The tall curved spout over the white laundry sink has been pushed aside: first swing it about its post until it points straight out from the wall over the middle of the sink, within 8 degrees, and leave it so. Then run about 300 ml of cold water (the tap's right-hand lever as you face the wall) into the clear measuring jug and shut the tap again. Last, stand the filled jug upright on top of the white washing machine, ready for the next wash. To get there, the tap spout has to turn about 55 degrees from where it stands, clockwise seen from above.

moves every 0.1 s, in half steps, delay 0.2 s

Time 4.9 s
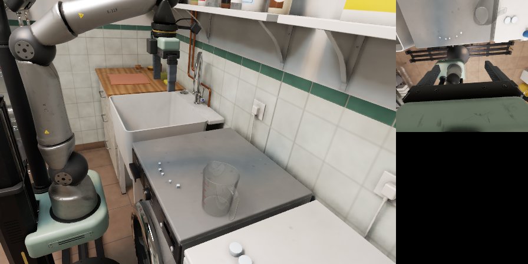C528 R480556423500600500544500410110e399535413

hold
R500496500
R500482500e500482500
R500466500e500464500
R500454500e502458501
R500450500e504460500
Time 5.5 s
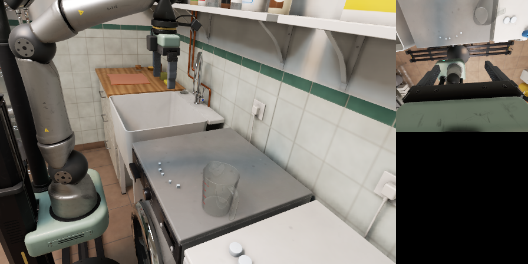C528 R480550423500600500544500410110e399531413

R500456500e503460499
R500460500e500460500
R500460500e500460500
R500464500e498460499
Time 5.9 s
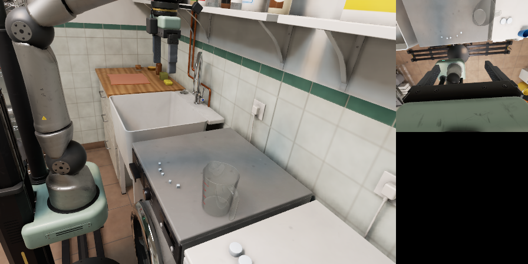C528 R480541423500600500544500410110e399522413

R500476500e494462499
hold
hold
hold
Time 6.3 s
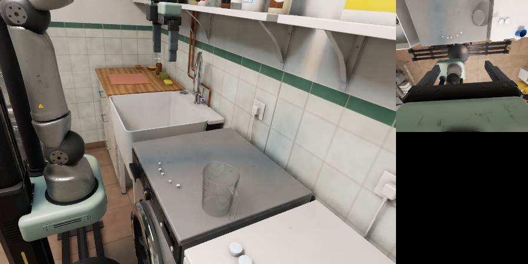C528 R480536423500600500544500410110e398515413

hold
hold
B500503500
B500511500
B500522500
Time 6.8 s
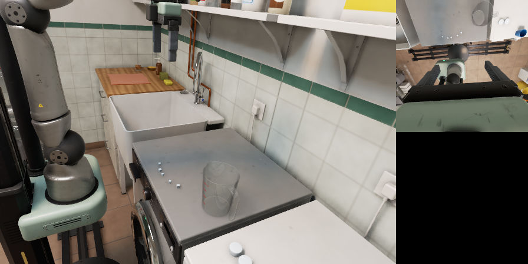C528 R480536423500600500544500410110e398515413

B500532500
B500540501
B500547501
B500554500
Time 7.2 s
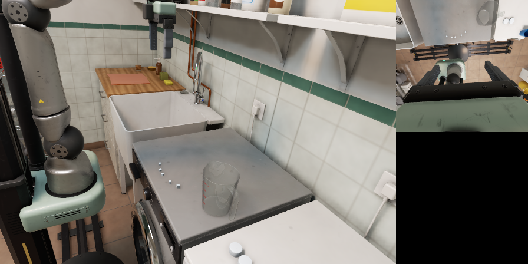C528 R474536435500600500545500410110e393515425

B500560500
B500563501
B500565501
B501565501
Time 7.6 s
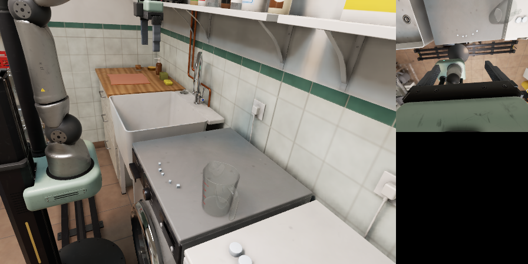C528 R461536462500600500545500411110e381515448

B501564501
B500561500
B500558500
B500553501
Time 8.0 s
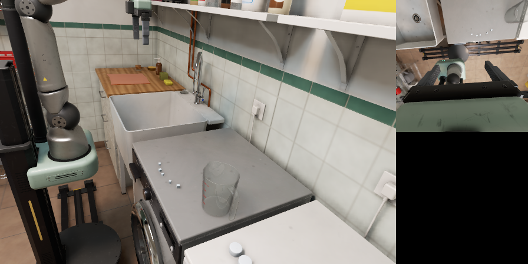C528 R450536485500600500545500411110e368515474

B500546501
B500538500
B501529500
B501519500
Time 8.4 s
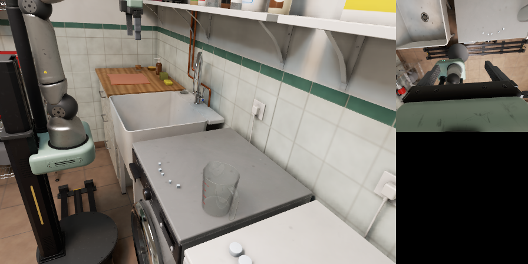C528 R439536506500600500545500411110e358515493

B499509500
hold
hold
hold
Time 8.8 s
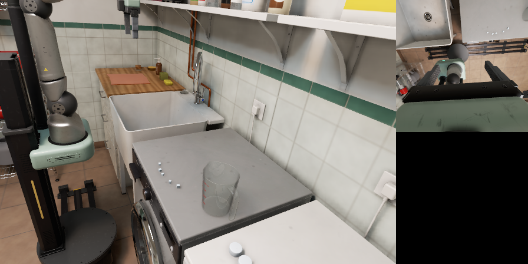C528 R437536509500600500545500411110e356515498

hold
hold
R502502501500500500460
R509506512502498497460
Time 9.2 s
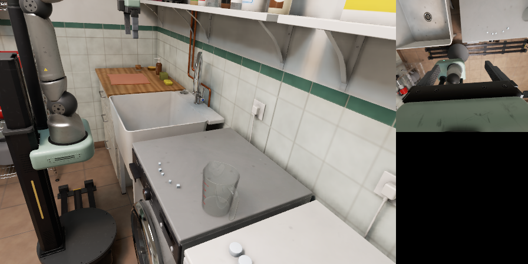C528 R438536509500600500545500411110e356515498

R520514526505494496460
R535526544509490493478
R549536559513486489500
R554542569515484486500
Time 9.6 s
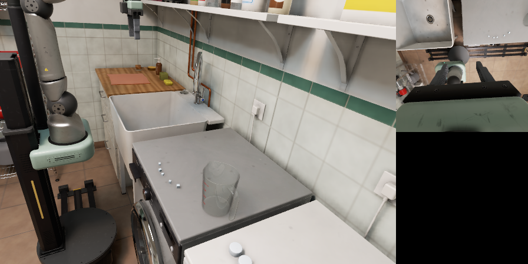C528 R442539514503600504549502413055e358515498

R559546574516482484500
R560544575516482484500
R561544578516482484500
R561544578516482484500
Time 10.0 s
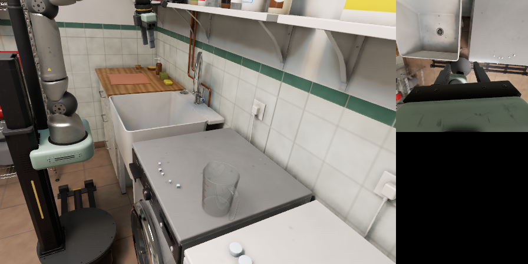C528 R455549530513598517560506421055e363515499

R560544575517482482500
R559544577517482482500
R559544577516482484500
R559544577516482484500
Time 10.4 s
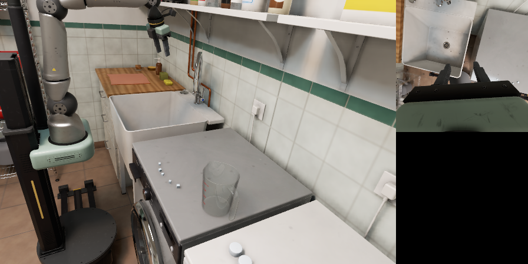C528 R469559547521593531572507431055e371515502

R559544577518482485500
R559542577518482485500
R560542575516482484500
R558542576517482482500
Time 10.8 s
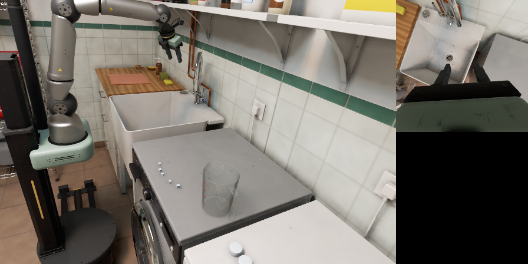C528 R482569565525586545581506442055e383517506

R558542576517484482500
R556540570516484484500
R550536564514484488500
R539526548511488490500
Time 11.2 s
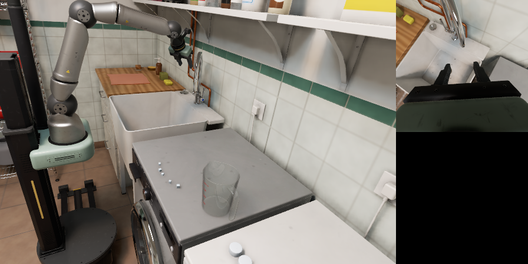C528 R494578581528576559589503454055e396521510

R526518531510494492500
R510506515
R503502502501500498500
hold
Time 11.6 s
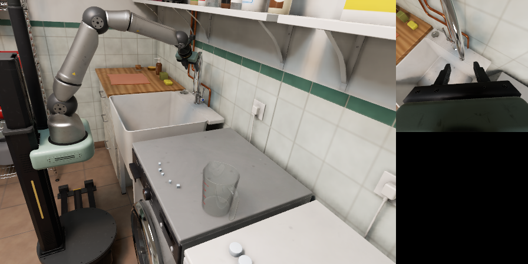C528 R500582589528571565591500459055e404525512

hold
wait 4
R506508510
R510520522
R515534537
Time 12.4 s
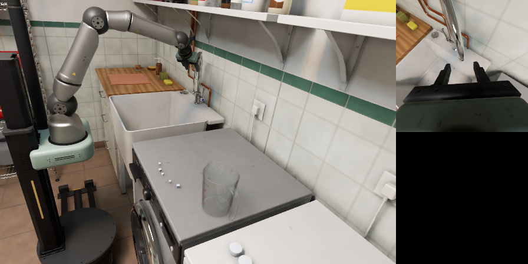C528 R501582589529571565591500460055e404525512

R517542547
R520546549
R520546544
R515536534
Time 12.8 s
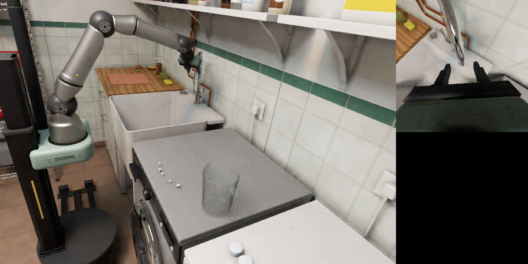C528 R504590598528571565591500460055e411530517

R507524523
R504510509
hold
R500500500
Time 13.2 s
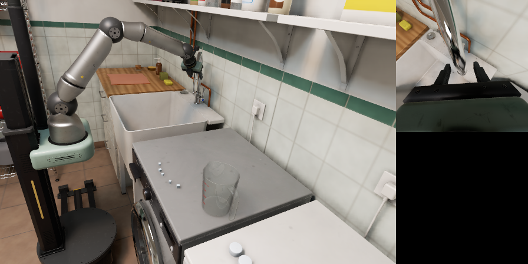C528 R507597604529571565592500460055e416534521

hold
hold
hold
R500500500500500500464
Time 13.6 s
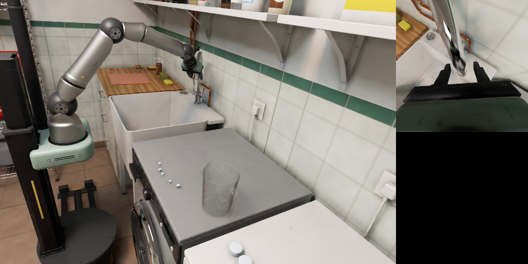C528 R507598604529571565591500460055e416534521

hold
hold
hold
hold
R501500498500500500495
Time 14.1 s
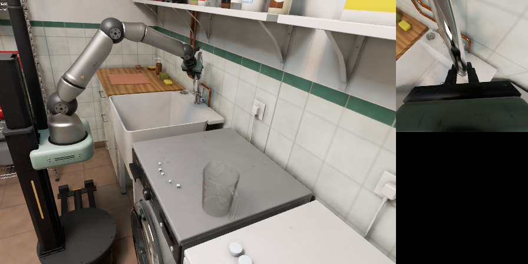C528 R507598604529571565592500460023e416534521

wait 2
R480500502500506500500
R458500508500512500500
R442500517500516500500
R436500523500518500500
R430500533499518502500
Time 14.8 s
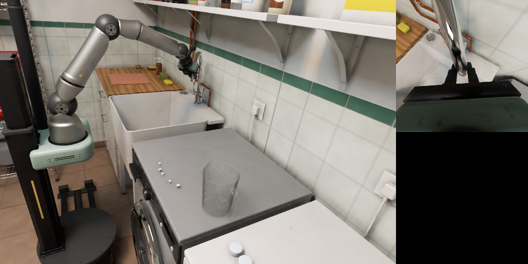C528 R500598606534570562587500451023e408529521

R429500542499520502500
R433500551500520500500
R436500558500520500500
R447502559500520500500
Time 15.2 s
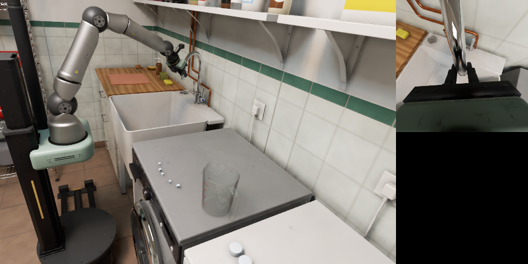C528 R485598614544571555579500438023e395525527

R453502560500518500500
R463502555500516500500
R473502547500512500500
R487500527500506500500
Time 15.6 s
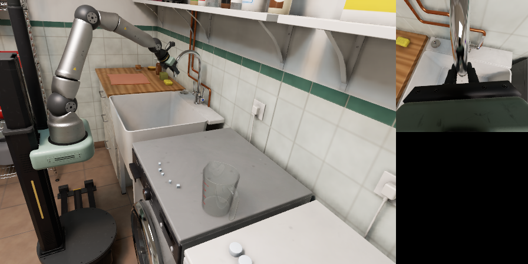C528 R475597626551571548568500427023e383526538

R496500511
hold
hold
R501500503500500500532
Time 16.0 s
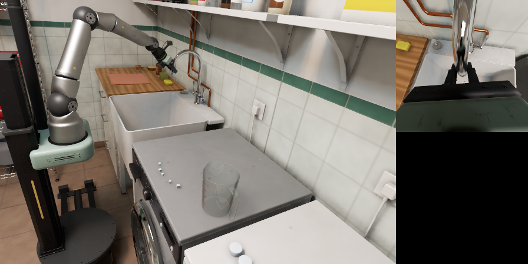C528 R473597629553571547566500425023e381527542

hold
hold
hold
hold
hold
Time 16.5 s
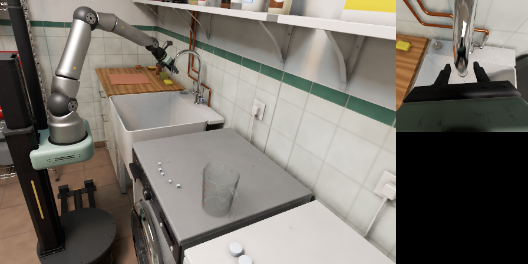C528 R473597629553571547566500425055e381527542

R491490492
R481476482
R470456468
R465448454500502500500
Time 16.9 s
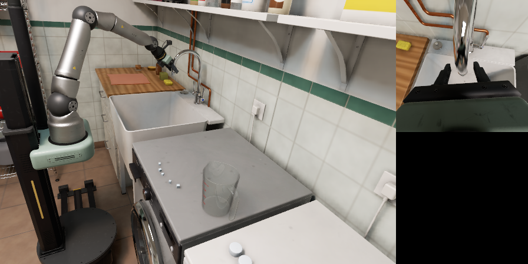C528 R471595627553571547566500425055e379525539

R479458430499508502500
R503476409498512503500
R524496400499516506500
R535506400499518506500
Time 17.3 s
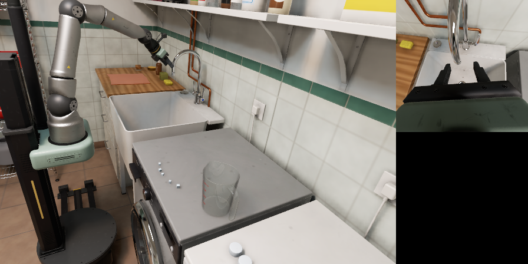C528 R467586612555571544562500422055e373519526

R539512402497518505500
R540514400497520505500
R539512402499520506500
R540514400499518506500
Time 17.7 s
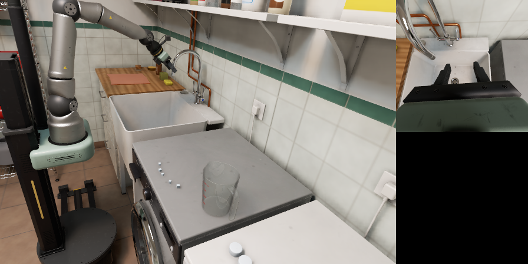C528 R475588590557574535550502414055e373517517

R538514399499518506500
R537512401497520505500
R539512402497520505500
R539512402499518506500
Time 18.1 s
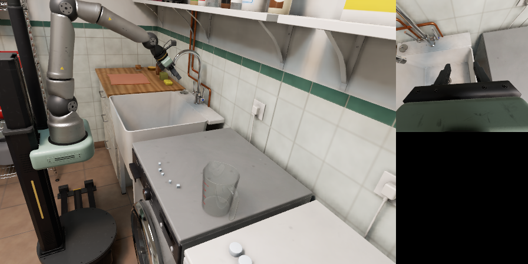C528 R484591568558577526537503407055e374516512

R540512400499518506500
R538512399497518505500
R536512403497518505500
R539514402499518506500e521506515
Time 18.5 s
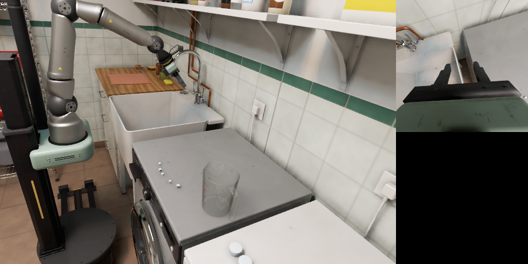C528 R492594545557580517523503403055e377516511

R539514402499520506500e527508518
R536512403497520505500e530508515
R538512399498518503500
R537514401500518504500
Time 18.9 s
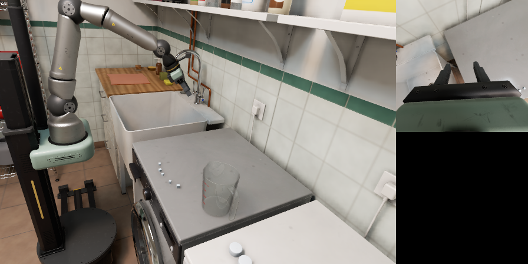C528 R500597523556583507509503400055e383518514

R537512401499518506500
R536512403497518505500
R537514401497520505500
R537512401499520506500
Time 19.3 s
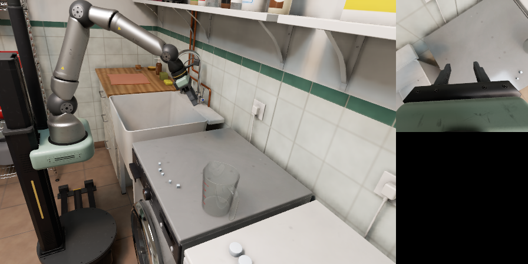C528 R509600501552585499495502400055e393521515

R537512401499518506500
R537512401498518503500
R536512403498518503500e565534492
R534512402497518505500
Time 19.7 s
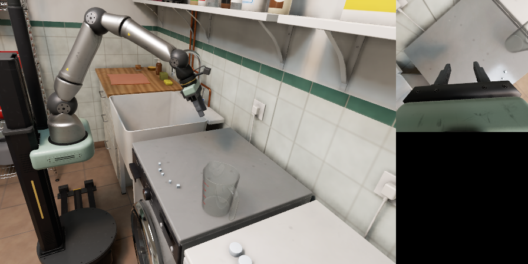C528 R517602478548587491480500402055e407527514

R536512403497518505500
R537512401500520504500
R537514401500520504500
R535514400497518505500
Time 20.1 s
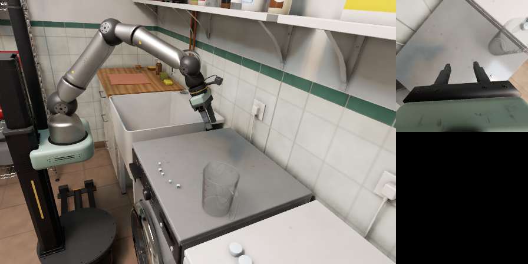C528 R526605454541589482464498407055e422536509

R534512402497518505500
R534512402498518503500
R534512406498518503500
R531510416498516503500
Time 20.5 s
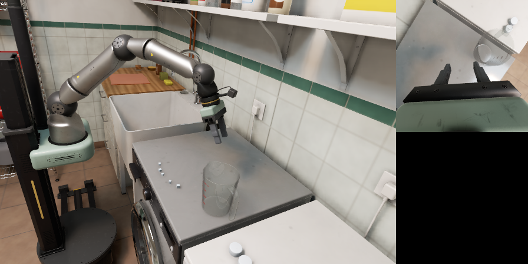C528 R533608434535591476453495412055e437550497

R523508437499512502500
R514504460499508502500
R507500481
hold
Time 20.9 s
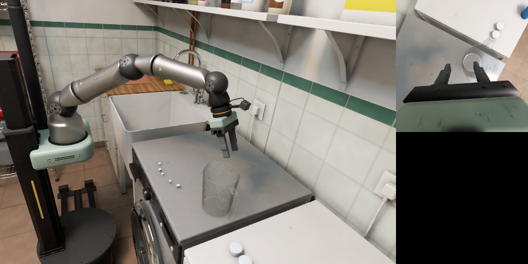C528 R538610420530591473445493417055e444563484

R500500500
hold
R501504498
R502514497
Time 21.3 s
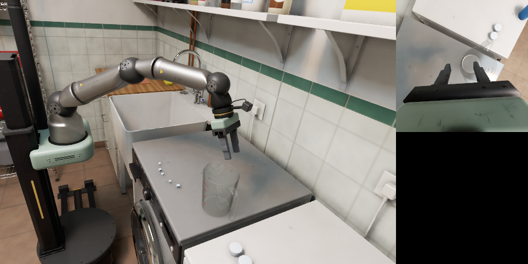C528 R538610419530591472445493417055e444563483

R505528491
R505550491
R504566493e513520510
R504572498
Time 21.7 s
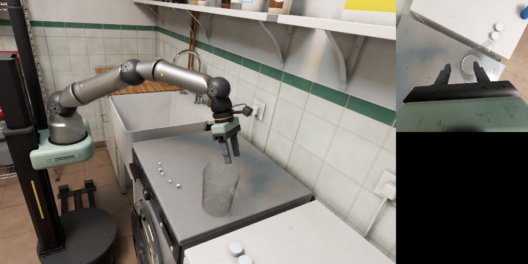C528 R539616418530591472445493417055e445566483

R501572498
R500554500
R500536500
R500518500
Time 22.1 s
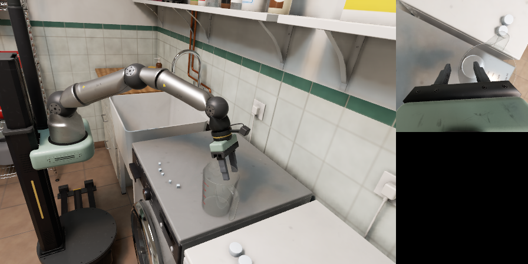C528 R540631417530591472445493417055e448570485

hold
hold
R500500500500500500460
R500500500500500500460
R500500500500500500460
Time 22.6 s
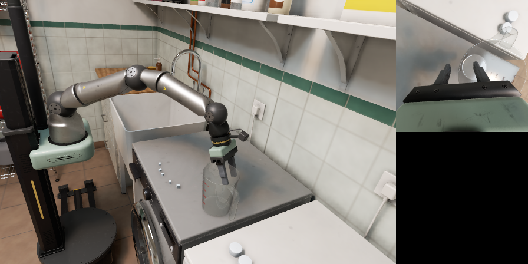C528 R540633417530591472445493417050e448570485

R500498500500500500481
hold
hold
hold
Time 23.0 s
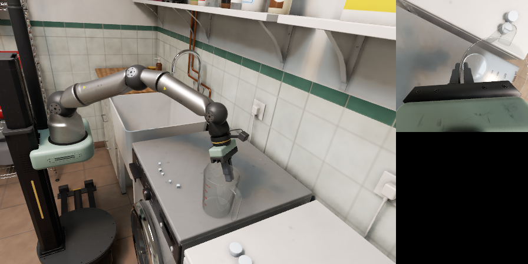C528 R540634417530591472445493417007e448570485

hold
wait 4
R499476502
R497452505
R488434521500498500500
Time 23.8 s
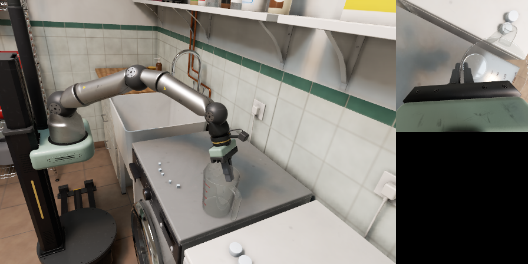C528 R540632417530591472445493417007e448569485

R478430545500494500500
R463450578500492500500
R451482603499490502500e454424594
R448498613499488502500e447432594
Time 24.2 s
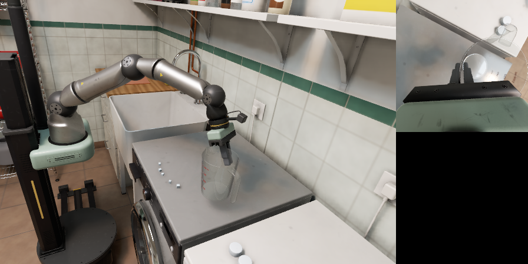C528 R535618427532591474448494415007e442557494

R445498614499488502500
R444500611499488502500
R447500615499488502500
R447500615499488502500
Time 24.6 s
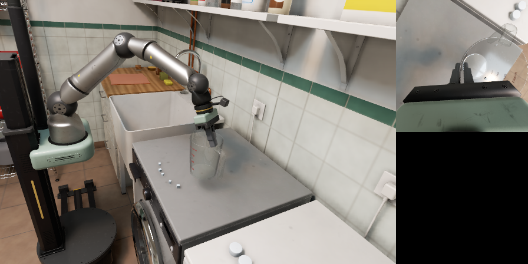C528 R521618456534591477457493410007e428542512

R445498614500488500500
R445498614502490501500e429466549
R445500614501488503500
R448500613499488502500
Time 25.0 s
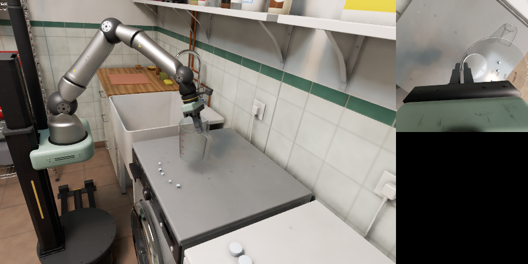C528 R510618478536591480464494407007e412532524

R448498613500488500500
R448500613499488502500
R446500612499488502500
R445500614500488500500e436488530
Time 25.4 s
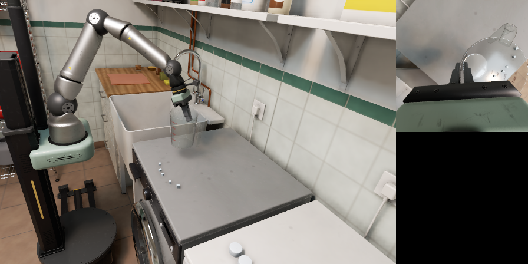C528 R499618504538591483474493404007e396527531

R446498612500488500500
R447500615499488502500
R446500612500488500500
R446500612500488500500
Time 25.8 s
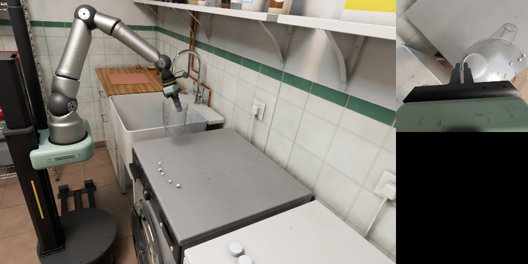C528 R486618530539591487483493402007e382524537

R446498612500488500500
R447500615499488502500e454510531
R447500615500488500500e456514535
R446500612500488500500
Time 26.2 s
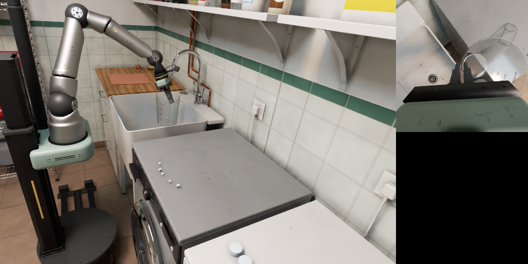C528 R474618555540591490492493401007e371525542

R447500610500488500500
R446500612500488500500
R447502615500488500500
R450512612500488500500
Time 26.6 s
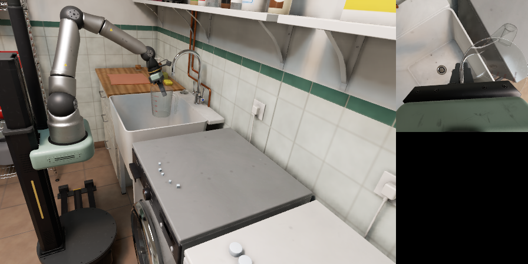C528 R462618581541591494501493400007e363528549

R456526611500488500500
R469550605500490500500
R482572594500494500500e501560573
R499592576500496500500e510568573
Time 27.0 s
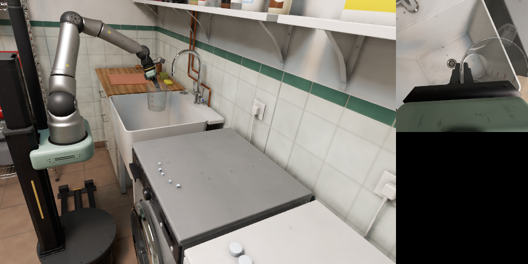C528 R452624605541591498509493401007e359536560

R510604562
R518612552
R520614549
R522612545
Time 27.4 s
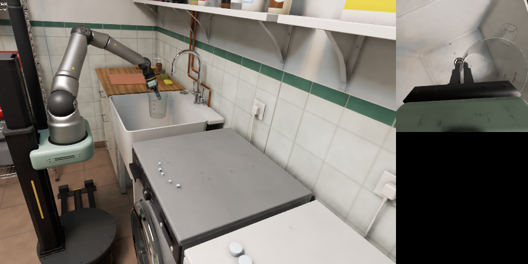C528 R454647621541591498511493401007e364552575

R522612545
R525612545
R527612541
R533614538
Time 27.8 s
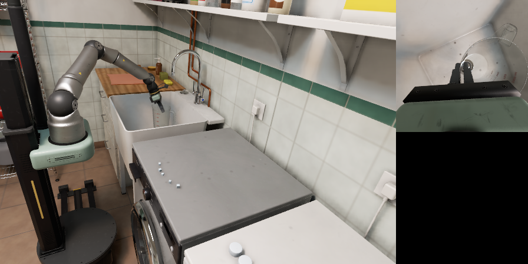C528 R458673631541591498511493401007e372572586

R539612532
R541604524e546604513
R538592518e543598506
R524568510
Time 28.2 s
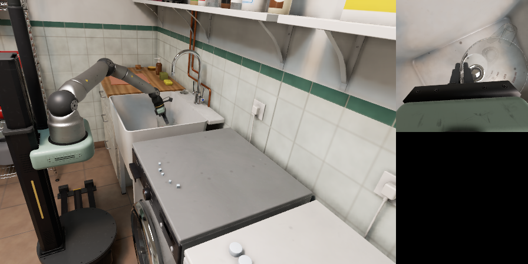C528 R466700640541591498511493401007e382596591

R512542503
R505516499
hold
hold
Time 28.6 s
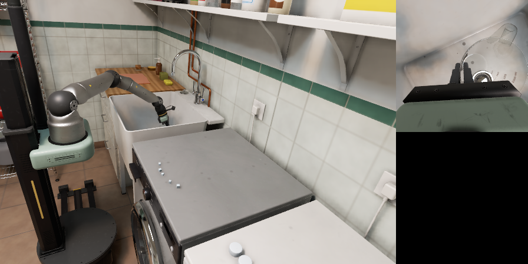C528 R469708640541591498511493401007e387606591

R500500500
R500500500500500500540
R500500500500500500540
R500500500500500500540
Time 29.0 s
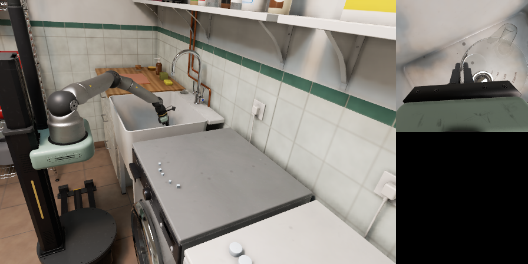C528 R469708640541591499511494401009e387606591

R500500500498500499515
hold
hold
hold
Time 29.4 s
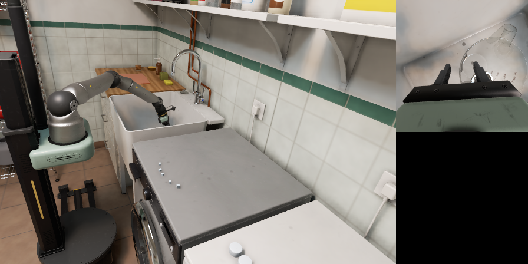C528 R469708640541591498511493401055e387607592

hold
hold
hold
R501502498
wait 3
R500484500502500501490
R500462500
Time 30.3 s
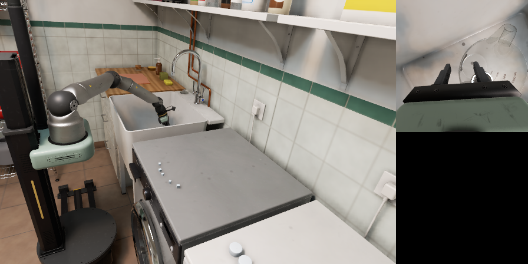C528 R469709640541591498511493401055e387607592

R499436502500500500500
R500418500
R504404493500496500500
R506400485501492498500
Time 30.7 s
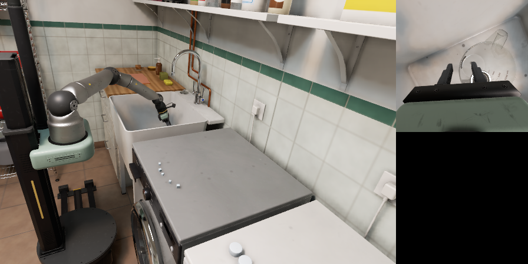C528 R469698640541591499511494401045e385596591

R509402473505484496500
R511410458508476495500
R517416447509470496500
R517424443512468495500
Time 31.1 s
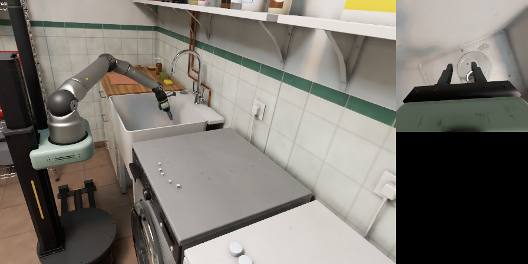C528 R471676636543590506521496402045e383573585

R518426441512468495500
R518426441510468494500
R518428441510468494500
R516426442512466495500
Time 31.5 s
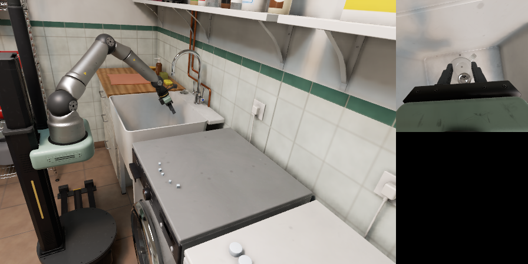C528 R475657621543586526547503412045e393548565

R519424444512466495500
R525424450510468494500e548454375
R536422463510468494500e542472390
R549422476512470495500e544488405
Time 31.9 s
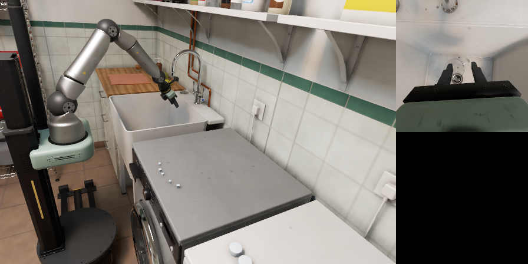C528 R479640608538582543568507427045e406534537

R566428499509476496500e542506444
R576440524506482497500e543522486
R579458547504490500500
R582468558
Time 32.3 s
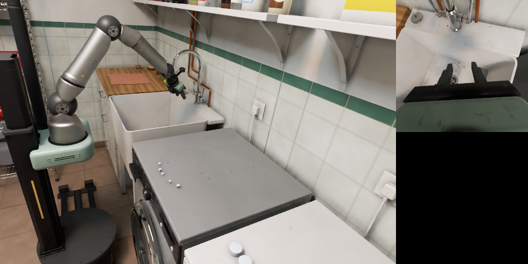C528 R491626607532577554580509440045e415534524

R581476564
R576480563
R570500562501500498500
R559524562
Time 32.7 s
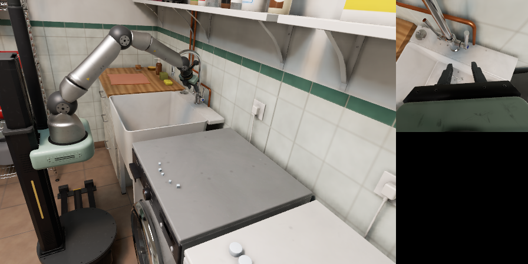C528 R511618621530577556581510443045e424547535

R543546558
R530556548
R521546535
R514532524
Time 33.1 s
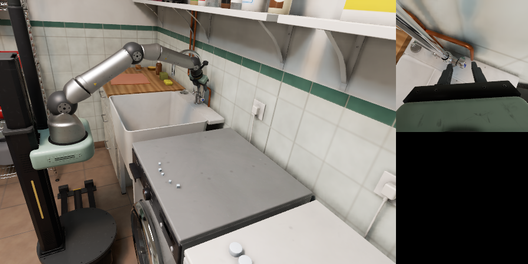C528 R520625632530577556582510443045e433565546

R506516513
hold
hold
hold
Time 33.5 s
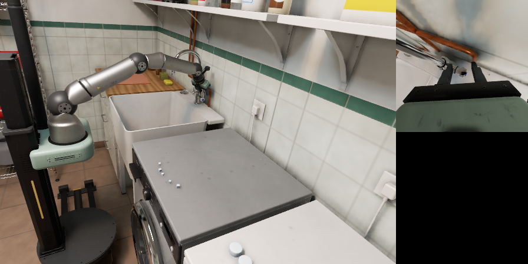C528 R523631637531577557582510443045e434571549

R500500500500500500460
R500500500500500500460
R500500500500500500464
hold
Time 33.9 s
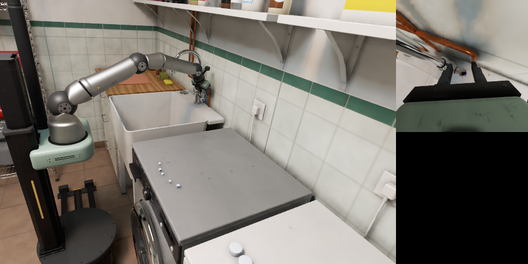C528 R523631637531576557582509443021e434571549

hold
hold
R496500500504500489500
R489498498510500478500
R488498497514500471500
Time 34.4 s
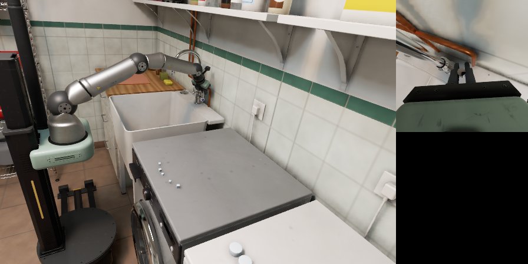C528 R523631637531576557582509443013e434569548

R487500495515500467500
R483502493515500462500
R481504493516500461500
R481506493517500459500
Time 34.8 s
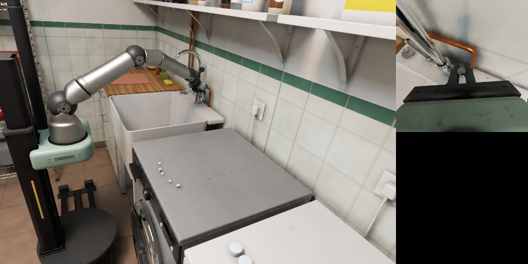C528 R520630635550556567582495443013e435560536

R481506493518500457500
R482508494518500457500
R482508494517500459500
R484508495515500462500
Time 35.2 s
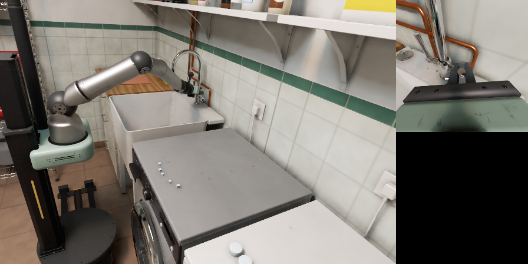C528 R517631634562530572578480441013e447570519

R486508496514500464500
R488508497514502469500
R491506499510502476500
R494504499504502486500
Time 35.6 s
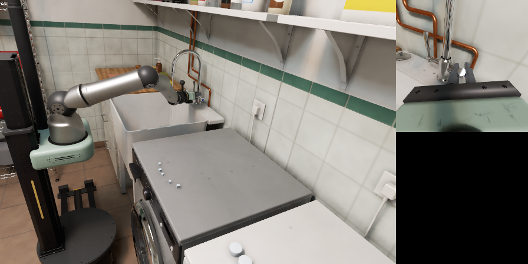C528 R514632632566501575571468438013e452582517

R497502501501502494500
hold
hold
hold
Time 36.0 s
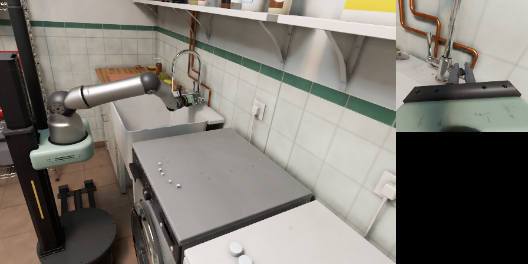C528 R513633632566493575568464436013e453585517

hold
hold
hold
hold
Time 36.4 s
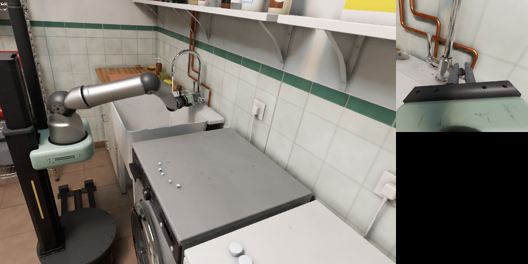C528 R513633632566493575568464436013e453585517

hold
hold
hold
hold
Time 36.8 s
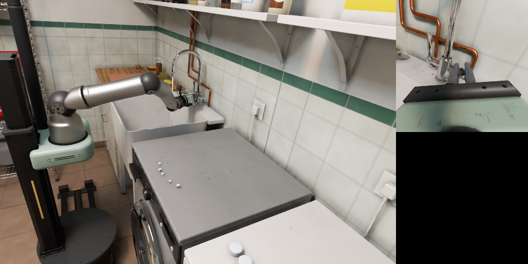C528 R513633632566493575568464436013e453585517

hold
hold
hold
hold
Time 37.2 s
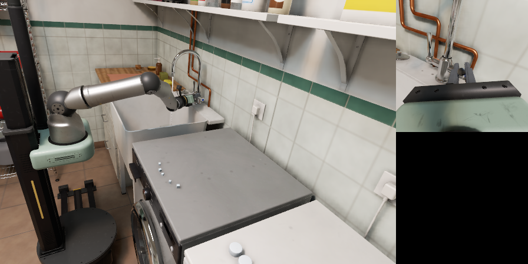C528 R513633632566493575568464436013e453585517

hold
hold
hold
hold
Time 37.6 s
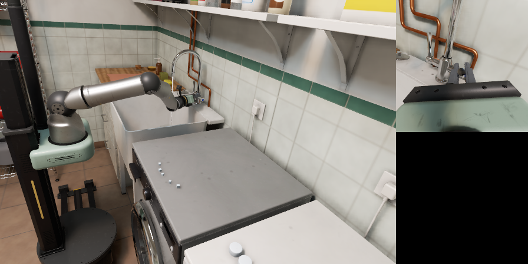C528 R513633632566493575568464436013e453585517

hold
hold
hold
hold
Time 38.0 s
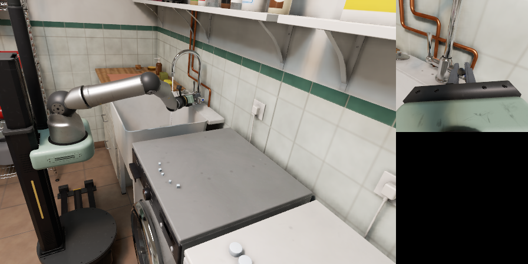C528 R513633632566493575568464436013e453585517

hold
hold
hold
hold
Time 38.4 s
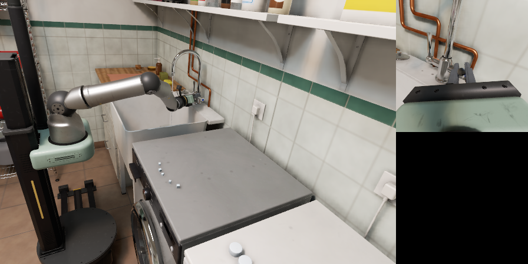C528 R513633632566493575568464436013e453585517

hold
hold
hold
hold
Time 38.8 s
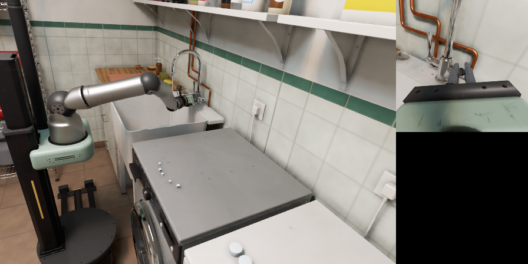C528 R513633632566493575568464436013e453585517

hold
hold
hold
hold
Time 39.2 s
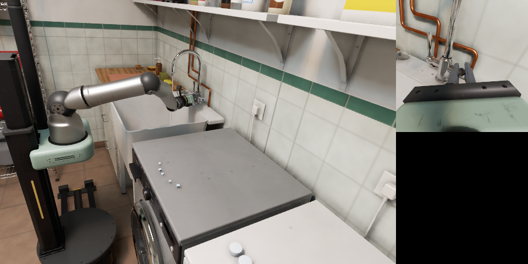C528 R513633632566493575568464436013e453585517

hold
hold
hold
hold
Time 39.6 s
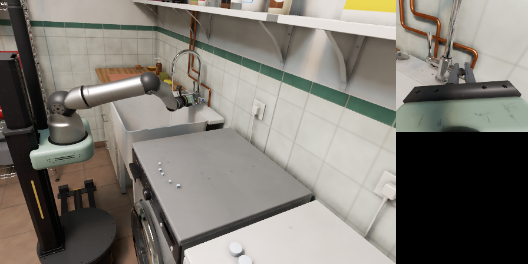C528 R513633632566493575568464436013e453585517

hold
hold
hold
hold
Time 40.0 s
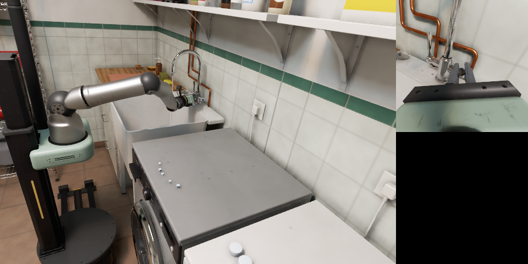C528 R513633632566493575568464436013e453585517

hold
hold
hold
hold
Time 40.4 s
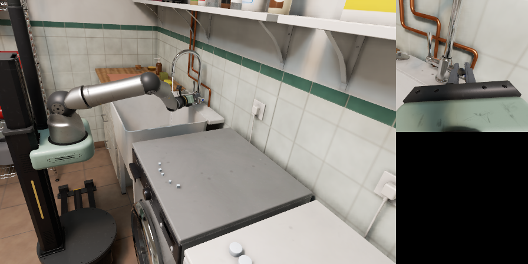C528 R513633632566493575568464436013e453585517

hold
hold
R502498504492502509500e496484500
R506496506487502522500
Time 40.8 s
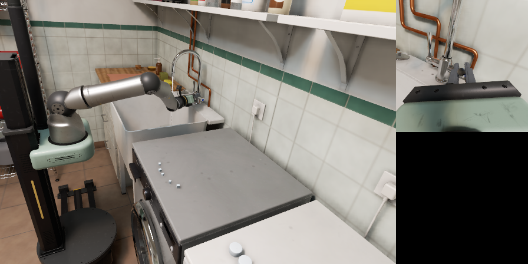C528 R513633632566493575568464436013e453585517

R509492508483502529500
R511494509480502534500
R516494509479500539500
R517498510477500542500
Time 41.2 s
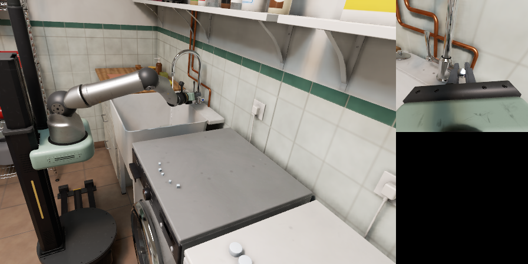C528 R515631633565516574575473440013e449575518

R517502510476500544500
R517504510476500544500
R518506513478500545500
R518506513480500546500
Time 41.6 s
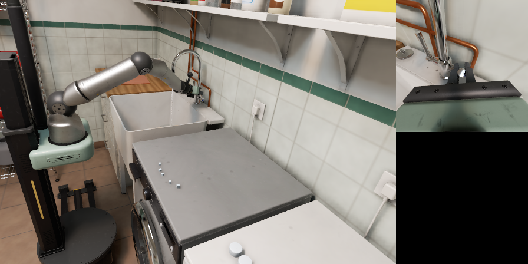C528 R518630634557545569581486443013e438560531

R518506513482502543500
R516508512485500538500
R515508511486500531500
R511508509489500526500
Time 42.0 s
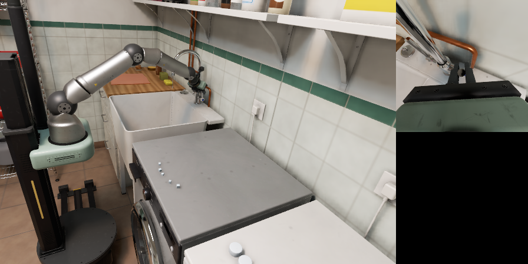C528 R522630636536573558582505443013e431566549

R506508506495500516500
hold
hold
hold
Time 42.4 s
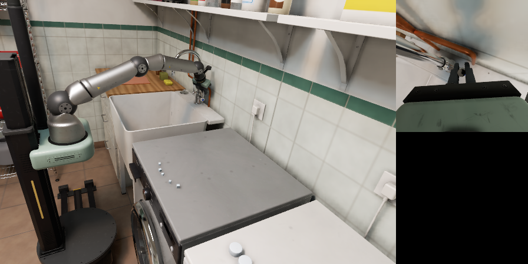C528 R523631637527580553581511443013e434576553

R504506505502500504532
hold
hold
hold
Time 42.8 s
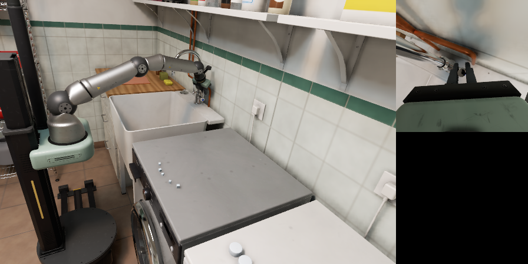C528 R523631637527580554581511443044e435578553

hold
R500500500
hold
hold
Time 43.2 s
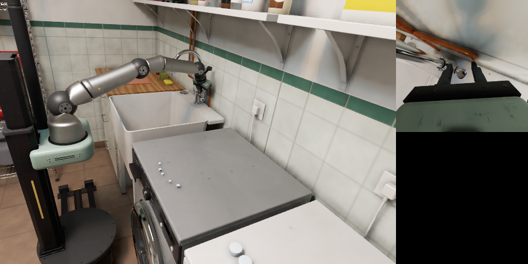C528 R523631637526580554581512443045e435578553

R496488491501502498510
R489474480
R478456466503500495500
R469448454504498493500
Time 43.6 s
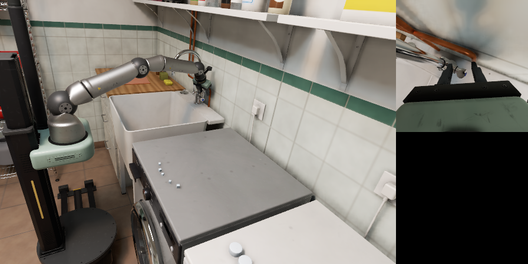C528 R523630636527580554581512442055e433572551

R451456441503500495500
R436476435500500496500
R427500434
R424516437
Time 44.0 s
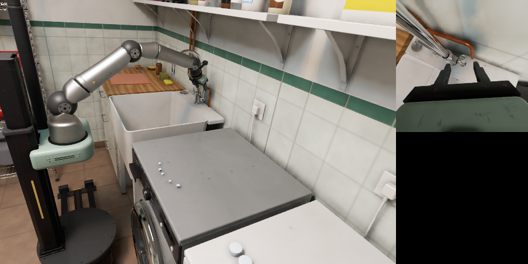C528 R514620625530577556581510443055e423548539

R424524439
R422528443499502502500
R422540454496508502500
R425554470494514503500
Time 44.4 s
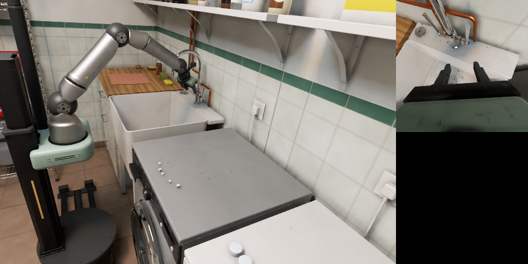C528 R497623611531576556581509442055e415535527

R435568496492520505500
R449578516490528508500
R464582534489530507500
R475578546487530506500
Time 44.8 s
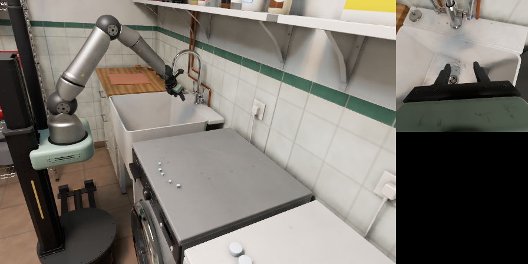C528 R482636606536580549573509432055e407533534

R483576553487532506500
R484576558488532505500
R485574556488532505500
R485576556488532505500
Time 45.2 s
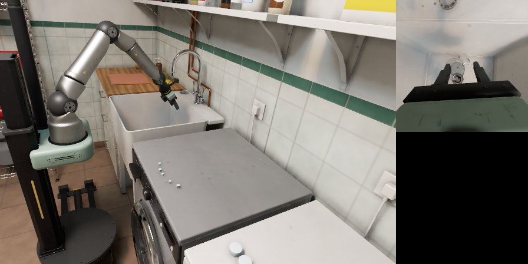C528 R476654617541585532554505416055e395546563

R483574557488532505500
R483574557488532505500
R483572553490530506500
R485568549491528504500
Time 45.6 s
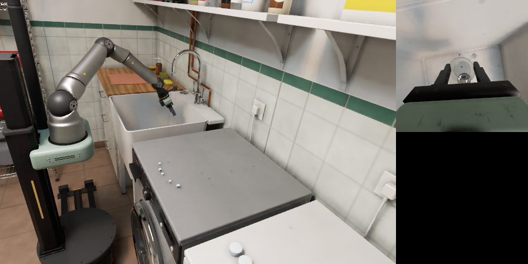C528 R473670630543589513531499405055e382572585

R489550535494522503500
R491534523496514502500
R498516511
R500506504500502500500
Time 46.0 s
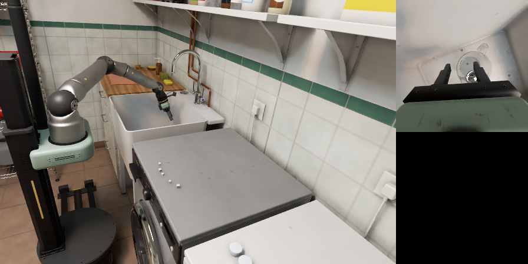C528 R470683639541591499513493401055e380591591

hold
hold
R499514502
R499530502
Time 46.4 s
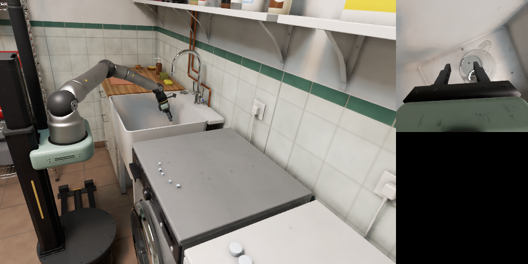C528 R469685640541591498511493401055e381592591

R499552502
R499568502
R499572502
R500570500
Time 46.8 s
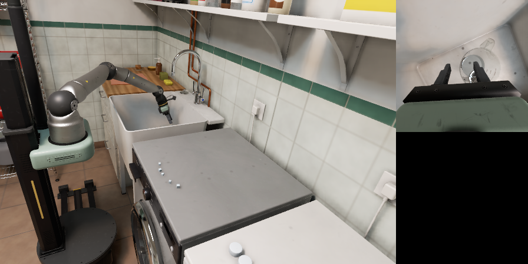C528 R469693640541591498511493401055e382600592

R500556500
R500536500
R500516500
hold
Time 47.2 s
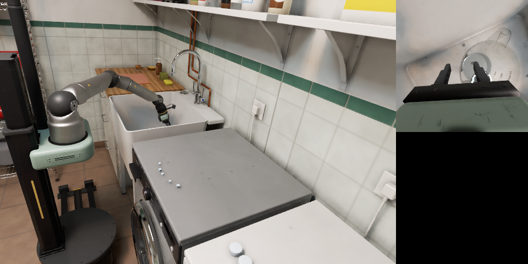C528 R469707640541591498511493401055e385609592

hold
R497500501
R499500502500500500460
R500500500500500500460
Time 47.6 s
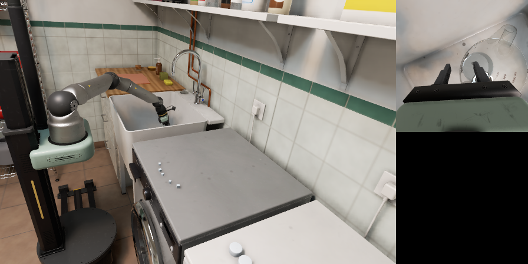C528 R469708640541591498511493401055e385609592

R501500498500500500463
hold
hold
hold
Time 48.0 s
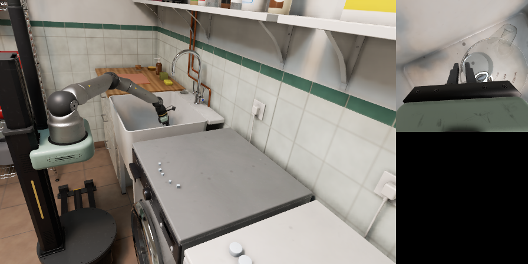C528 R469708640541591498511493401007e385609592

hold
hold
R500484500
R498464499
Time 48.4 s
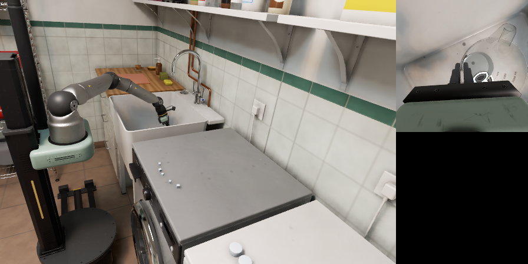C528 R469708641541591499511493401007e385609592

R487436495
R471416486
R462406478
R456404472e442414492
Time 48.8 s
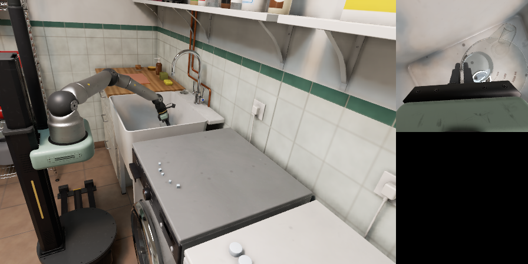C528 R467699640541591499511494401007e380597592

R461402468
R467400465
R479400460
R482400459
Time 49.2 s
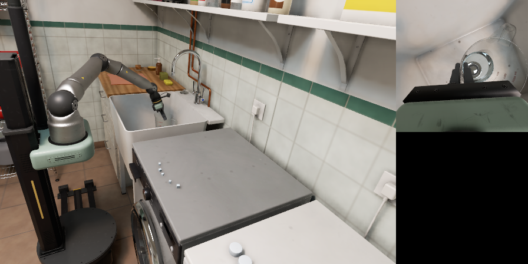C528 R458678633541591499511494401007e369577588

R485398459
R488398458
R488398458e469436458
R486398457e467440457
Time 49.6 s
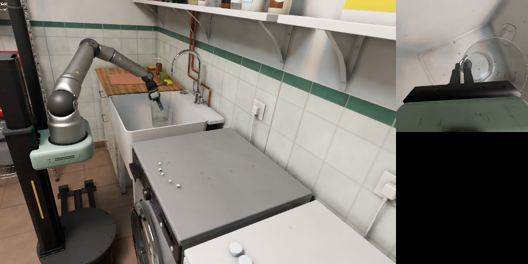C528 R454653623541591499511494401007e362559580

R490400454
R498402452
R510410443
R527420435
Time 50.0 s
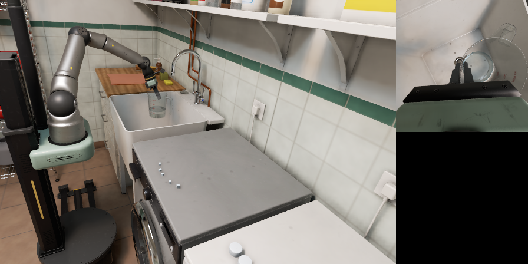C528 R452634614541591499511494401007e357545569

R545438427
R561458424
R571476426
R576490426e548492489
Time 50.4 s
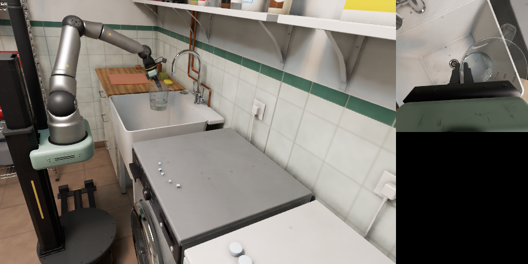C528 R459619600541591499511494401007e361535558

R578496427
R578496427
R578496427
R577498429
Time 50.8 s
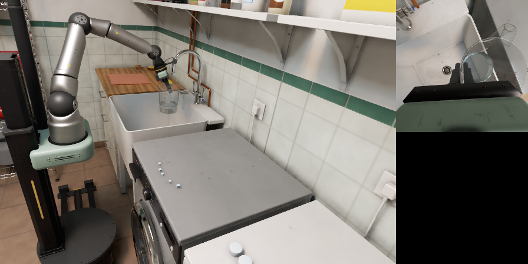C528 R476617583541591499511494401007e373533555

R578496427
R579496428
R578498427e563514488
R578498427e564518489
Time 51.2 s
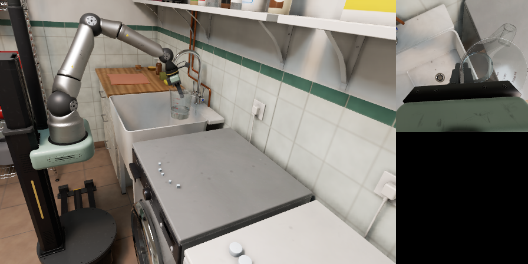C528 R494617567541591499511494401007e388534550

R578496427
R578496427
R573496431
R567496437
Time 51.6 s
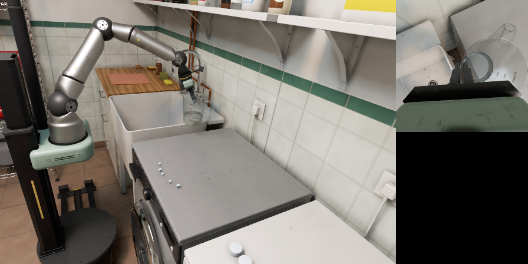C528 R514617549541591499511494401007e403538546

R551498453
R533498468
R514496485
hold
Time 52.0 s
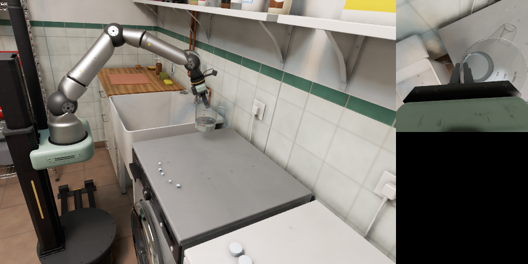C528 R525617538541591499511494401007e414541541

R500496500
hold
B500499500
B500496500
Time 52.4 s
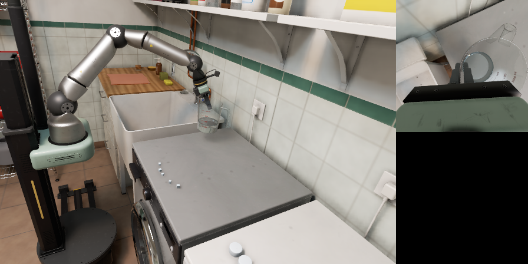C528 R526617537541591499511494401007e414542541

B500490500
B500484500
B500477500
B500470500
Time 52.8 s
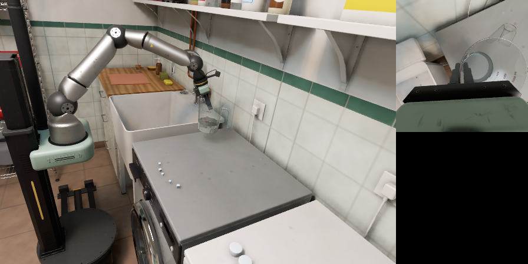C528 R528617534541591499511494401007e416542538

B500464501
B500459501
B499454500
B499449500
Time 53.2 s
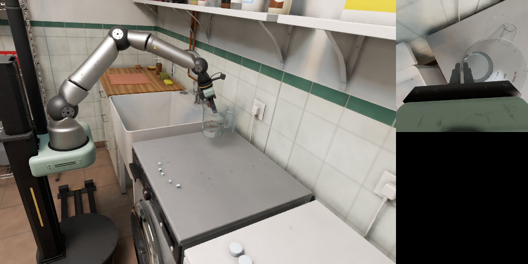C528 R534617522541591499511494401007e423542524

B500444500
B500440501
B499437501
B499435501
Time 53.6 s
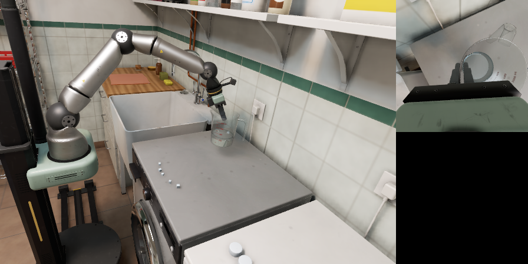C528 R544617501541591499511494401007e434542502

B500433500
B499431500
B499430501
B500430501
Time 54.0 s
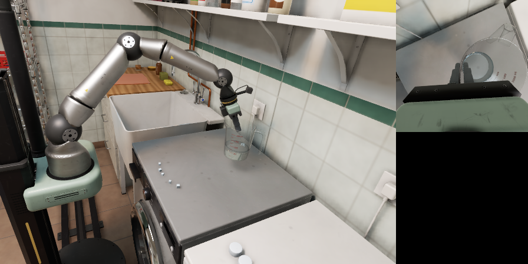C528 R557617475541591499511494401007e447542475

B499430501
B499431500
B499433500
B499436501
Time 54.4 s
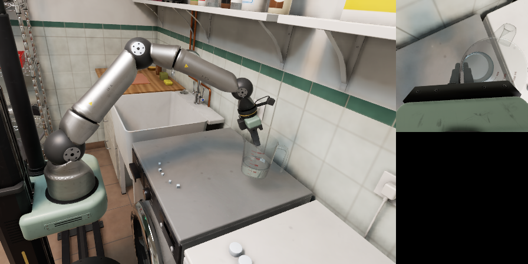C528 R571617447541591499512494401007e461542447

B499438501
B499442500
B500446500
B499451501
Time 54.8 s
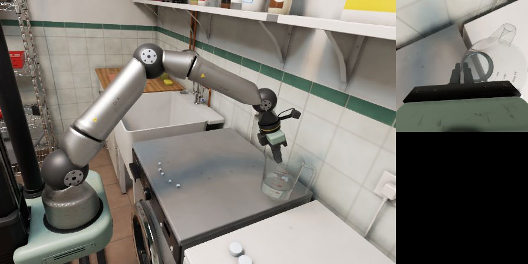C528 R584617421541591499512494401007e474542422

B499456501
B500462500
B499467500
B499473500
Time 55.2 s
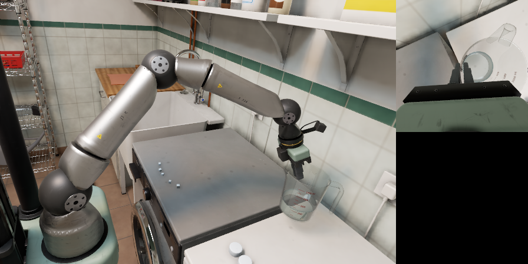C528 R593617403541591499512494401007e483542404

B500479500
B500486500
B500493500
hold
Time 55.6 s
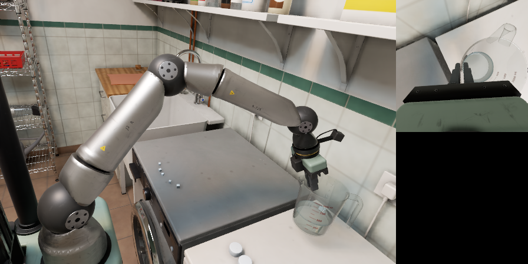C528 R599617392541591499512494401007e487542395

hold
hold
hold
R498510499
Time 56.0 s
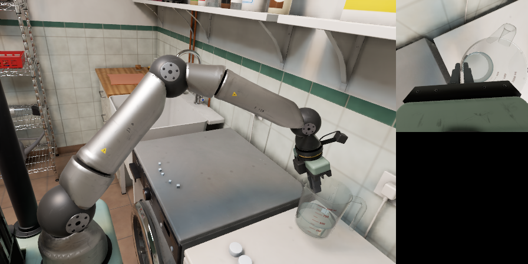C528 R599617392541591499512494401007e487542395

R497526501
R497542501
R496552500497502501500
R497546498
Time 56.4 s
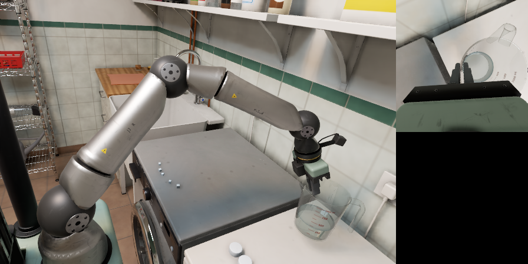C528 R599623392541591499512494401007e488543395

R497536498
R498526499
R499518502
R498506499
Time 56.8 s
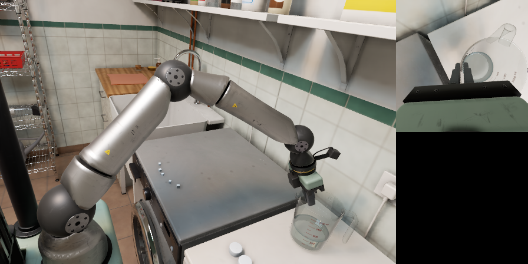C528 R598632392541591498511493401007e490545396

hold
R500500500500500500500
hold
R500502500502500501540
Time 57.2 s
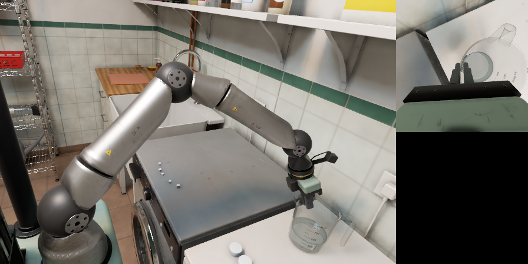C528 R598633392541591498511493401007e490546396

R500502500502500501540
R500502500500500500540
R500500500500500500515
hold
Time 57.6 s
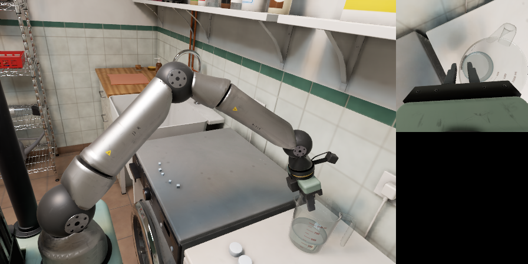C528 R598634392541591499511494401049e491546396

hold
hold
hold
hold
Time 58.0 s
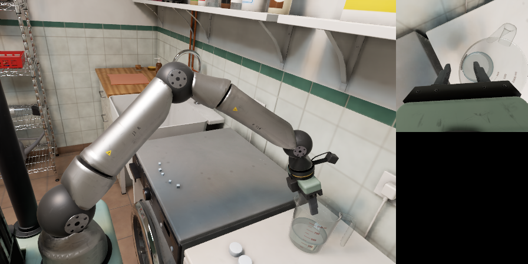C528 R598634392541591499511494401055e491546396

hold
R499500502
hold
hold
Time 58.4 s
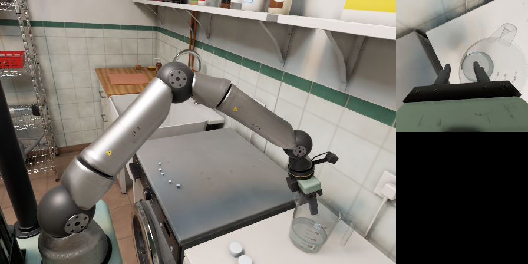C528 R598634392541591499511494401055e491546396

hold
R500486500
R500468500
R498444499
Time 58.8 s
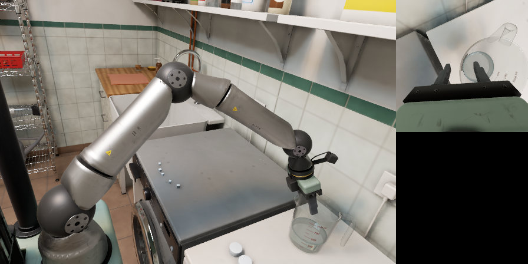C528 R598633392541591499511494401055e490545396

R498426499
R489414496e470474492
R475412488e462466489
R458420477
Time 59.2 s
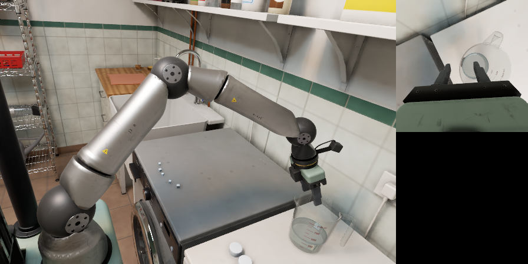C528 R597619392541591499511494401055e485540394

R442434468
R435446469
R440454472
R456468476
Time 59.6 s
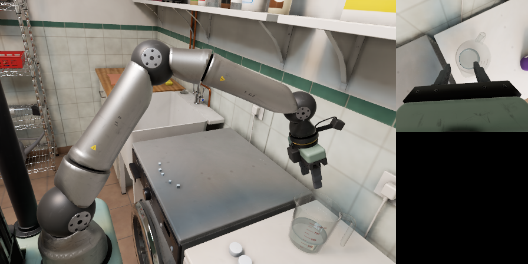C528 R587603386541591499511494401055e472529388

R471480486
R485490494
hold
hold
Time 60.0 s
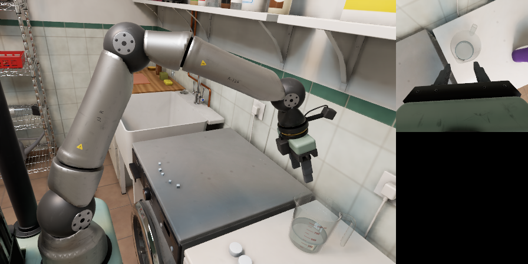C528 R578596382541591499511494401055e465525383

hold
hold
hold
hold
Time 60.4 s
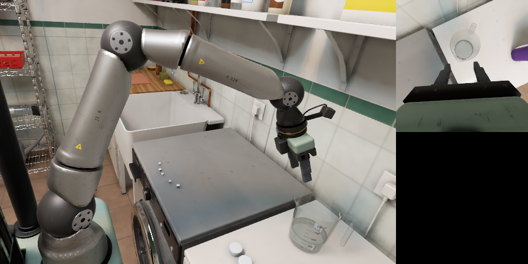C528 R578596382541591499511494401055e465525383

hold
hold
hold
hold
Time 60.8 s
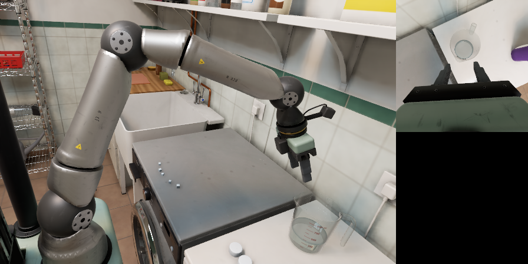C528 R578596382541591499511494401055e465525383

hold
hold
hold
hold
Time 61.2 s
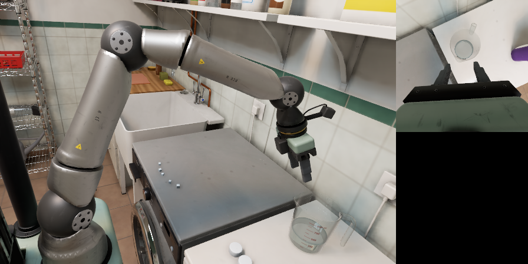C528 R578596382541591499511494401055e465525383

hold
hold
hold
hold
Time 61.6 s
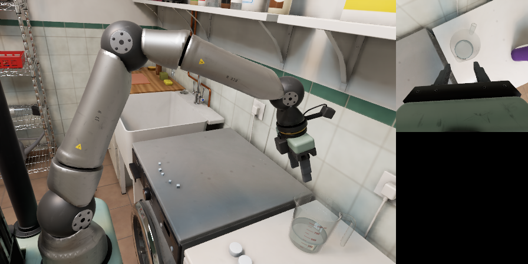C528 R578596382541591499511494401055e465525383

done
